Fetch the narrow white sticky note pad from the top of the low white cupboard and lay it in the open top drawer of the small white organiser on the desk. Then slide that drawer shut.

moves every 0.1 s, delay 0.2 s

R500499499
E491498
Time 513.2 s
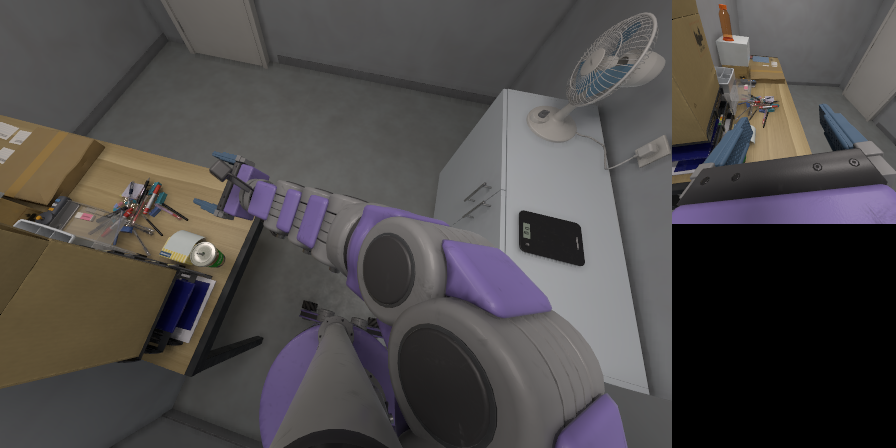C570 R434606313414527543535470589094e521549255 E604569

E469492
E437483
E405474
E378467
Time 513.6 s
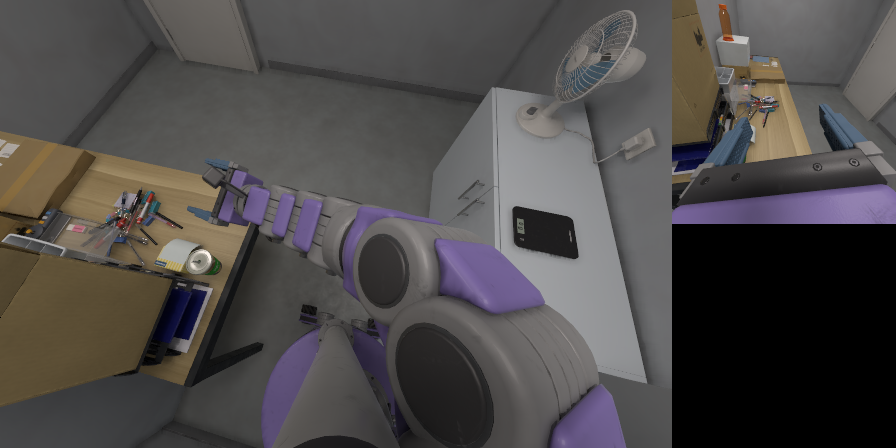C568 R426607305410527534525470592094e519550257 E597567

E362462
E357461
E366464
E387470
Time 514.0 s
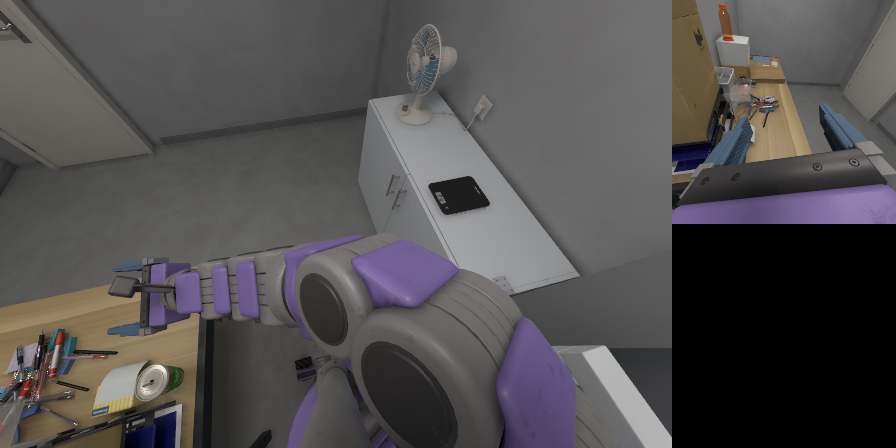C560 R402609259405527488480470593094e507552260 E570560

E419478
E454487
hold
hold
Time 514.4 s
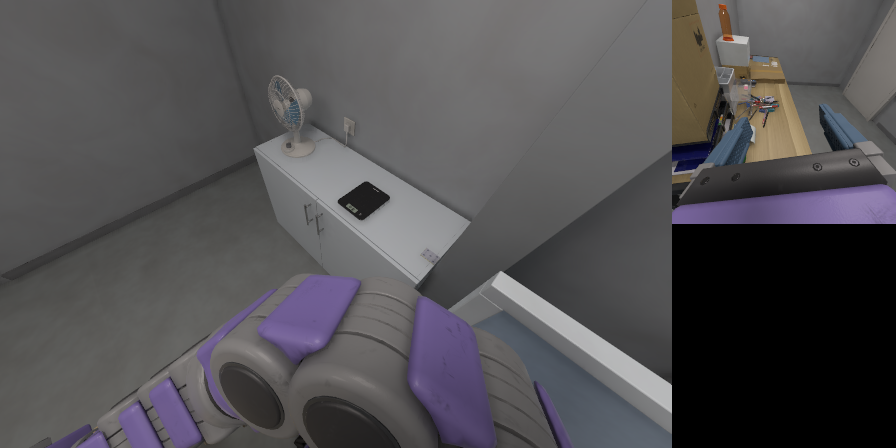C553 R401611207421527445438470573094e493554257 E542552

hold
hold
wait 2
B499501498
B493507487
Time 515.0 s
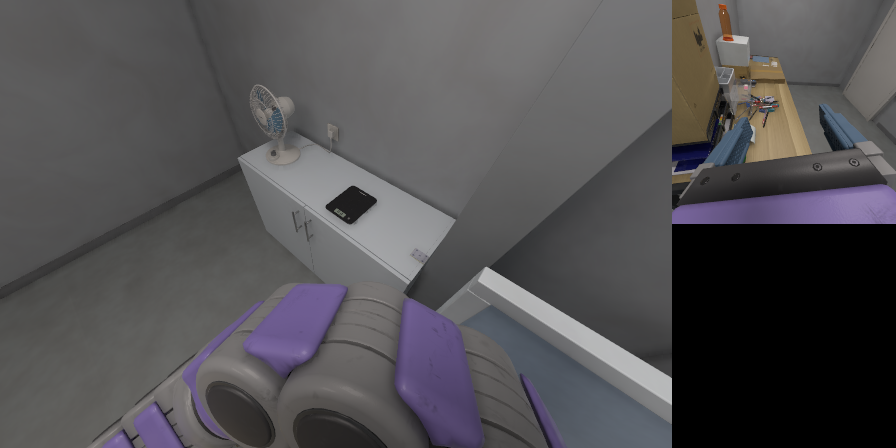C552 R402612205423527443437470571094e493554257 E540552

B484517470
B476528453
B472535442
B470536439
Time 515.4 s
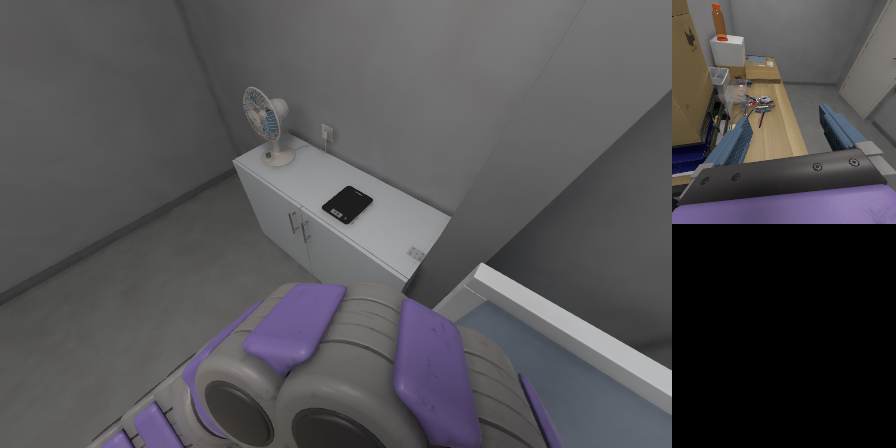C552 R401611205423527443437469571094e490555258 E540552

B471533443
B476526453
B485516469
B493507486
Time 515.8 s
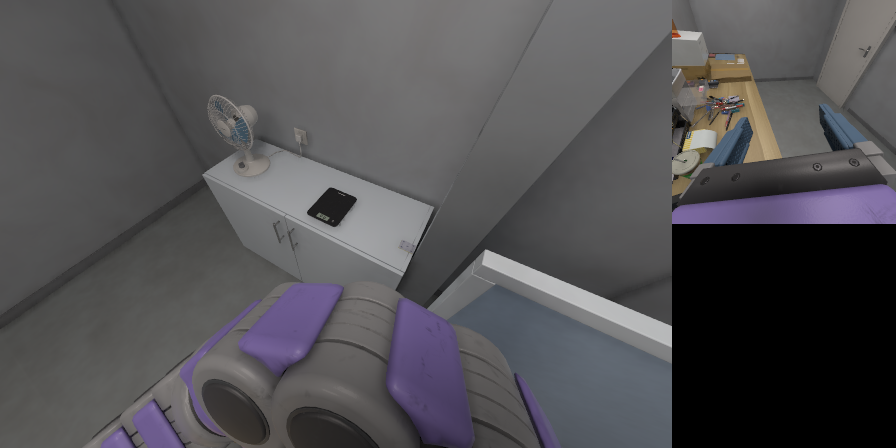C552 R401612205423527443437470571094e492555257 E540552

B496507491
B492517484
B486532473
B481544463
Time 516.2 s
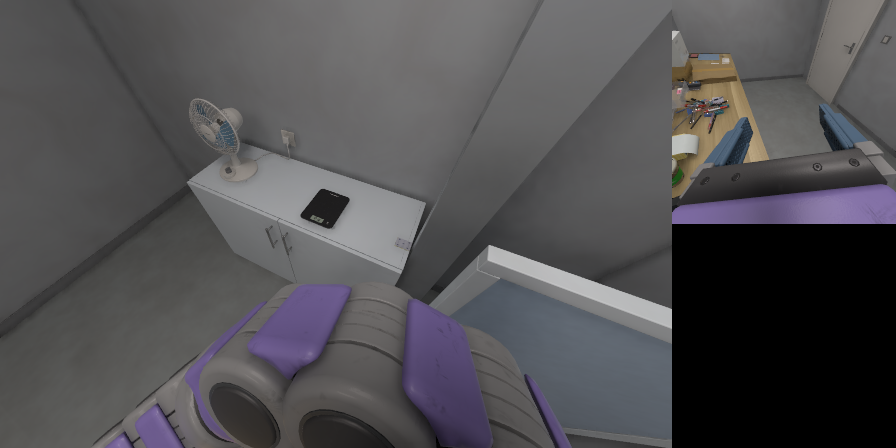C552 R403611204423527443437469571094e491554257 E540552

B478552455
B476555450
B476555449
B477552451
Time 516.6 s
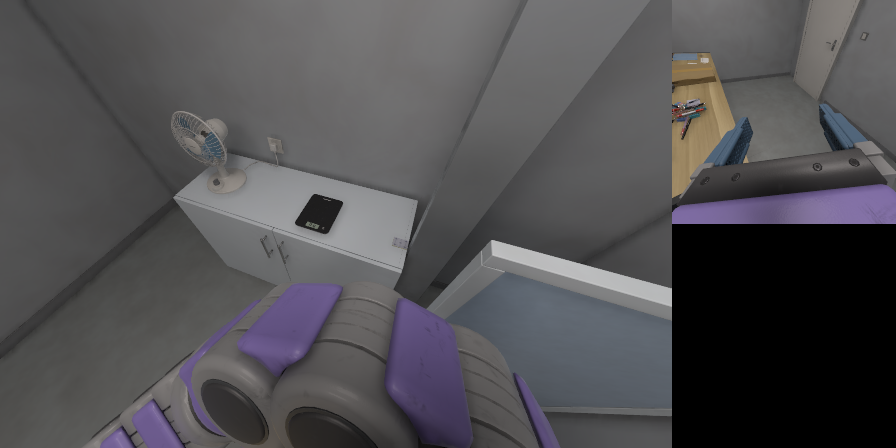C552 R400612206423527443437470571094e489555259 E540552

B479546456
B482539463
B486529473
B492517484
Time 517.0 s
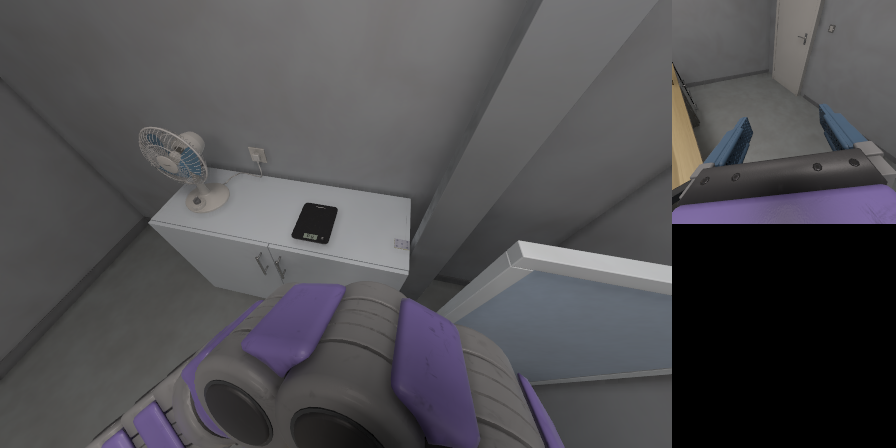C552 R402612205423527443437470571094e493554256 E540552

B497507493
B496508494
B491518488
B486531479
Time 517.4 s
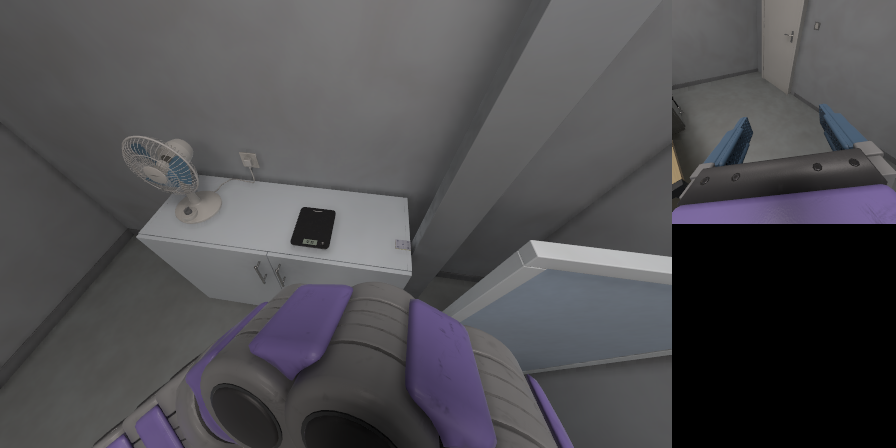C553 R404611203423527443437470571094e496554254 E540552

B482542471
B479550465
B476555461
R498499502 B474558459
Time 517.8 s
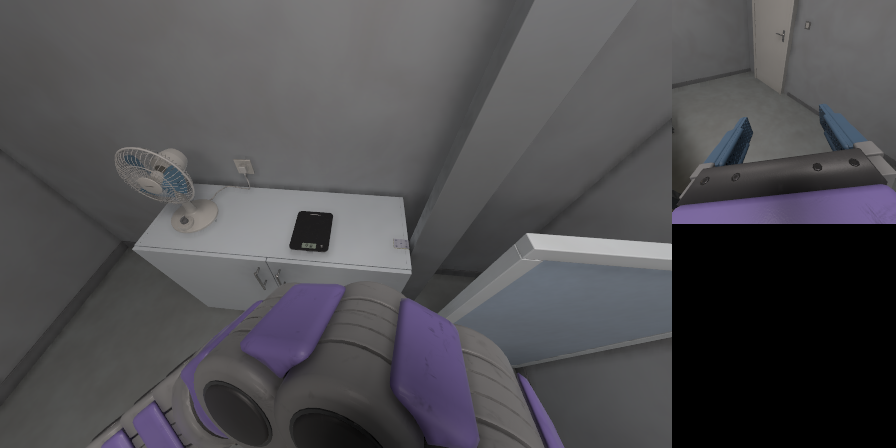C552 R400611206423527443437469571094e489555259 E540552

B474558458
B475556459
B477552461
B479547465
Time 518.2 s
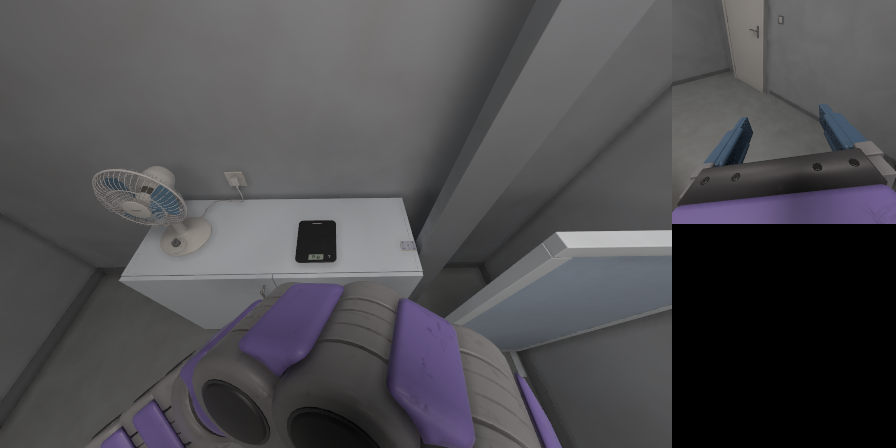C552 R401612205423527443437470571094e492555257 E540552

B482540471
B486531478
B491520486
B496509494
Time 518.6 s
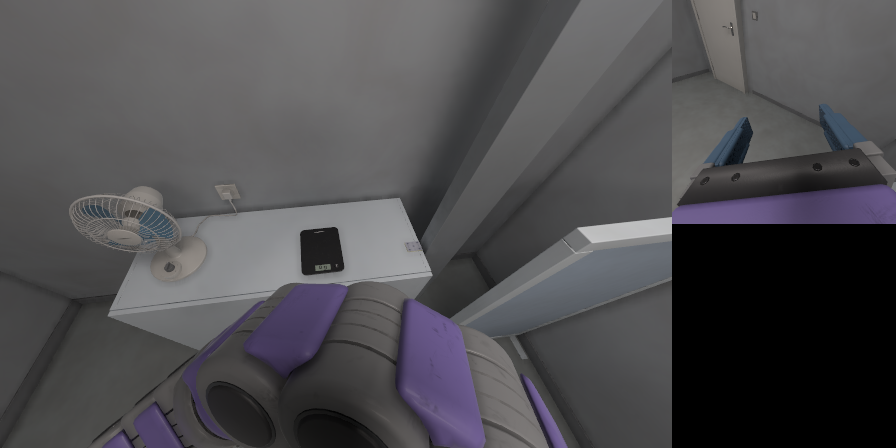C553 R403612204423527443436470571094e494554256 E540552

B496507495
B491514490
B485527482
B480539475
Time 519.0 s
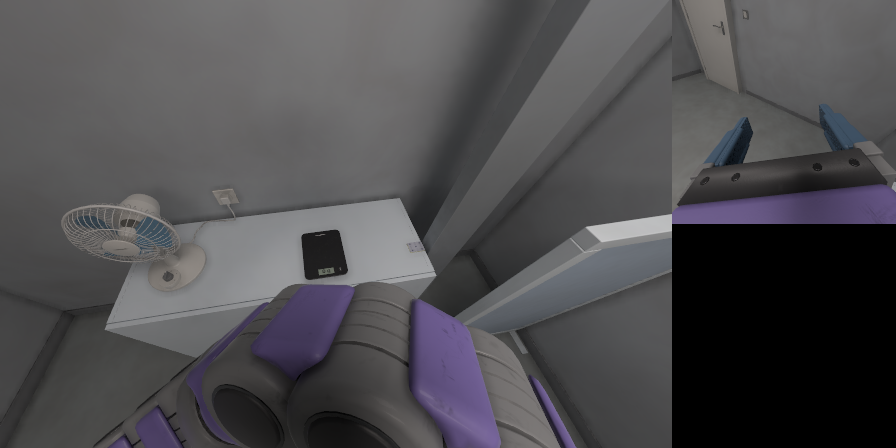C553 R403611203423527443437470571094e495554255 E540552

B475548469
B472553465
B471554463
B471552464
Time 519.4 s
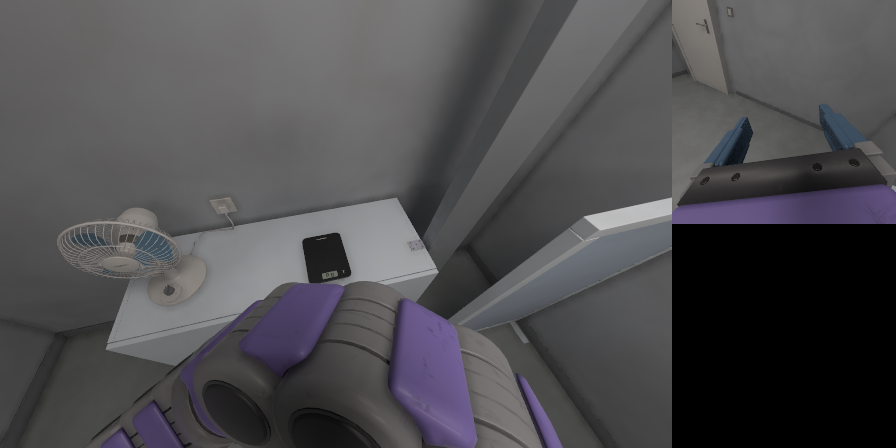C552 R400612206423527443437469571094e489555259 E540552

B473548466
B477542470
B481534476
B486524483
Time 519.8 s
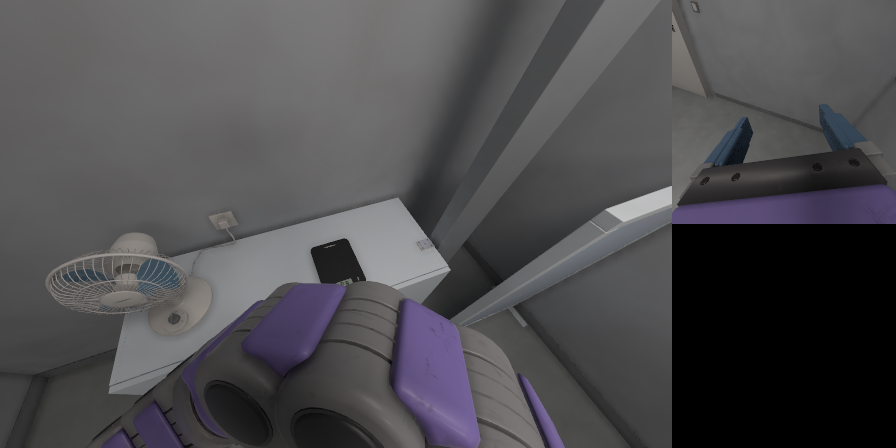C552 R402612205423527443437470571094e493554257 E540552

B493512491
hold
hold
hold
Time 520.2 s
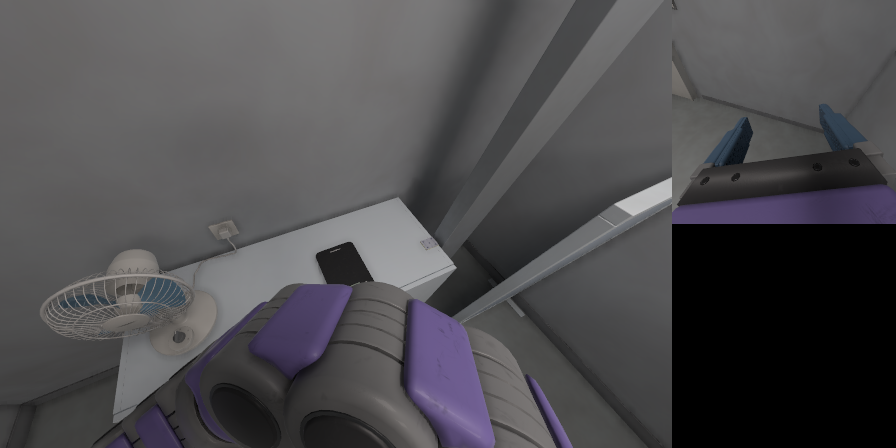C553 R404611204423527443436470571094e497554254 E540552

hold
hold
hold
hold
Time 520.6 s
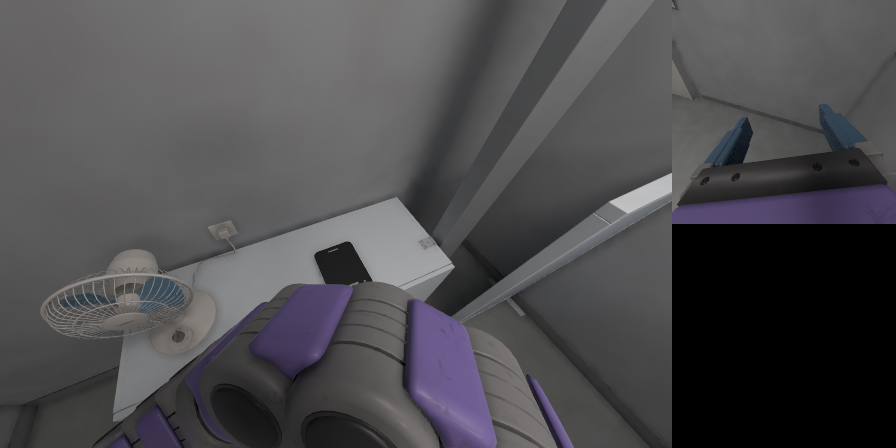C552 R403611204423527443437470571094e493554256 E540552

hold
hold
hold
Re501506508
Re502511514
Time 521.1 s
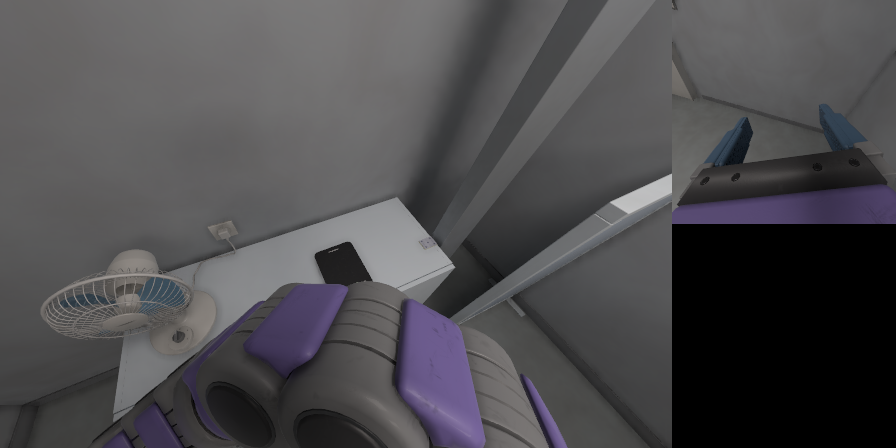C552 R402612205423527443437470571094e493554256 E540552

R501499500e503513516
Re503513514
Re503514513
Re503514512
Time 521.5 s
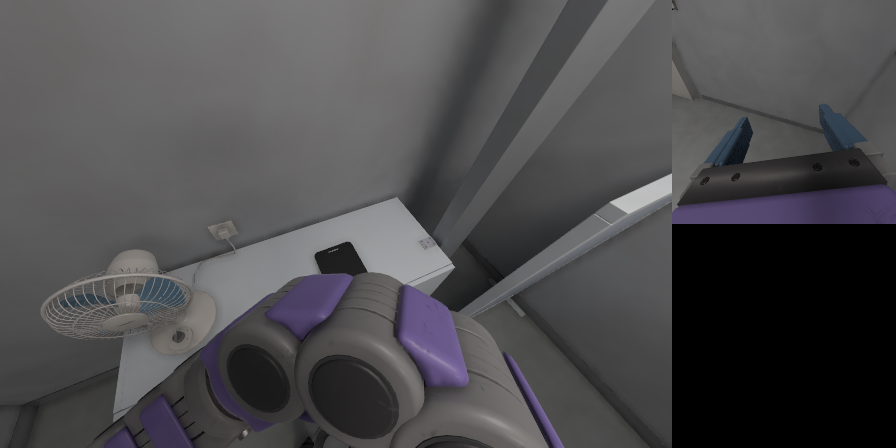C552 R402612205423527443437470571094e494558261 E540552

Re503513510
R501499500e502512509
Re502510507
Re501510506
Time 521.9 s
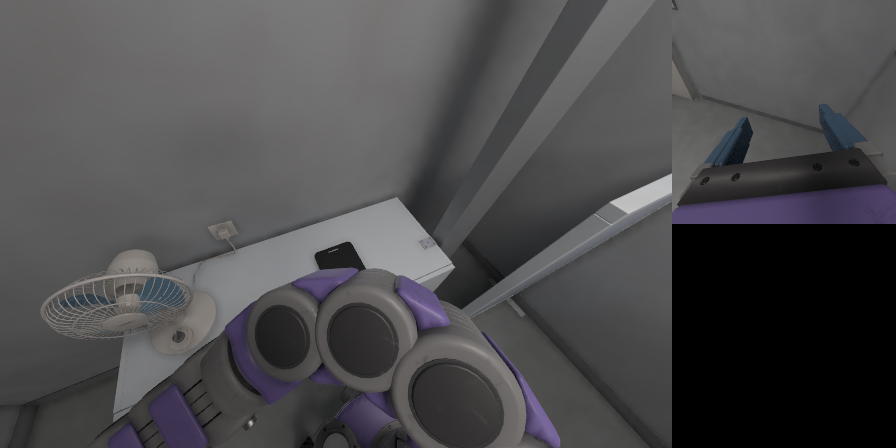C552 R402611205423527442436470571094e496564267 E540552

Re500508504
R502500500
R504500501498499500500e500501503
R507500503495498500500e500498504
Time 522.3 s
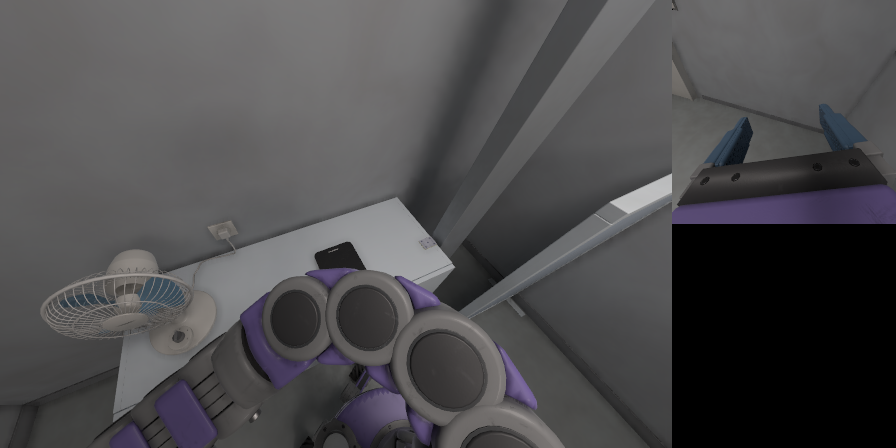C552 R402611205423527442436470571094e497569269 E540552

R512502505493496501500e500495505
R516503506490495501500
R521505508487493501500
R528506511486490501500
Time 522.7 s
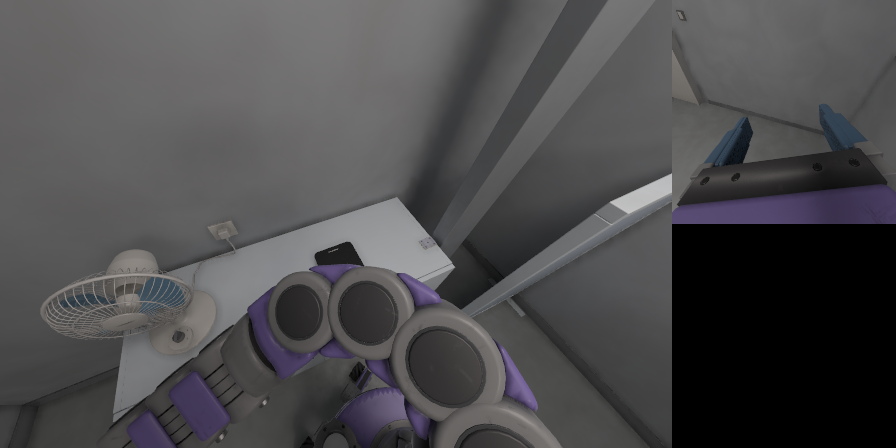C552 R405612206424523439435474571094e498569271 E540552

R536506514486488501500
R543508515488486502500
R549509517492484504500
R552509518497483505500
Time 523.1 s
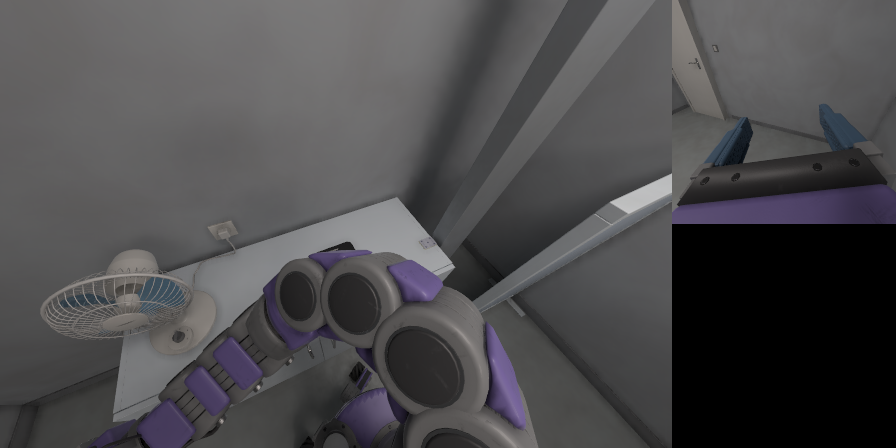C552 R416614212432509427427486566094e500570278 E540552

R554510518502483506500
R553511517506483506500
R551511518509484507500
R549511517510485507500
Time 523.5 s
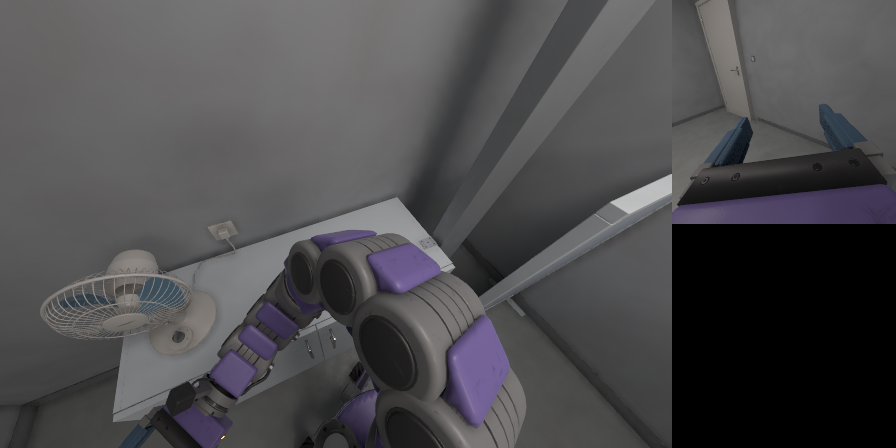C552 R438619220450501413415484549094e502570285 E540552

R548511516511485507500
R547512517512486508500
R545511518512486508500
R543512518512486508500
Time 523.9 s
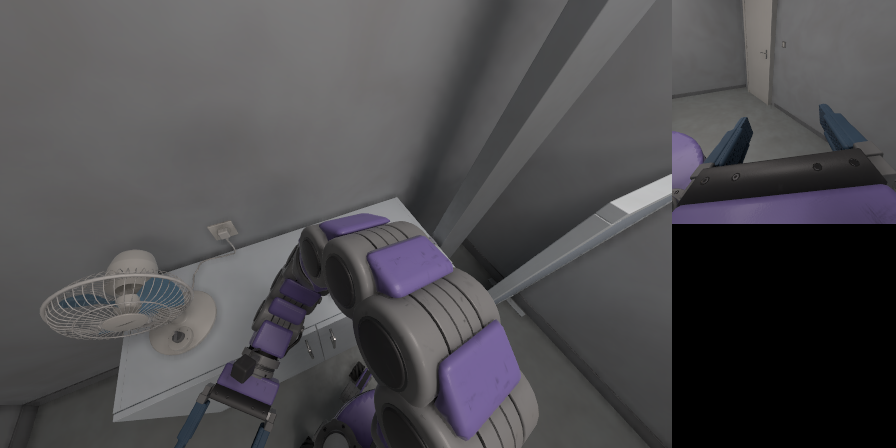C552 R459624229469511406409469527094e506565288 E540552

R541511517511486508500
R541510518511486507500
R540510520511485507500
R540510521510484507500
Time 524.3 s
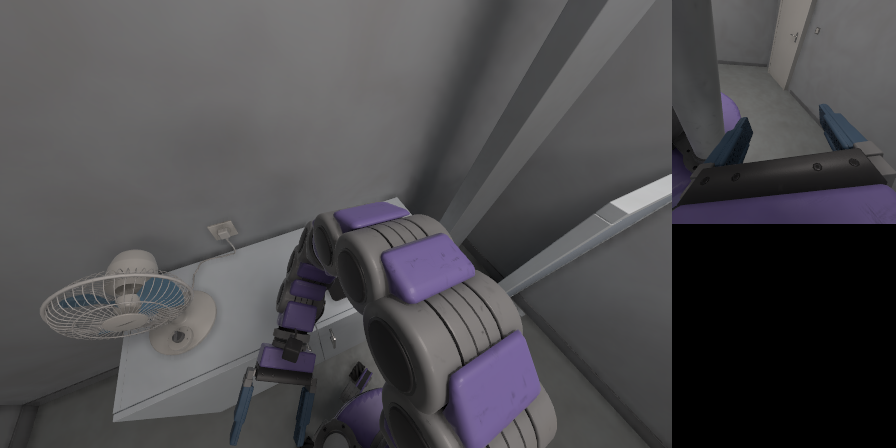C552 R478629237485524404411455503094e511561290 E540552

R540510522509484507500
R540509523508484506500
R540508525507483506500
R539508528506482506500
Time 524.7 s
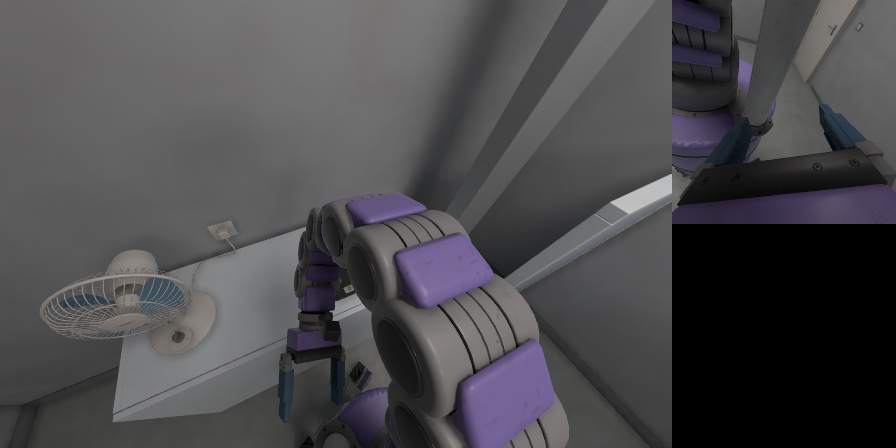C552 R495634247502538407418447477094e514557290 E540552

R539508530506482506500
R540508532506482505500e493499505
R540508536505482505500e493501507
R539509539505482504500
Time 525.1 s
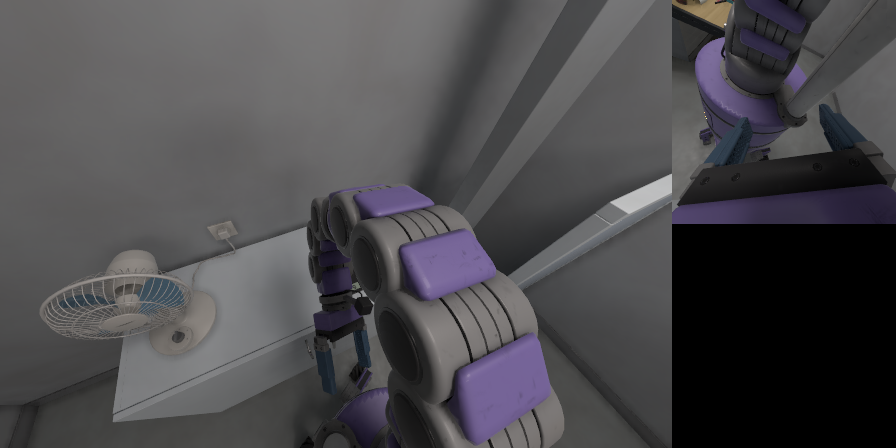C552 R512638260520547414432444453094e515556293 E540552

R538510541505482504500
R537510541504483504500
R535511543504484504500
R534512545505485503500
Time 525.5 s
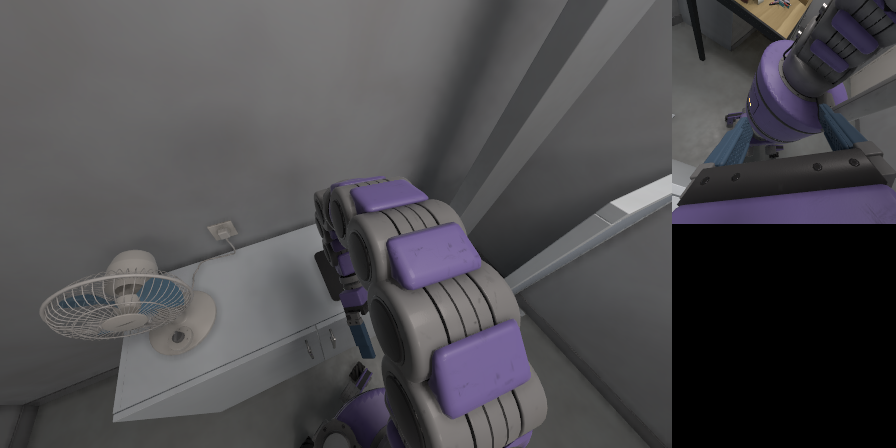C552 R529642277537555425450443434094e515557297 E540552

R533513544506486503500
R533514544506487503500
R532514544506487502500
R530515545507487502469
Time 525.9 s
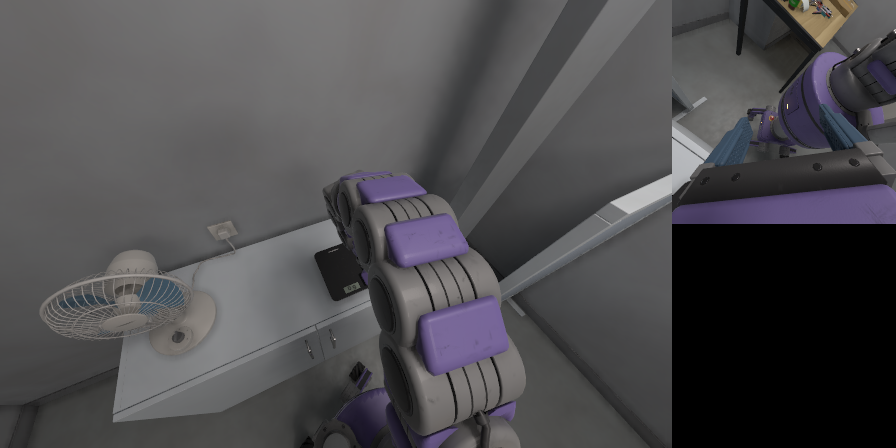C553 R544648297548562437468446422094e518561303 E540552

R529515545508488502500
R529516545508489502500
R529518545508489502500
R529519545509489502500
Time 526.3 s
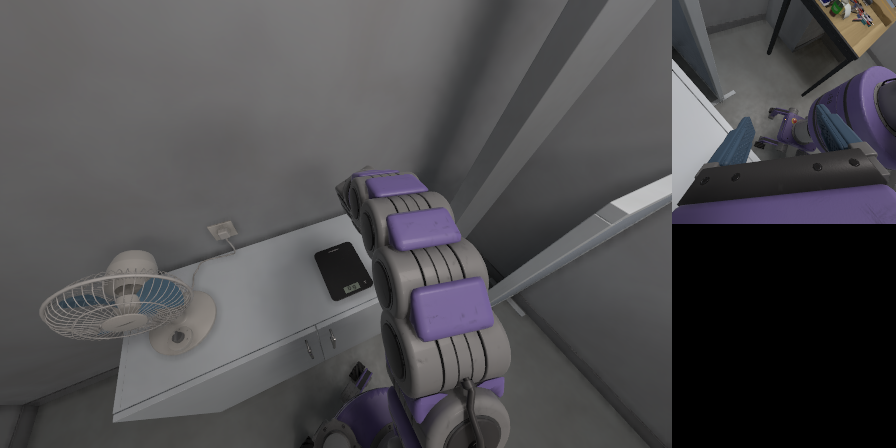C553 R557655317555568452484452414082e522566310 E540552

R528519545510488502500
R528520544510489502500
R527521545510489502500
R527522545511489502500
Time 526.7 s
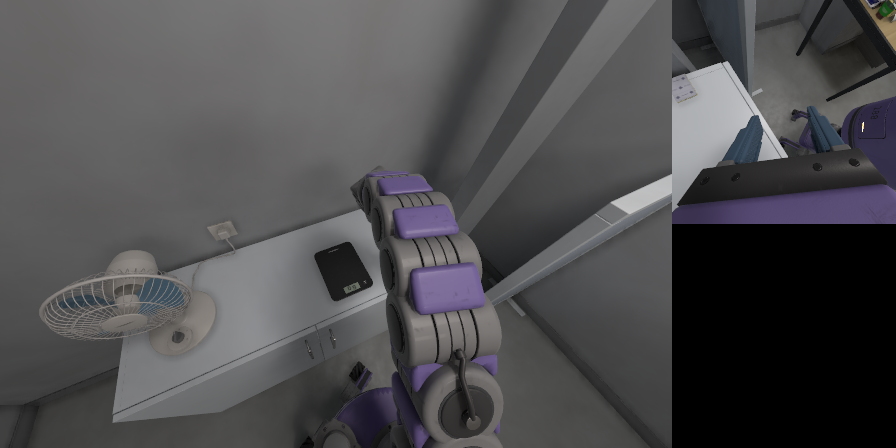C553 R569663337559574469499462408063e528572317 E540552

R526522544512488502500
R525524543512488502500
R524525540511488502500
R521525536510489503500
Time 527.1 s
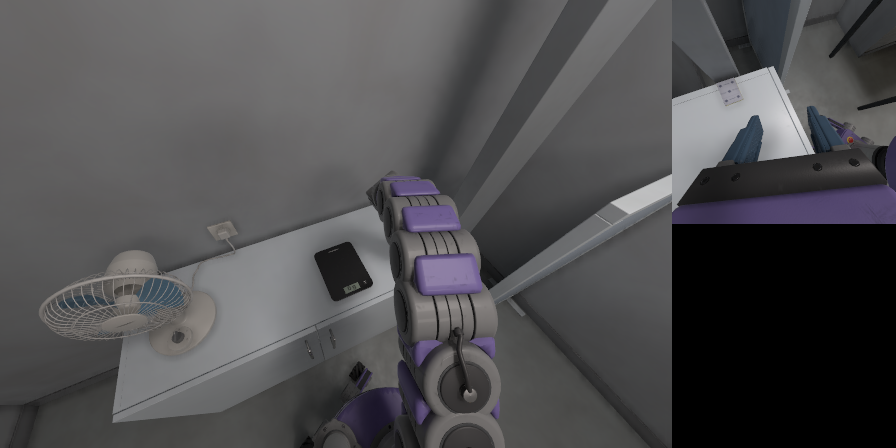C553 R581673357560579489514476404063e536580323 E540552

R518523530510490503500
R514522525509491503500
R510518519507492503500
R508514514506493502500
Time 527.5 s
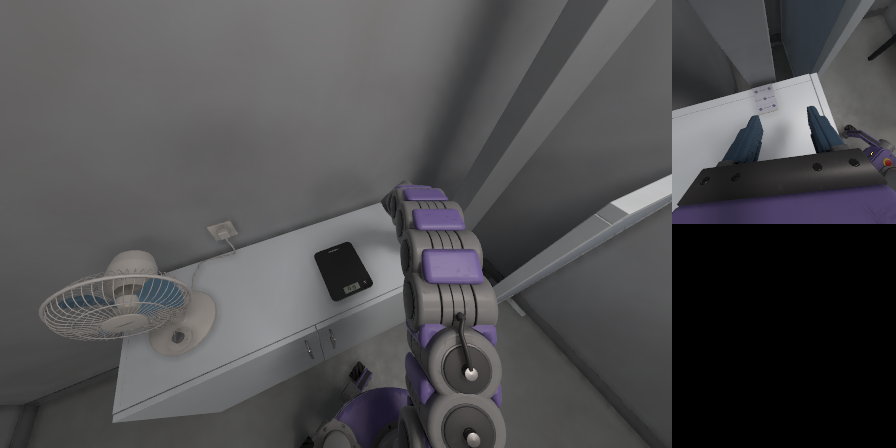C553 R592686374557582510530491405063e547591328 E540552

R505510510505495502500
R503507505503497502500
R501503502501498501500
hold
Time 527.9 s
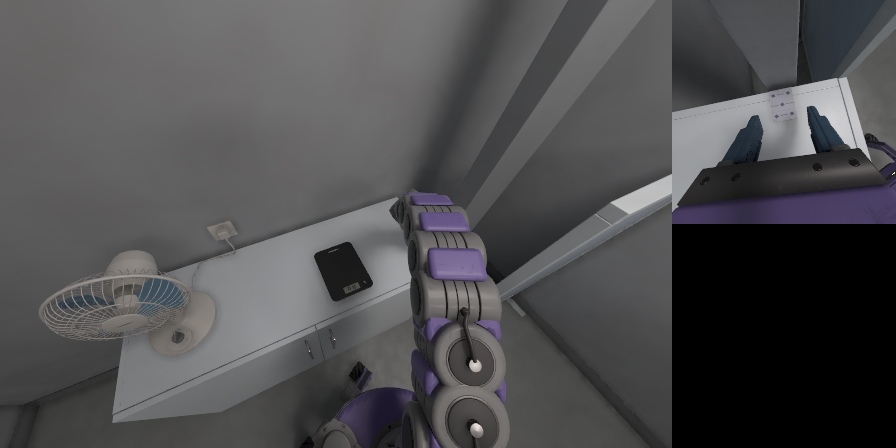C553 R595692380554582520537498407063e550595328 E540552

hold
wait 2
R500498498
R499497497
hold
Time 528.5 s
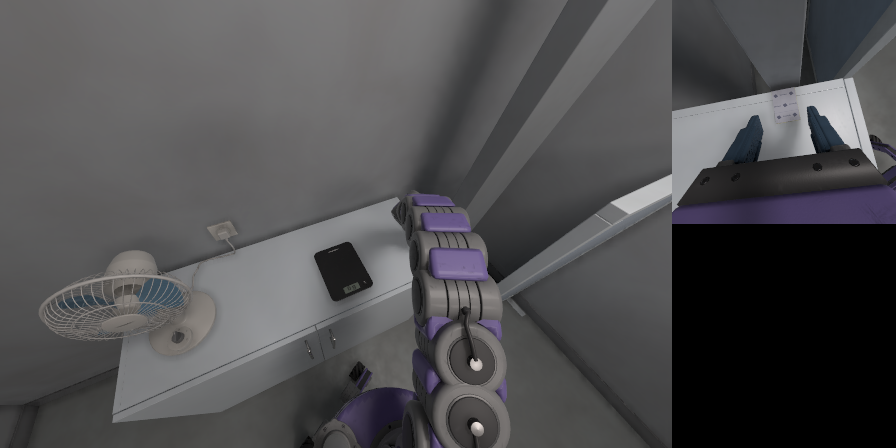C553 R595693381552582521539499408063e551595328 E540552

hold
hold
R504501500
R508503502
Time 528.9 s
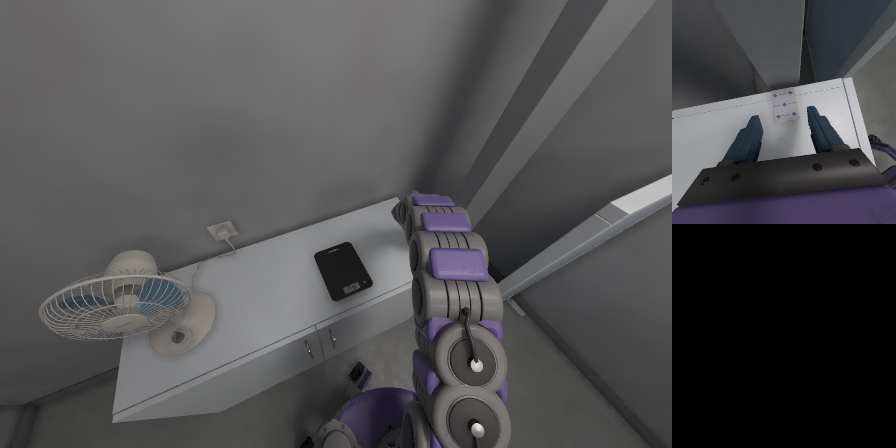C553 R595692381552582521539499408063e551595328 E540552

R514507504501499500500
R517509506
R518512506
R516513506501499500500
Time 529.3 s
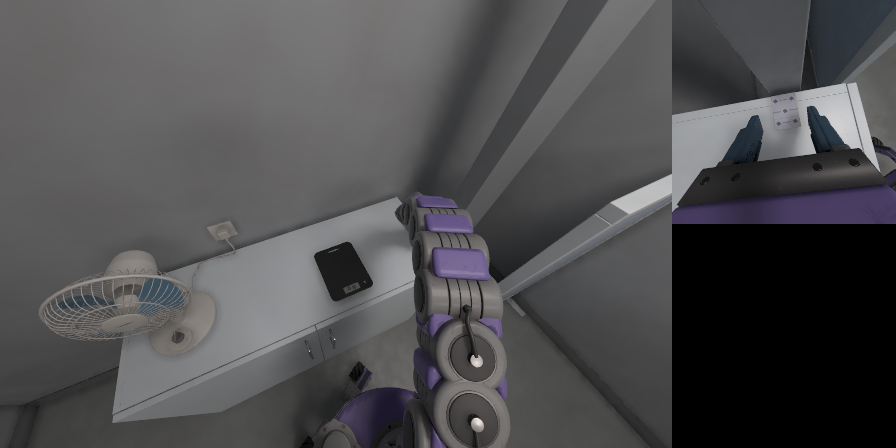C553 R599695382552582522539500408063e554597329 E540552

R511513504
R506513501
R502510499
R500506499
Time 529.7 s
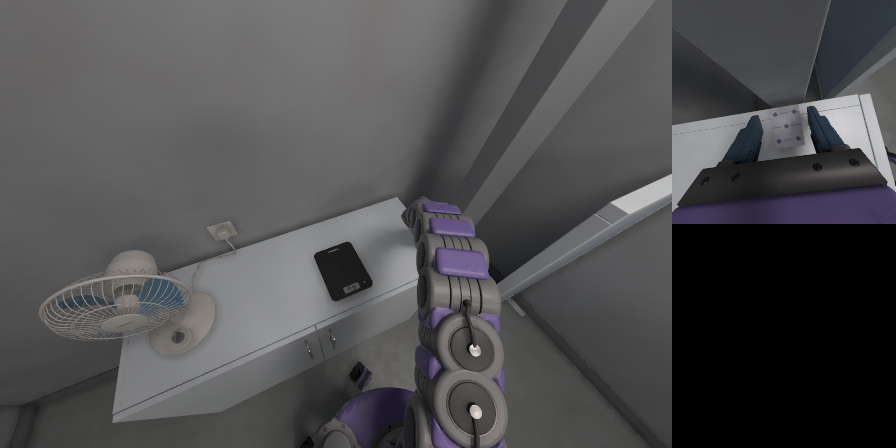C553 R605702385552583523540500408063e559604331 E540552

R500502499
hold
hold
hold
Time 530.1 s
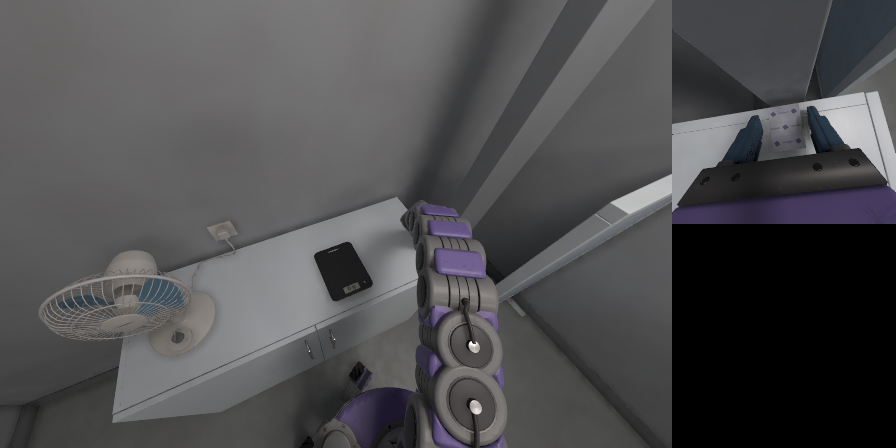C553 R605705385552582523540500408063e560608332 E540552

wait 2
R500499499
R500501499
R500502499
R500503499
R500503499
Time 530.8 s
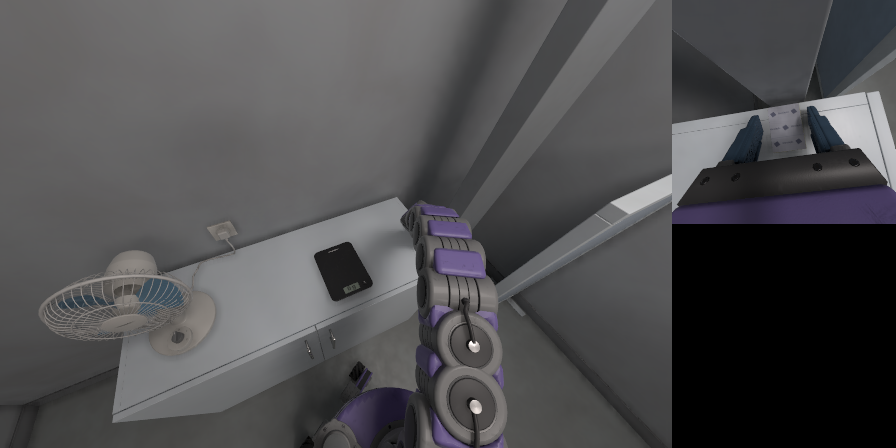C553 R605706385552582523540500408063e560608332 E540552

R500502499
R500502499
R500498499
hold
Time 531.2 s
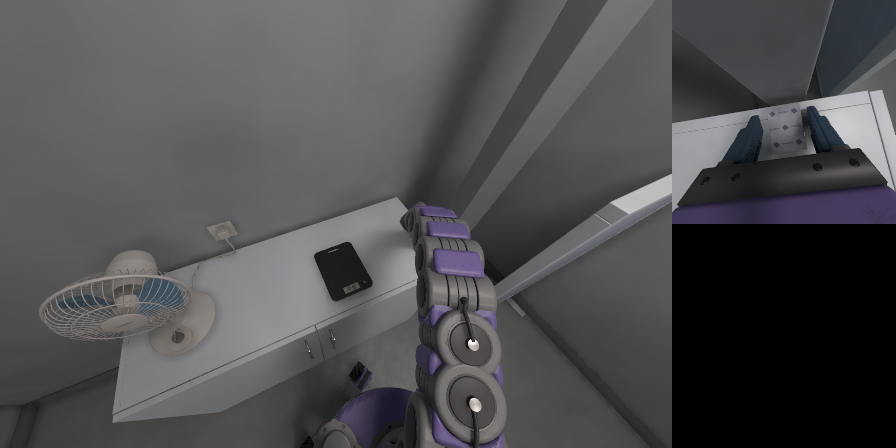C553 R605707385552582523540500408063e560610333 E540552

hold
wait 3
R500498499500500500495
hold
hold
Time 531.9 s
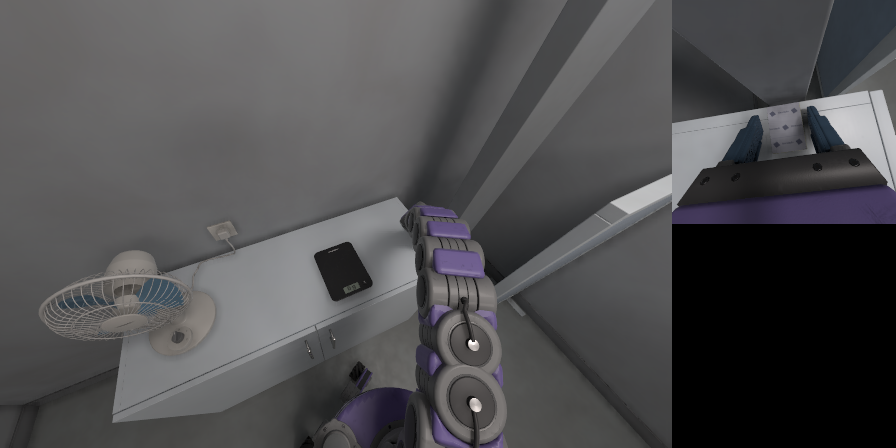C553 R605707385552582523540500408063e560610332 E540552

R500498499500500500495
hold
R500499499500500500495
hold
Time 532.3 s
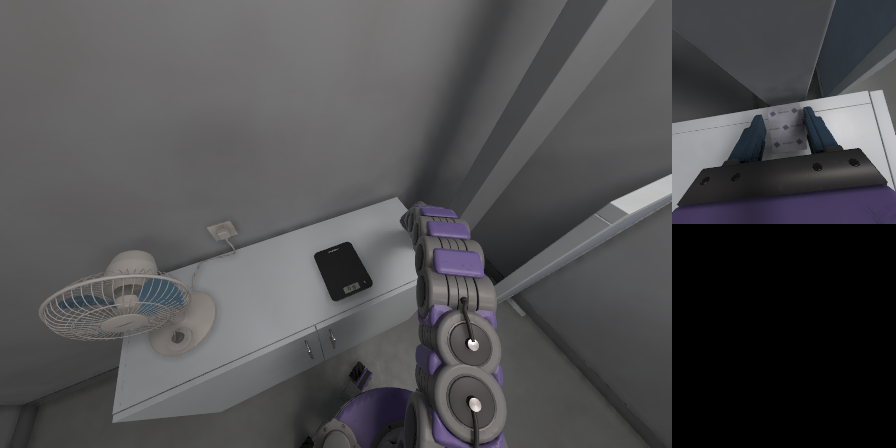C553 R605707385552582523540500408053e560610333 E540552

R500498499501500500495
hold
R500498499500500500495
hold
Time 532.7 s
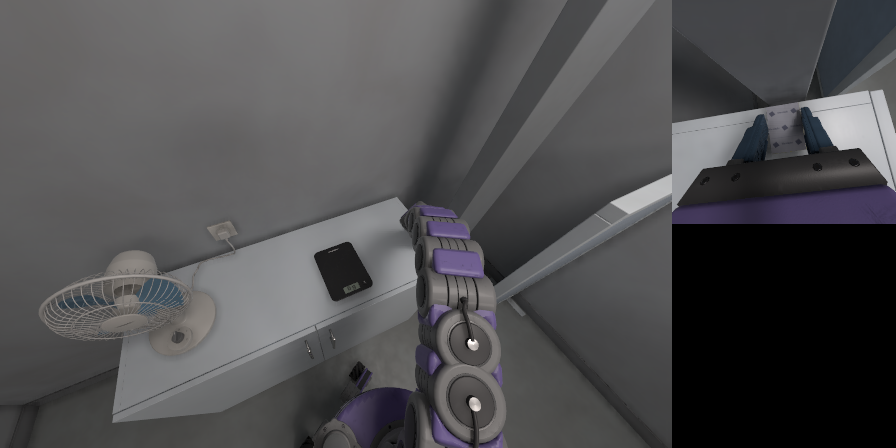C553 R605707385552582523540500408047e560610333 E540552

hold
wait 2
R501498498
hold
hold
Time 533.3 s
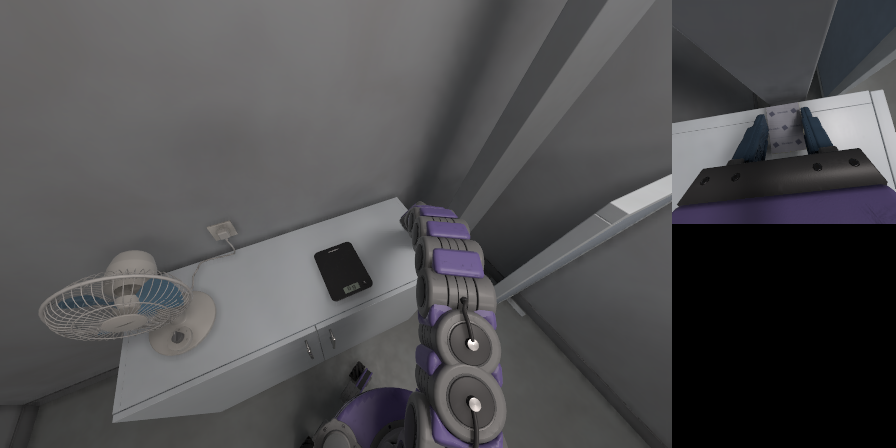C553 R605707385552582523540500408047e560610333 E540552

R499493498
R497486498
R495478497
R494472496
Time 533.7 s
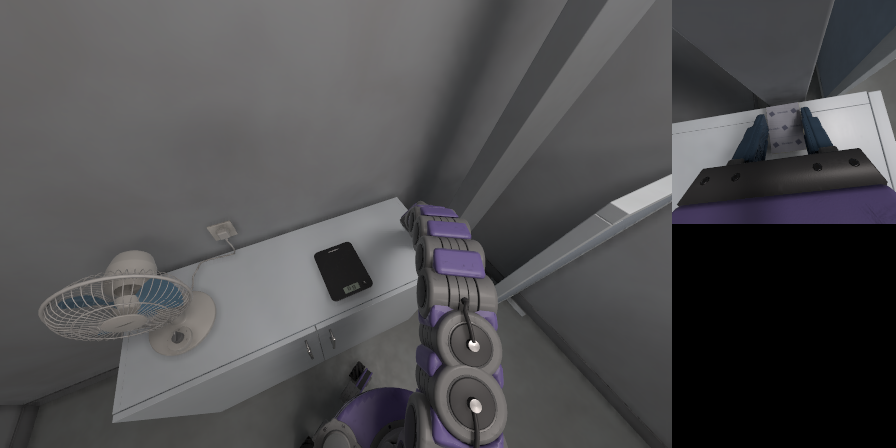C553 R604705385552582523540500408047e560609332 E540552

R492465494499498501500
R490460494499495501500
R488454495499490501500
R487454495498486502500
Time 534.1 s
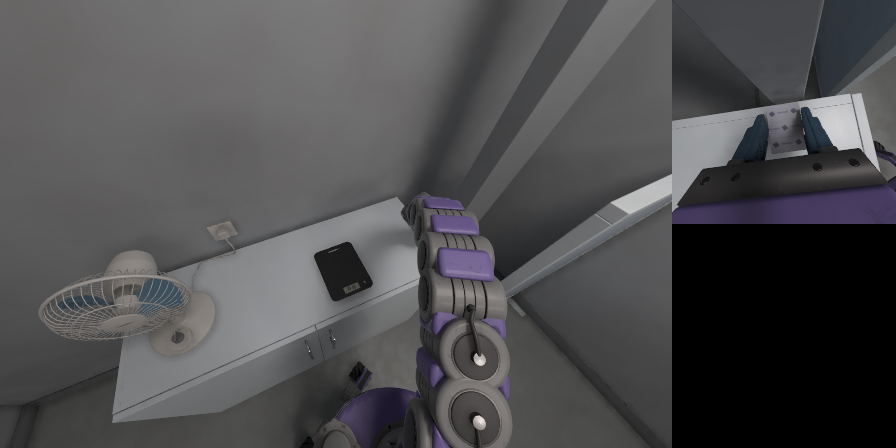C553 R601693384551583524543500410047e557598329 E540552

R488456496498485502500
R489459497498485502500
R490464497498487502500
R492469496499489501500
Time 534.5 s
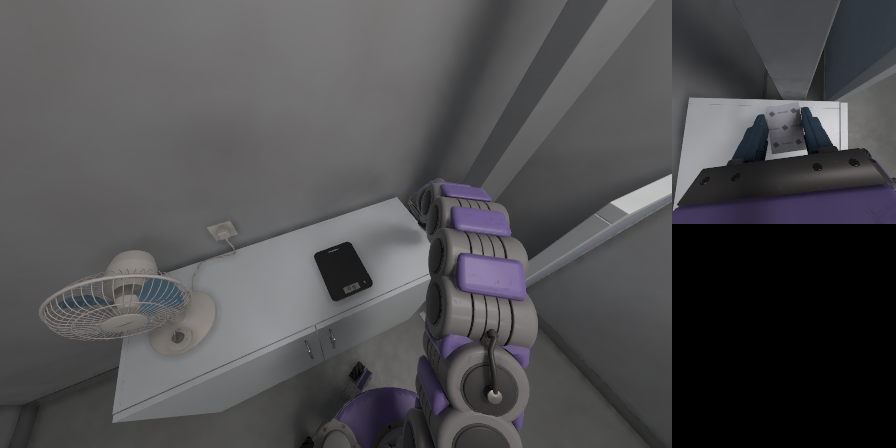C553 R596672382542584533562500422047e558577318 E540552

R493475497499491501500
R494480497499493501500
R496485498500495501500
R497489498500496501500
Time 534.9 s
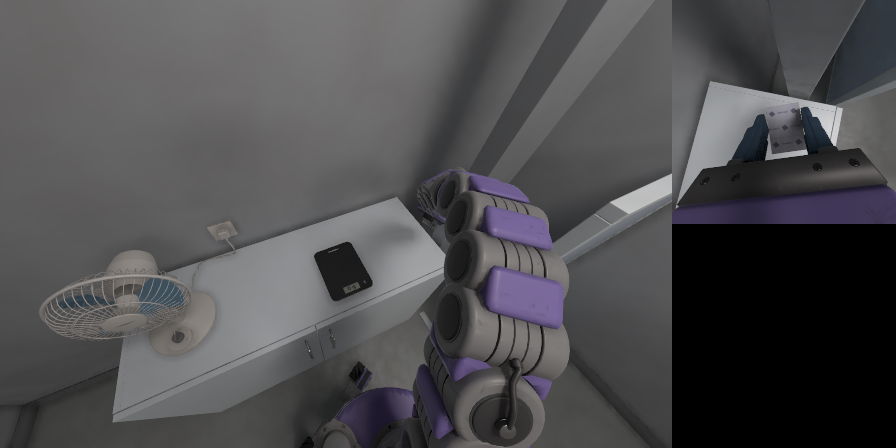C553 R593662381536586537572500430047e560570313 E540552

R499494499
R500497499
hold
hold
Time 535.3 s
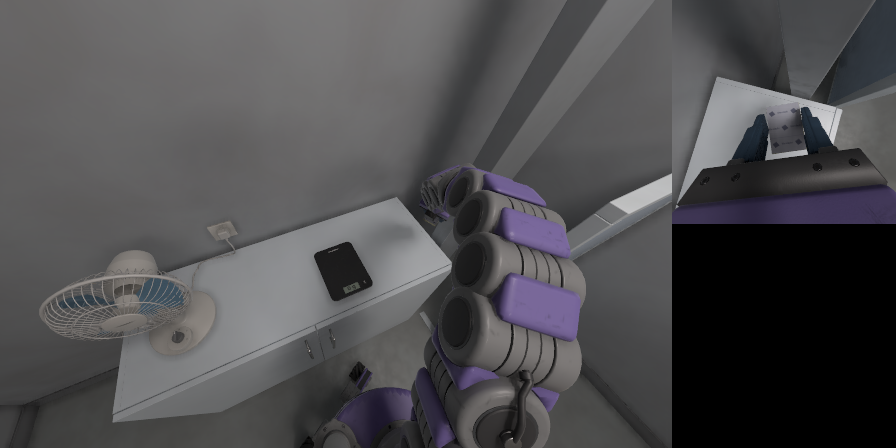C553 R592658381534586538575500434047e562567310 E540552

hold
B495497499
B486492497
B477486494
B468481492
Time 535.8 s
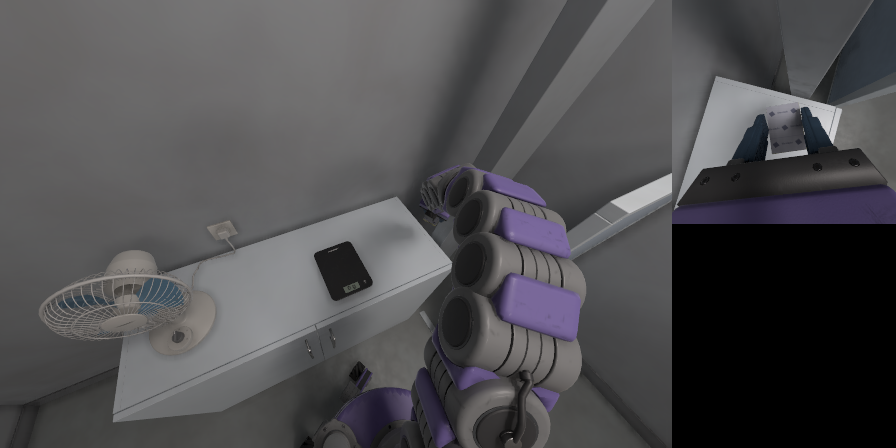C553 R592659381534586538575500434047e562566310 E540552

B460476490
B454473489
B448470487
B444468486
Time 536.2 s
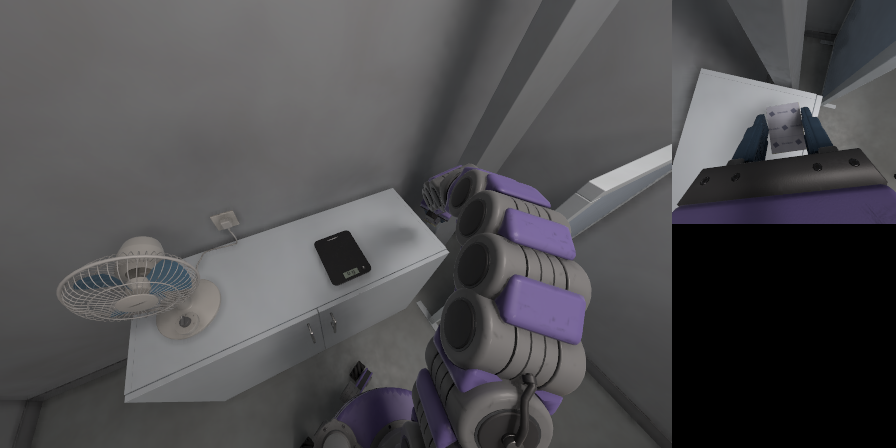C553 R593658380534586538575500434047e563566311 E540552

B443468486
B443468486
B444468487
B448470488
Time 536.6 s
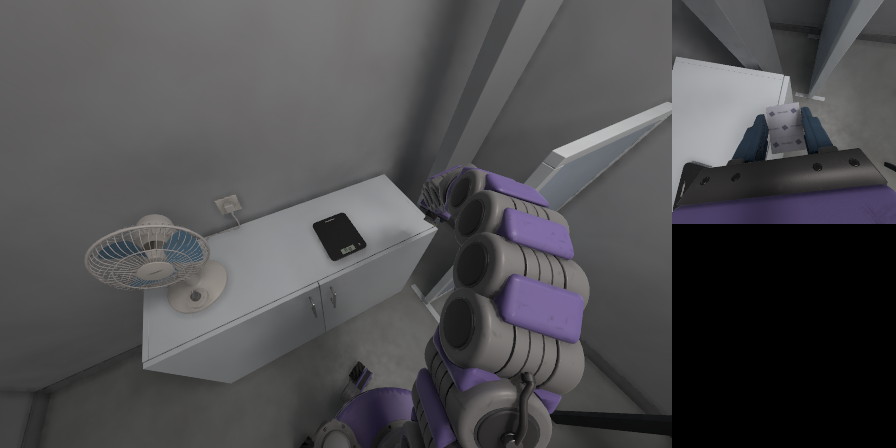C553 R592658381534586538575501434047e562567310 E540552

B453473488
B459476490
B467481492
B476486494
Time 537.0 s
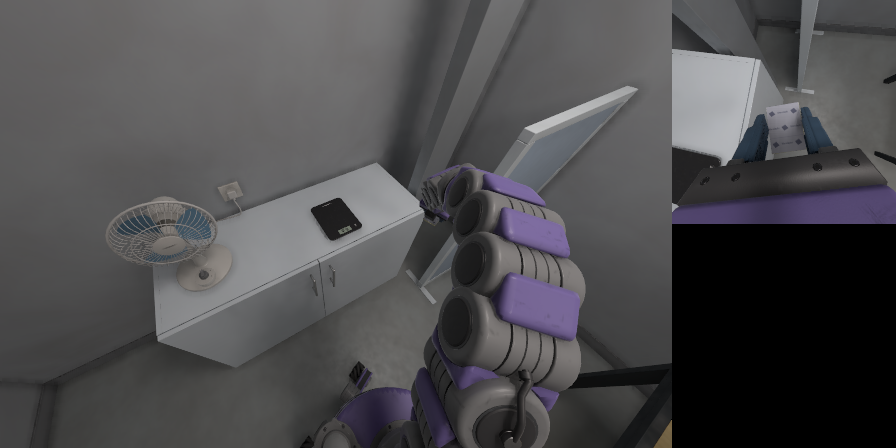C552 R591658382534586539575501434047e561567314 E540552

B485491496
B494496498
B496494498
B491485496
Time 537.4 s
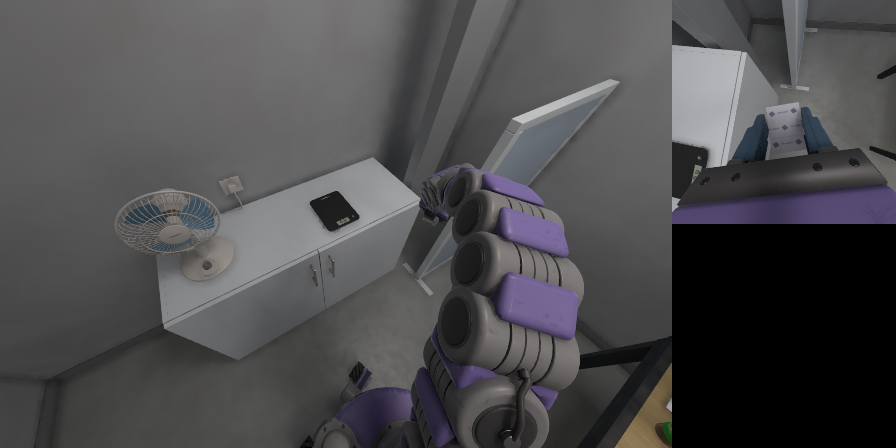C552 R591658382534586539575501434047e561567312 E540552

B484475494
B478465491
B472458489
B468452487
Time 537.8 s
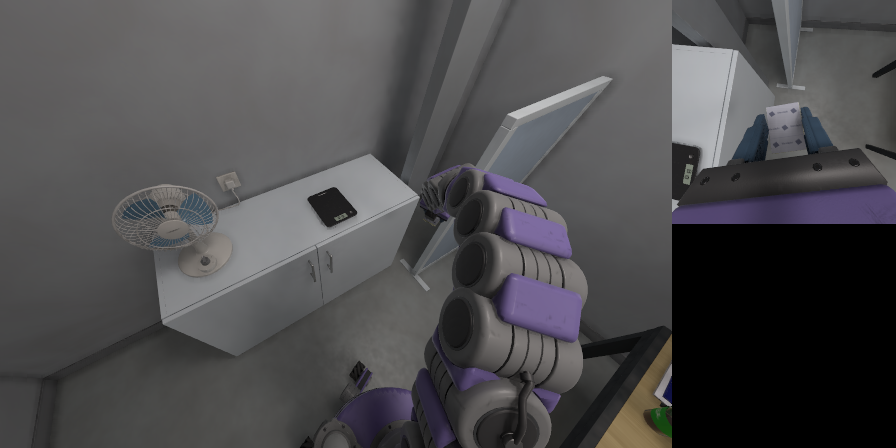C553 R593658380534586538575500434047e563566310 E540552

B465449486
B464448485
B464448485
B465449486
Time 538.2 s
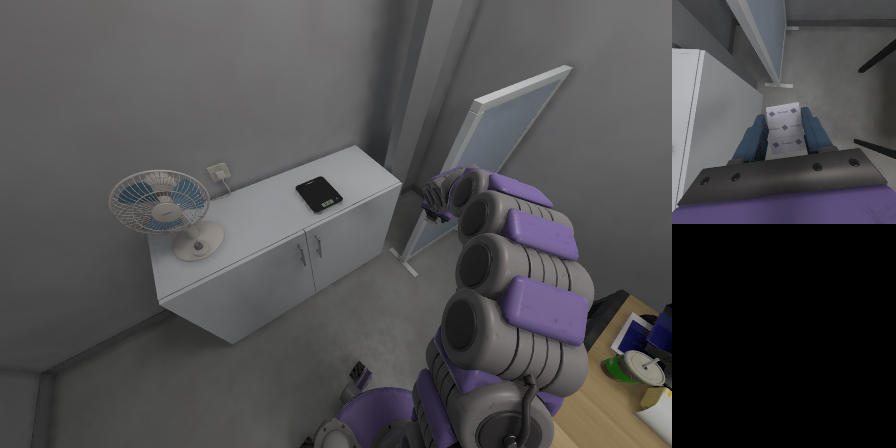C553 R593658380533586539575501434047e562566312 E540552

B467453487
B471458488
B476465490
B482473492
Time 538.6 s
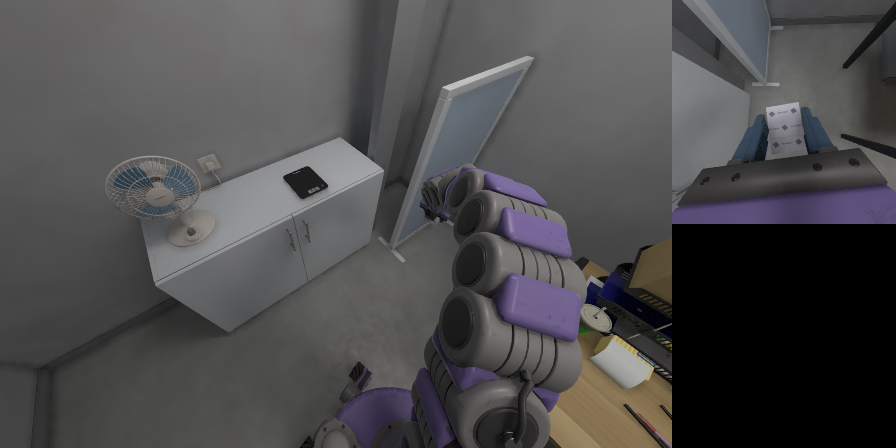C552 R591658382534586539575501434047e560567314 E540552

B488483495
B494492498
B498494499
B498486498
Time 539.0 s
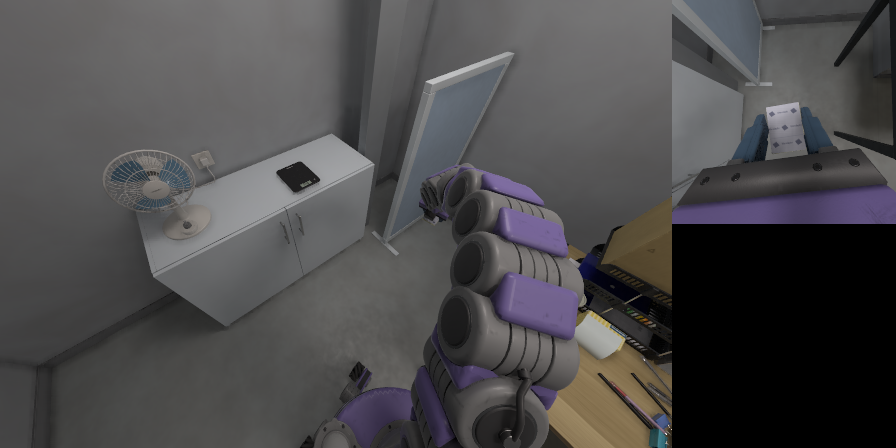C552 R590658383533586539575501434047e559567313 E540552

B496474496
B494463494
B492454492
B490447490
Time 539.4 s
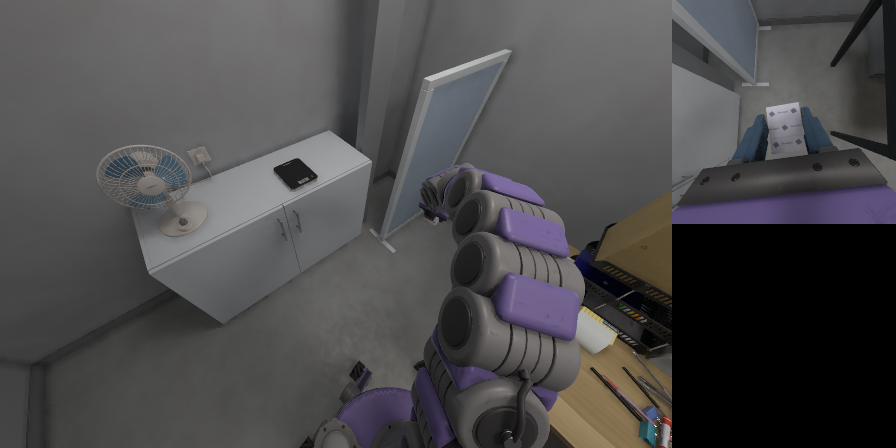C553 R593658380534586538575499434047e563566310 E540552

B489442490
B488439489
B488437488
B488436488
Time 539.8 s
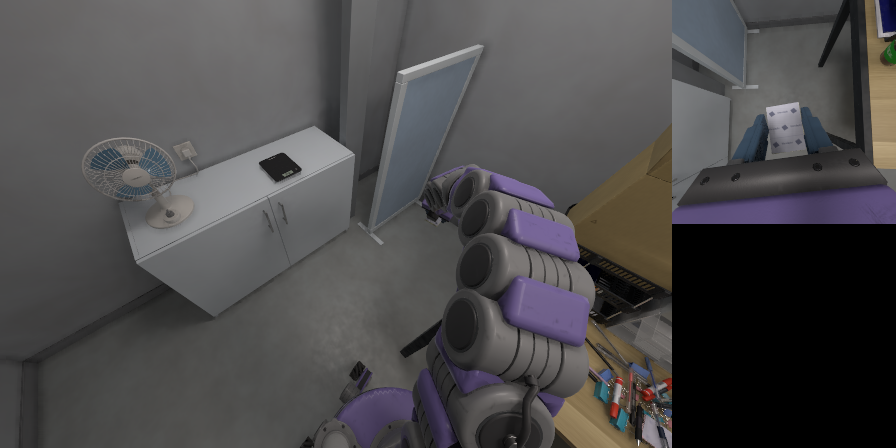C553 R593658380533586539575501434047e562566311 E540552

B488437489
B488440490
B489446490
B491453491
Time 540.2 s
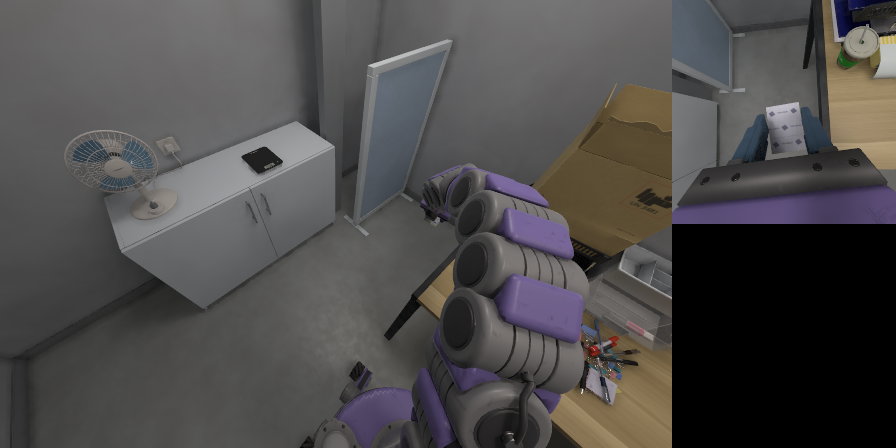C553 R592658381534586539575501434047e560566313 E540552

B493461493
B495470495
B496481497
B498491498
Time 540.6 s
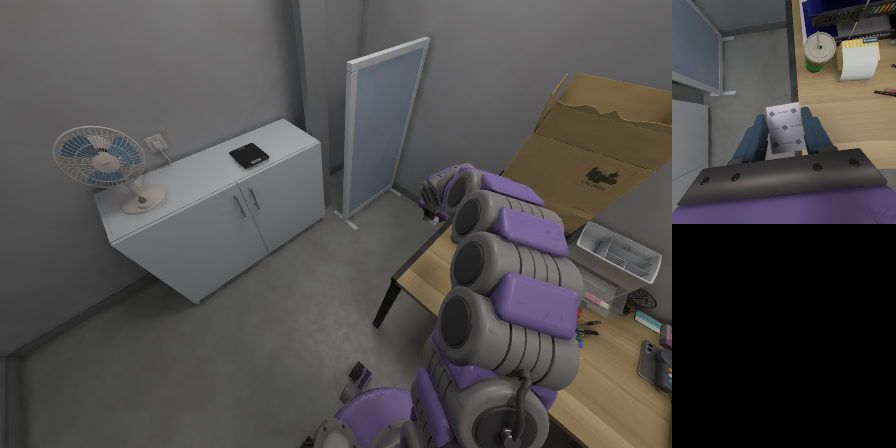C552 R591659382533586539575501434047e558567313 E540552

B501494498
B503487497
B504476496
B506465494
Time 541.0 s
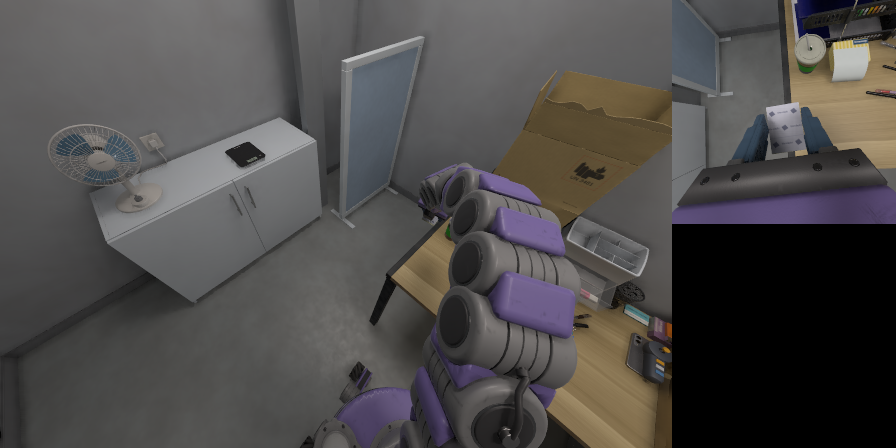C553 R591659382534586538575500434047e560567311 E540552

B508455492
B510448490
B510443489
B511440488
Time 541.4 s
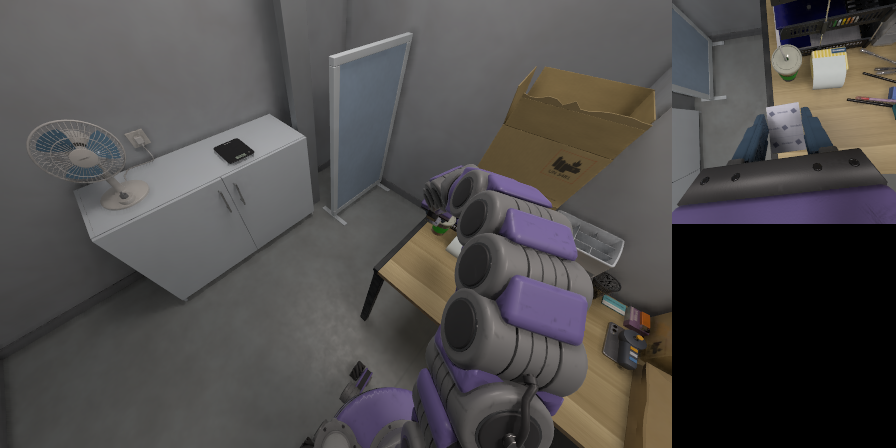C553 R594658379534586538575500434047e562566309 E540552

B512437488
B512436488
B511435487
B511437487
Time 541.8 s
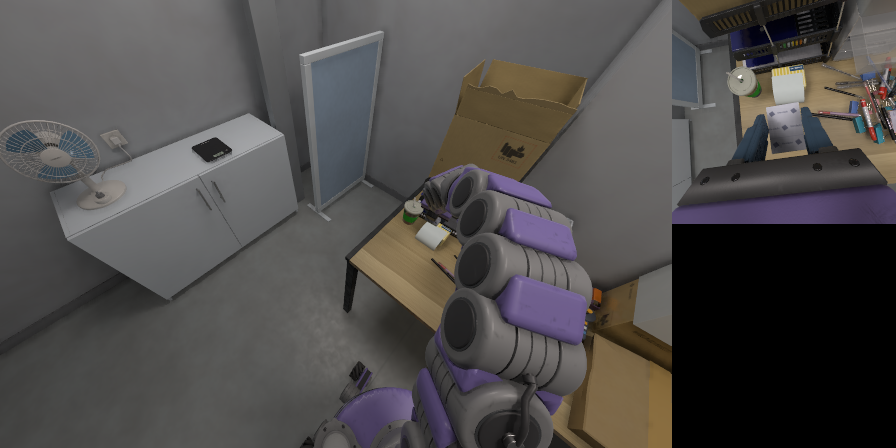C553 R593658380534586538575501434047e560566310 E540552

B511441488
B510446490
B508453491
R497498500500500499500 B507462493
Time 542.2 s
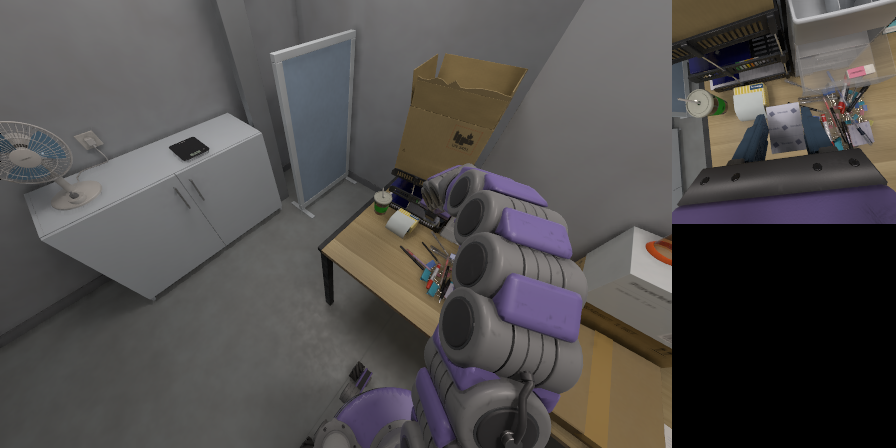C552 R592658381533586539575501434047e558567312 E540552

B506471494
B504481496
B501491498
hold
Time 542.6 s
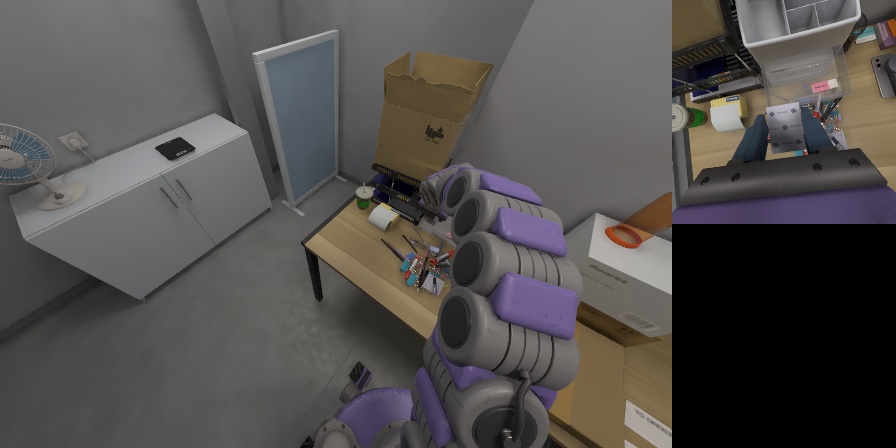C552 R590659382534586539575500434047e558567312 E540552

hold
hold
hold
hold
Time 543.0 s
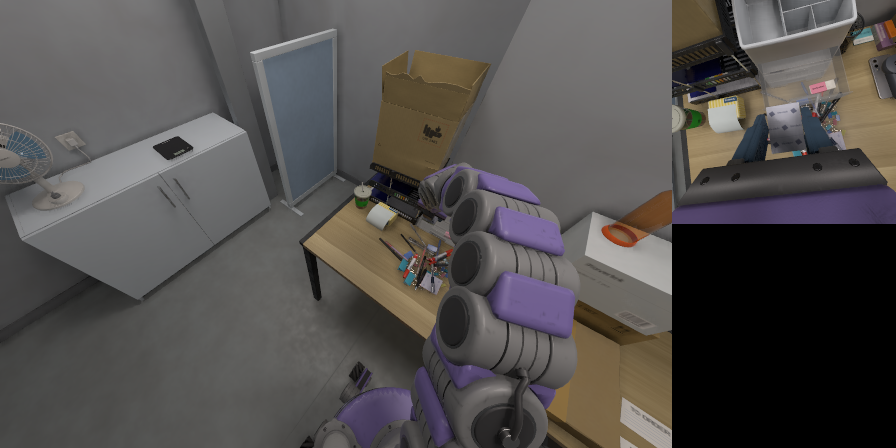C553 R591658382534586538575500434047e560567311 E540552

hold
hold
hold
hold
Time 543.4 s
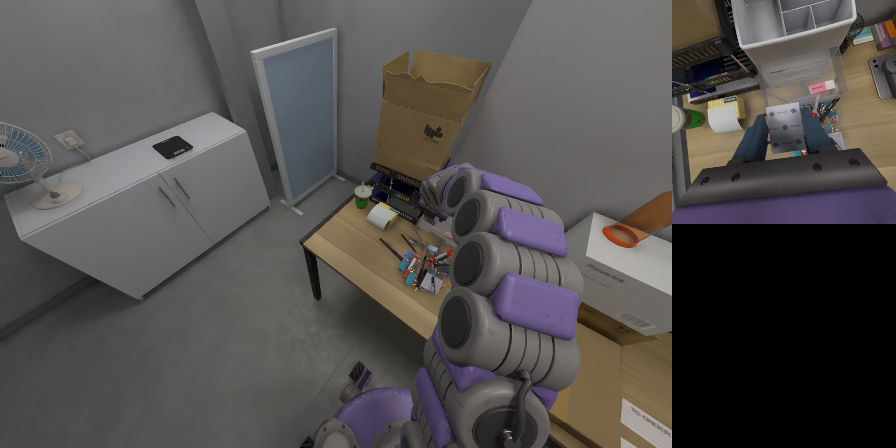C553 R591658381534586538575500434047e561567310 E540552

R504501502
R509505506
R514509512501499499500
R519511517
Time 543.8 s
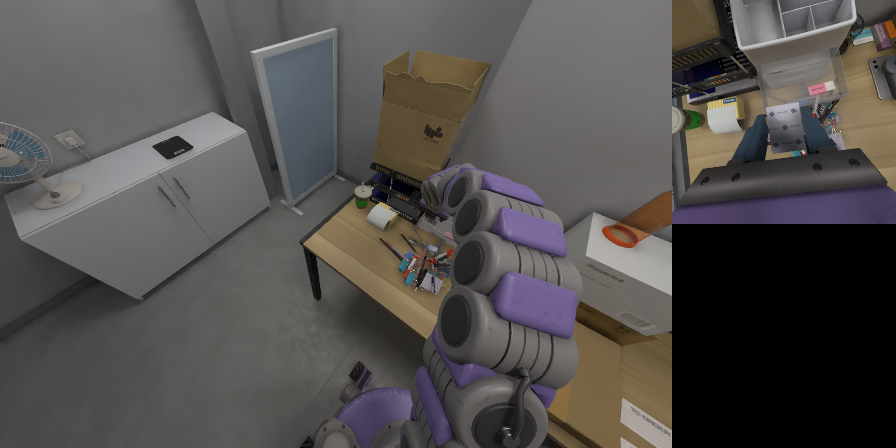C553 R593659382534586538575500434047e562567311 E540552

R524515521502499499500
R526520523503498498500
R524522521
R518526516502499498500
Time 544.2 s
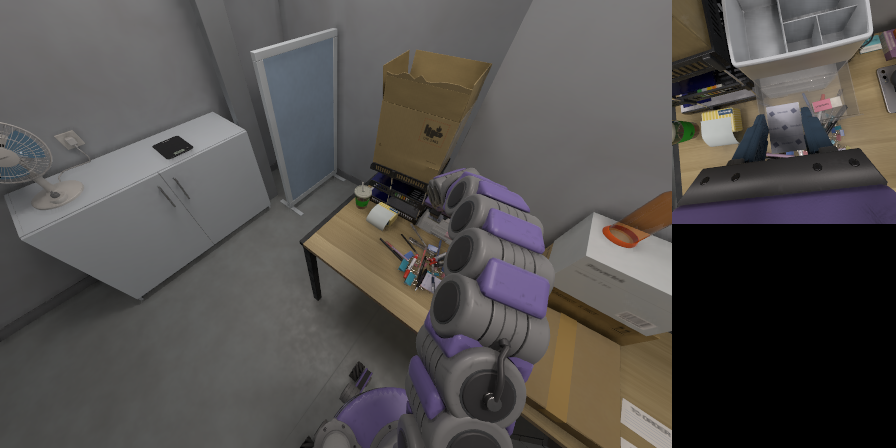C553 R601666391534586539576500435047e567576317 E540552

R512526511
R506527503
R502522500
R501518498
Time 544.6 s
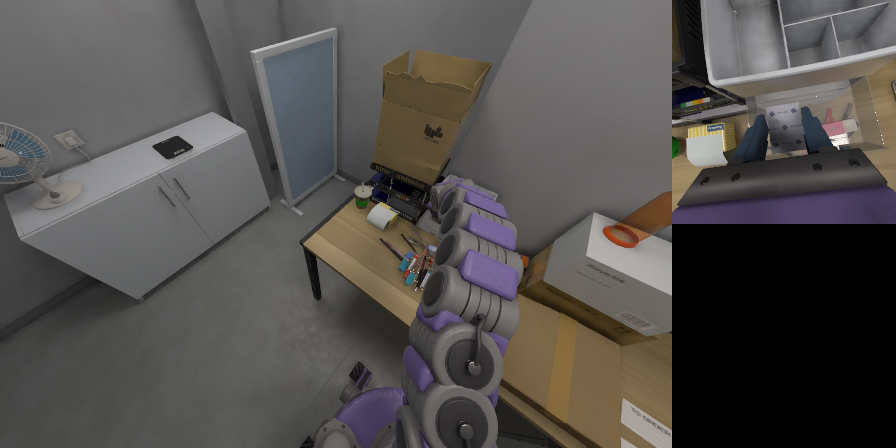C553 R608678397535584541577500436047e570589324 E540552

R500513498
R500508498
R500503499
hold
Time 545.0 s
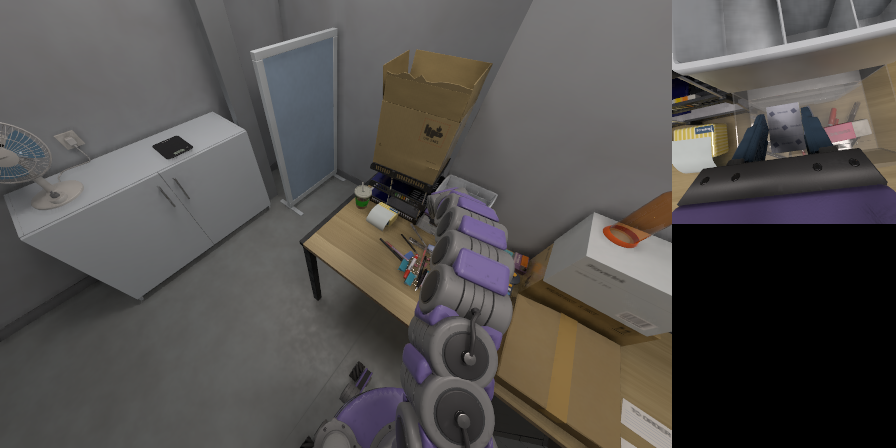C553 R608686397535584542577500436047e571595326 E540552

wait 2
R500498498
hold
R500500498
R500502498
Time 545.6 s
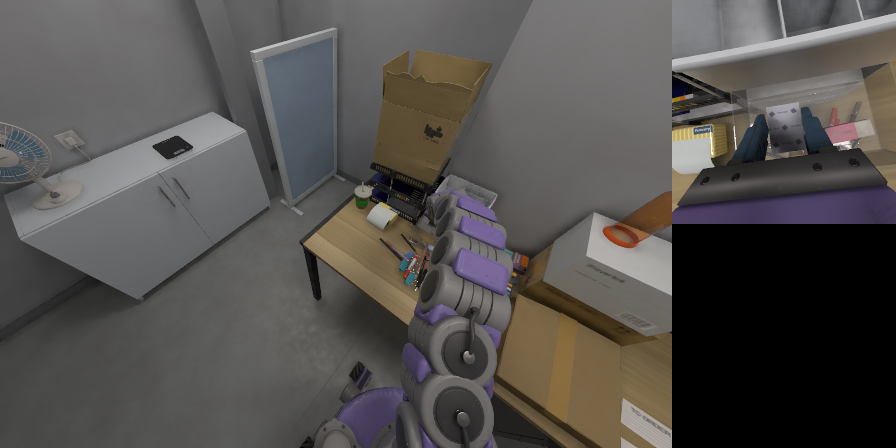C553 R608687397535584542577500436047e571596326 E540552

R500502498
R500501499
R500501499
R500502498
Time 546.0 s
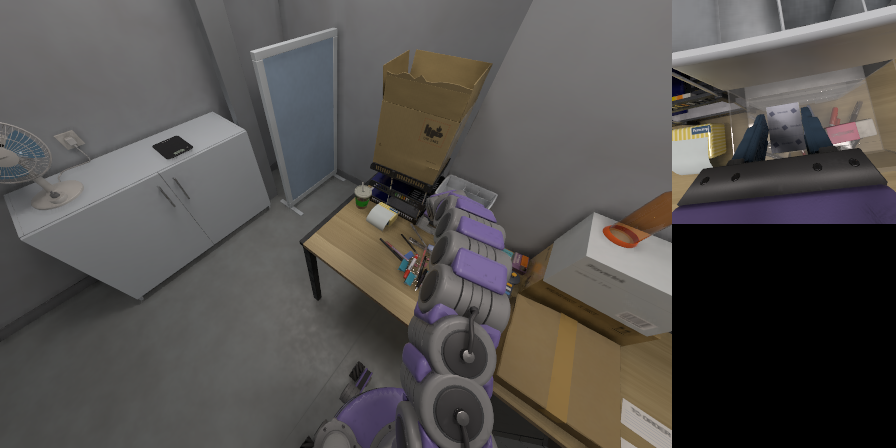C553 R608688397535584542577500436047e571597326 E540552

R500501498
R500501498
R500501498
R500498498
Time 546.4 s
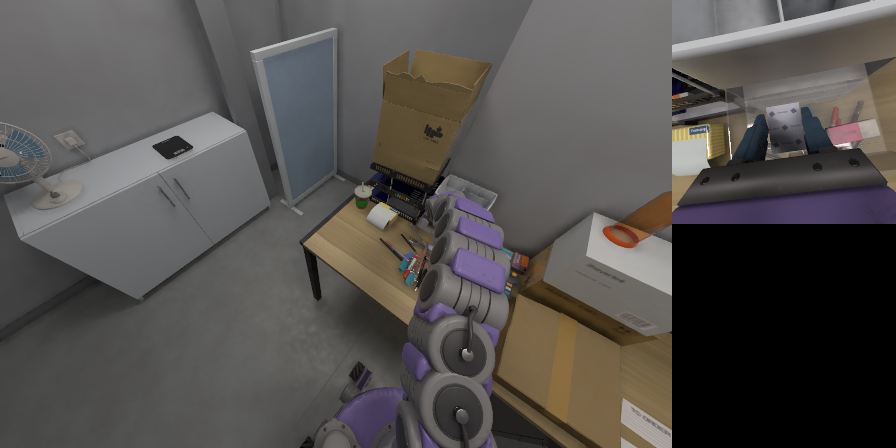C553 R608689397535584542577500436047e571598327 E540552

hold
hold
hold
hold
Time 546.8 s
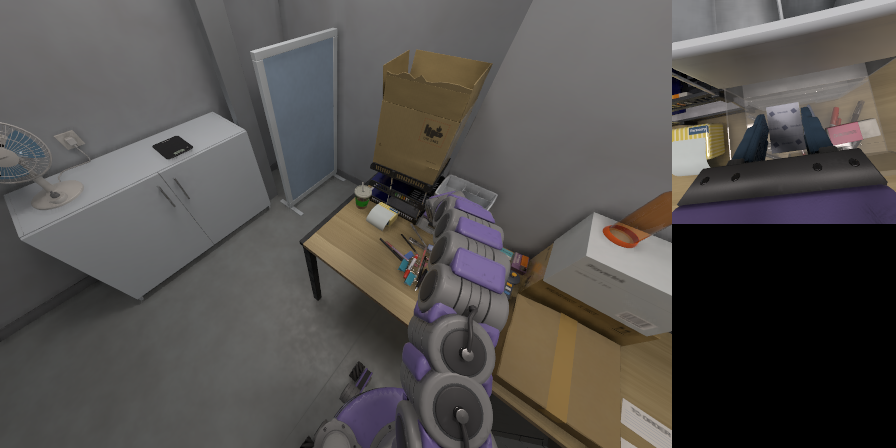C553 R609690397535584542577500436047e571598327 E540552

hold
R500498499500500500514
R500498498500500500507
hold
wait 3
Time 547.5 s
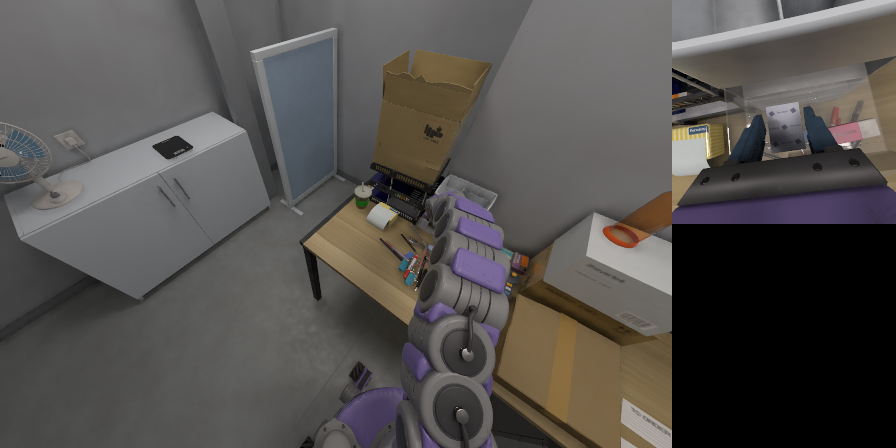C553 R609690397535584542577500436054e571598327 E540552

R499492498
R499485498
R499476497
R498469495
R494465488
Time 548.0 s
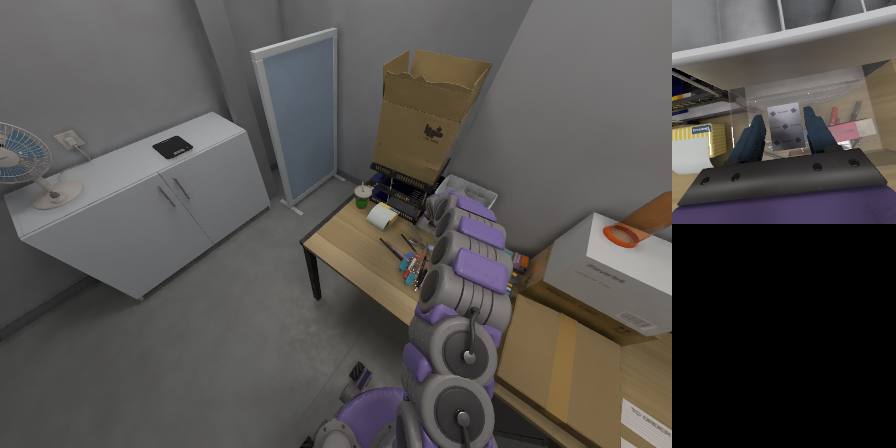C553 R608687397535584542577500436054e571596326 E540552

R490466480499500501500
R487476470498500502500
R483492461497500503540
R483504460497500503500
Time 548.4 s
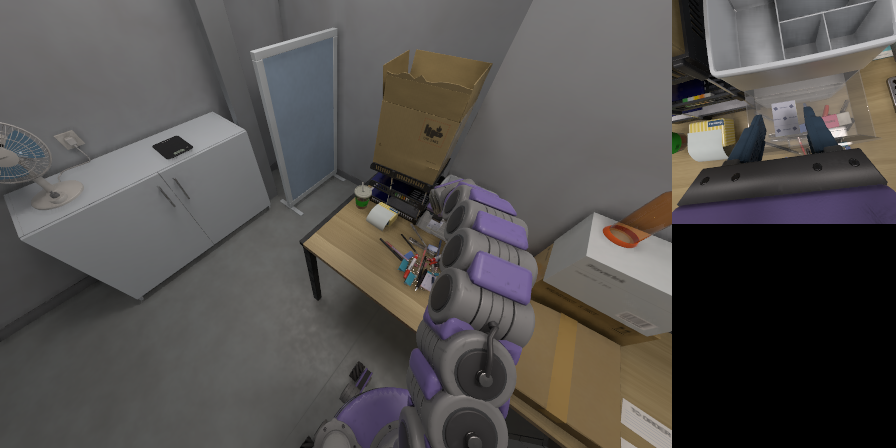C553 R606673393535584542577500436054e570583320 E540552

R485514463497500503500
R491525474
R497531487
R503528499
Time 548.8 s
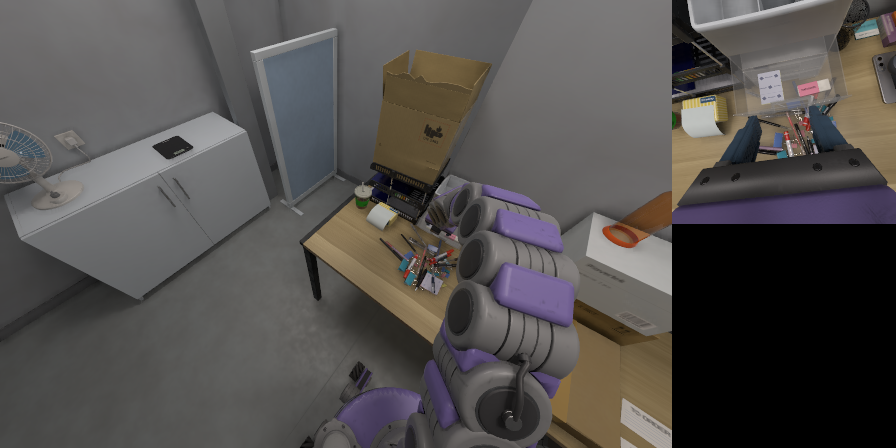C553 R599674377533586539577500436072e567575313 E540552

R506519505501500500500
R509509508502500499500
R510503509502500499500
R510501510502500498500
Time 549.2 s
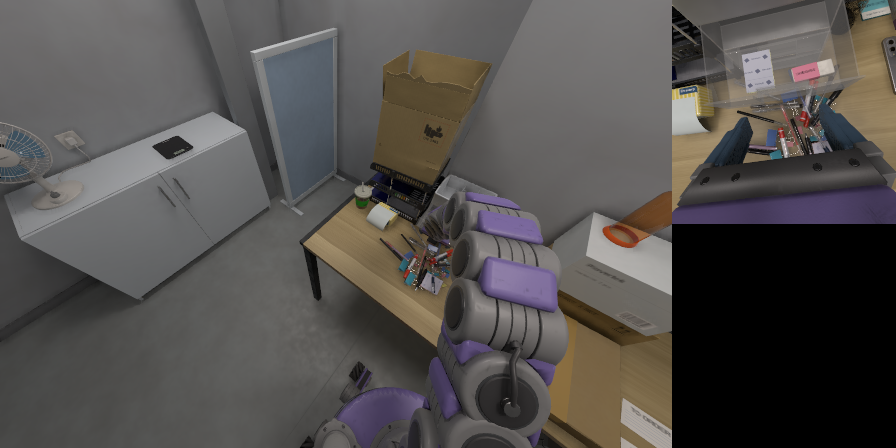C553 R600686375532587538577500436094e567583316 E540552

R511500511502500498500
R513498514503500498500
R516497516504500497500
R516497517504500497500
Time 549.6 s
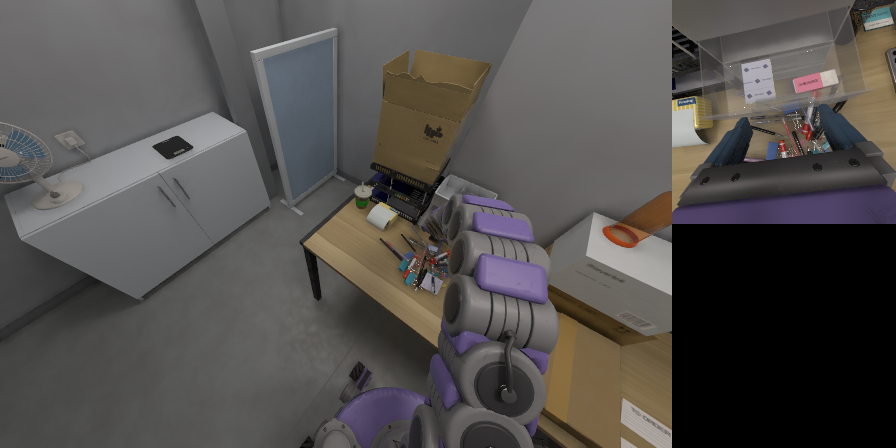C553 R604688380534585540577500436094e570587319 E540552

R516498517503500497500
R515499517503500497500
R515498518504500498500
R512497514504499498500
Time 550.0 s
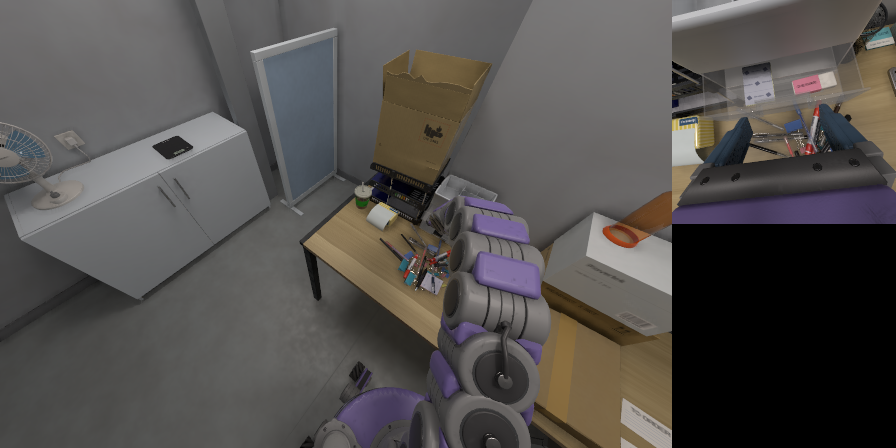C553 R611688388537582543576500435094e573591322 E540552

R509498510
R507498507502500499500
R505498505
R503498503
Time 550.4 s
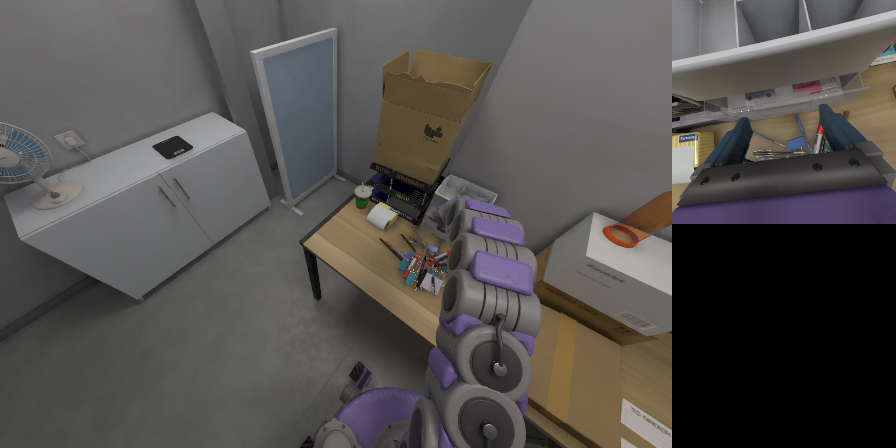C553 R617688394539579547577500436094e576596324 E540552

R502498502
hold
R501498500
R501498500
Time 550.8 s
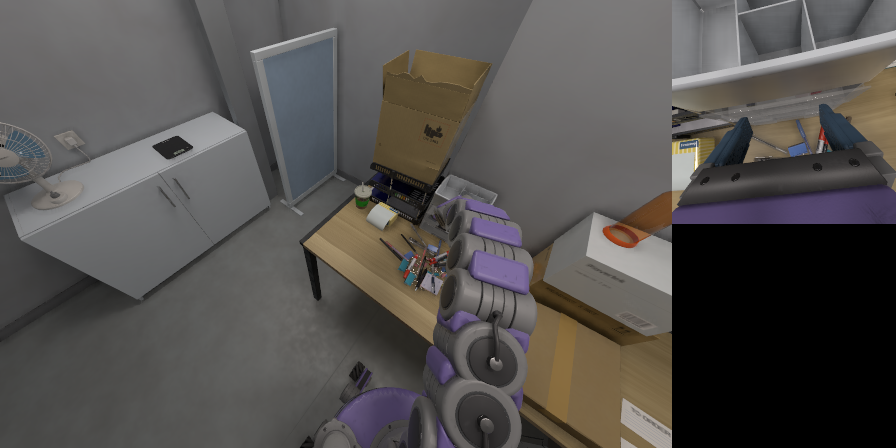C553 R618688396539579547577500436094e577597325 E540552

R501498500
R501498500
R501498500
hold
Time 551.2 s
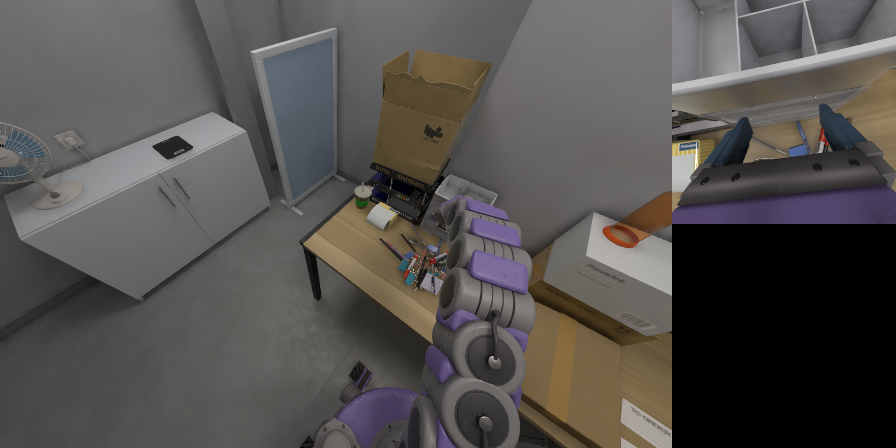C553 R619688397539579547577501436094e577597325 E540552

hold
hold
R501498499
R501498500
hold
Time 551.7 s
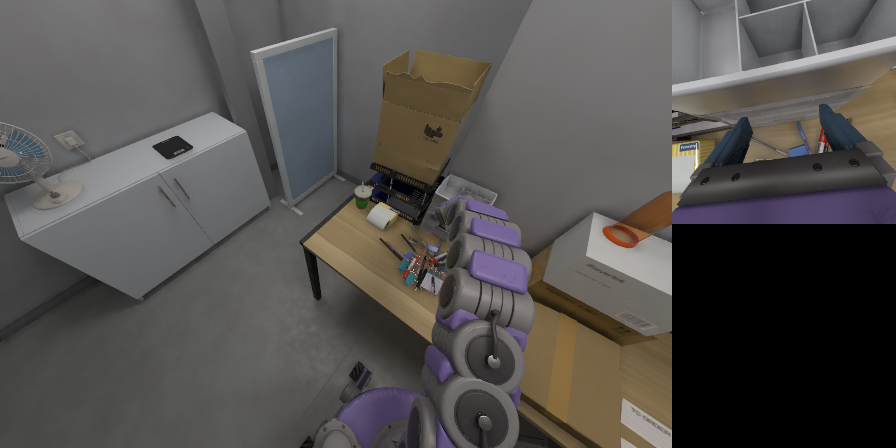C553 R619688397539579547577501436094e577598325 E540552

hold
hold
R500498498
R497498494
R492498489
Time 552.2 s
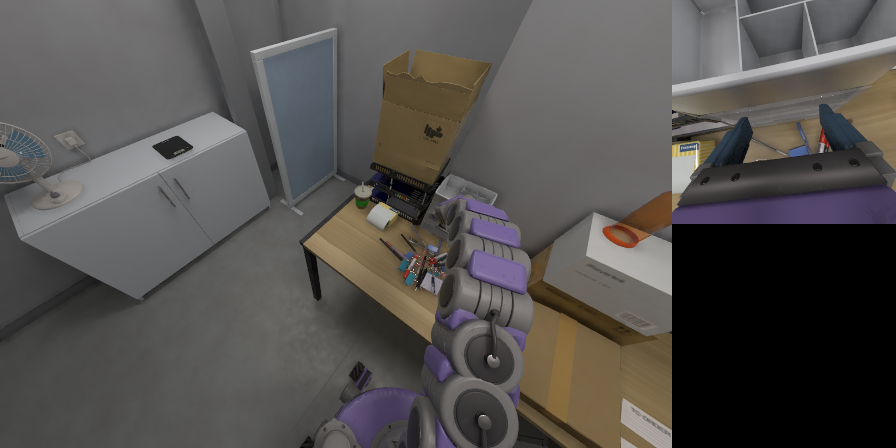C553 R619688397539579547577501436094e577598325 E540552

R485496483
R480495477
R478490471497500501500
R477485468496500503500
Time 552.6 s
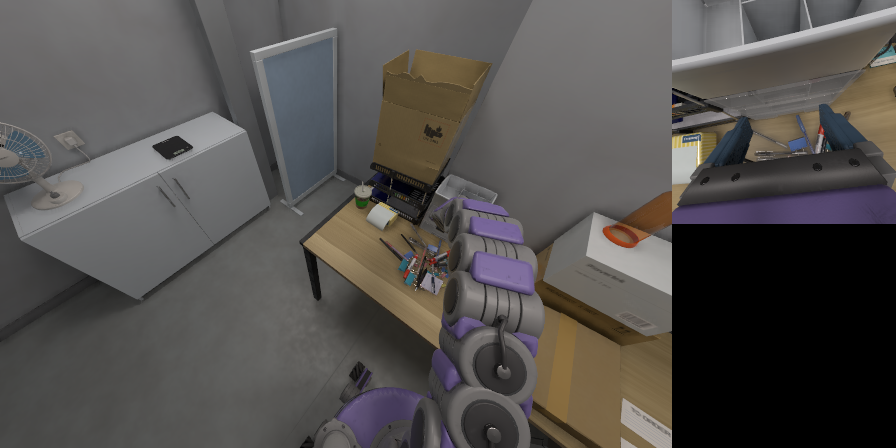C553 R614686393540578548577501436094e574595323 E540552

R476482471496500504500
R479482476496500503500
R481486480496500503500
R485488484496500503500
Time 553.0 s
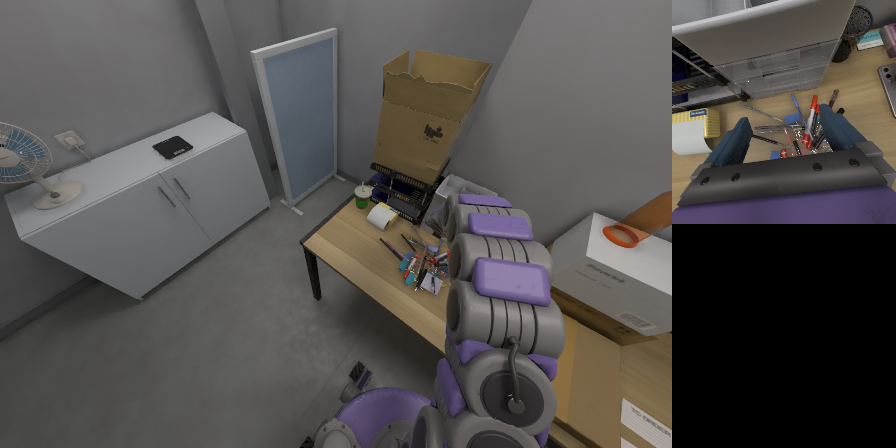C553 R604679379537582544577500436094e566581316 E540552

R490490488
R494494491498500501500
R497497494
hold
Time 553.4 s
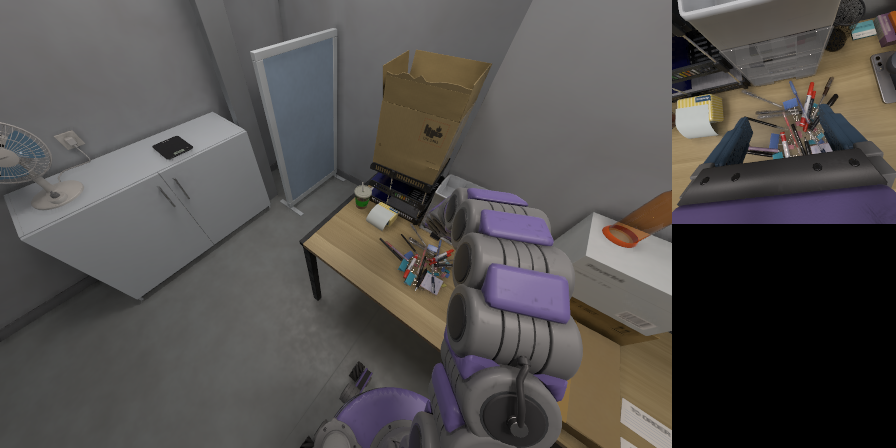C553 R600675374535584541577500436094e565576312 E540552

hold
hold
hold
hold
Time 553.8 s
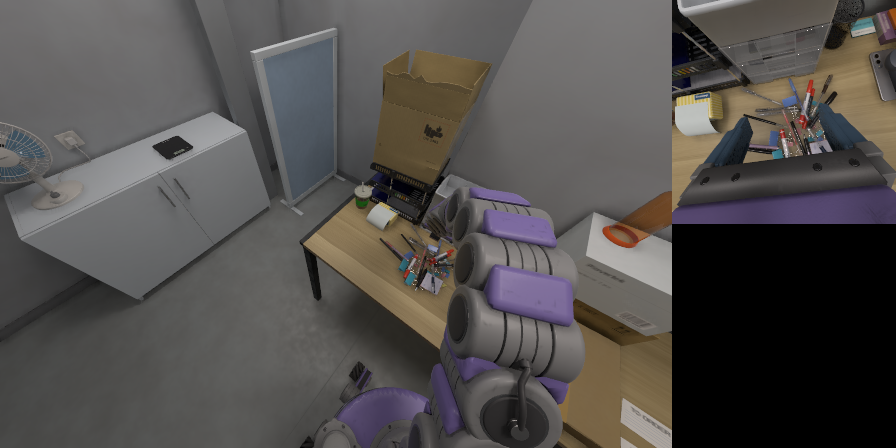C553 R600676374535584541577499436094e565575312 E540552

hold
hold
hold
hold
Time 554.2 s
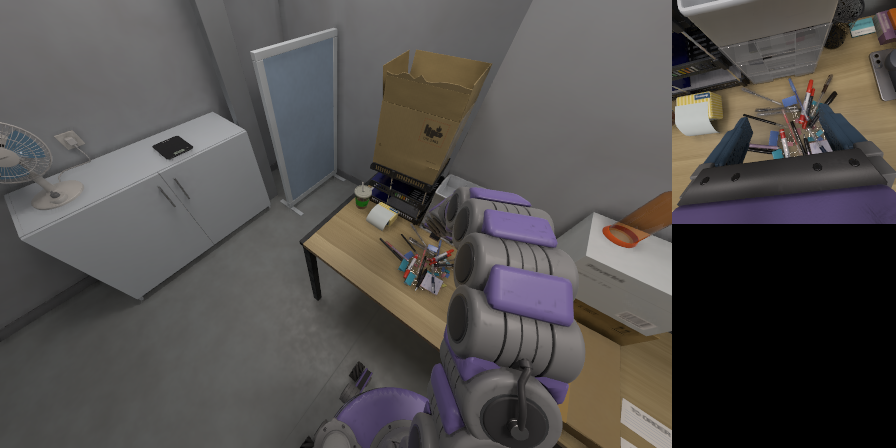C553 R599676374535584541577499436094e565575312 E540552

hold
hold
hold
hold
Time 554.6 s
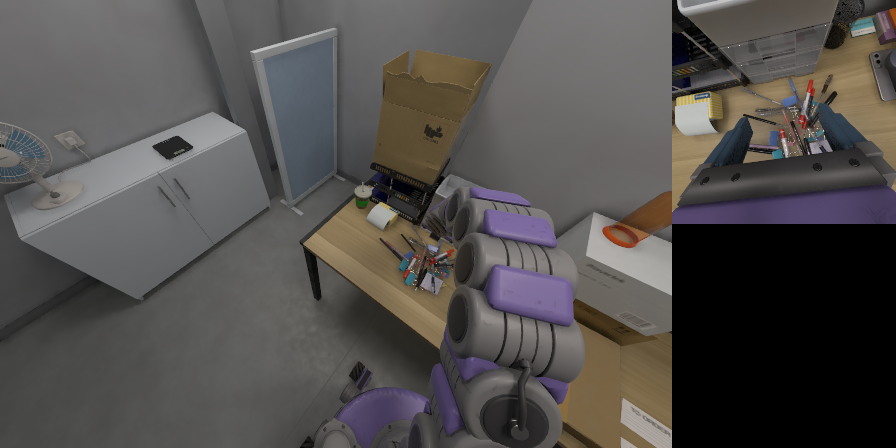C553 R599676374535584541577499436094e565575312 E540552

done
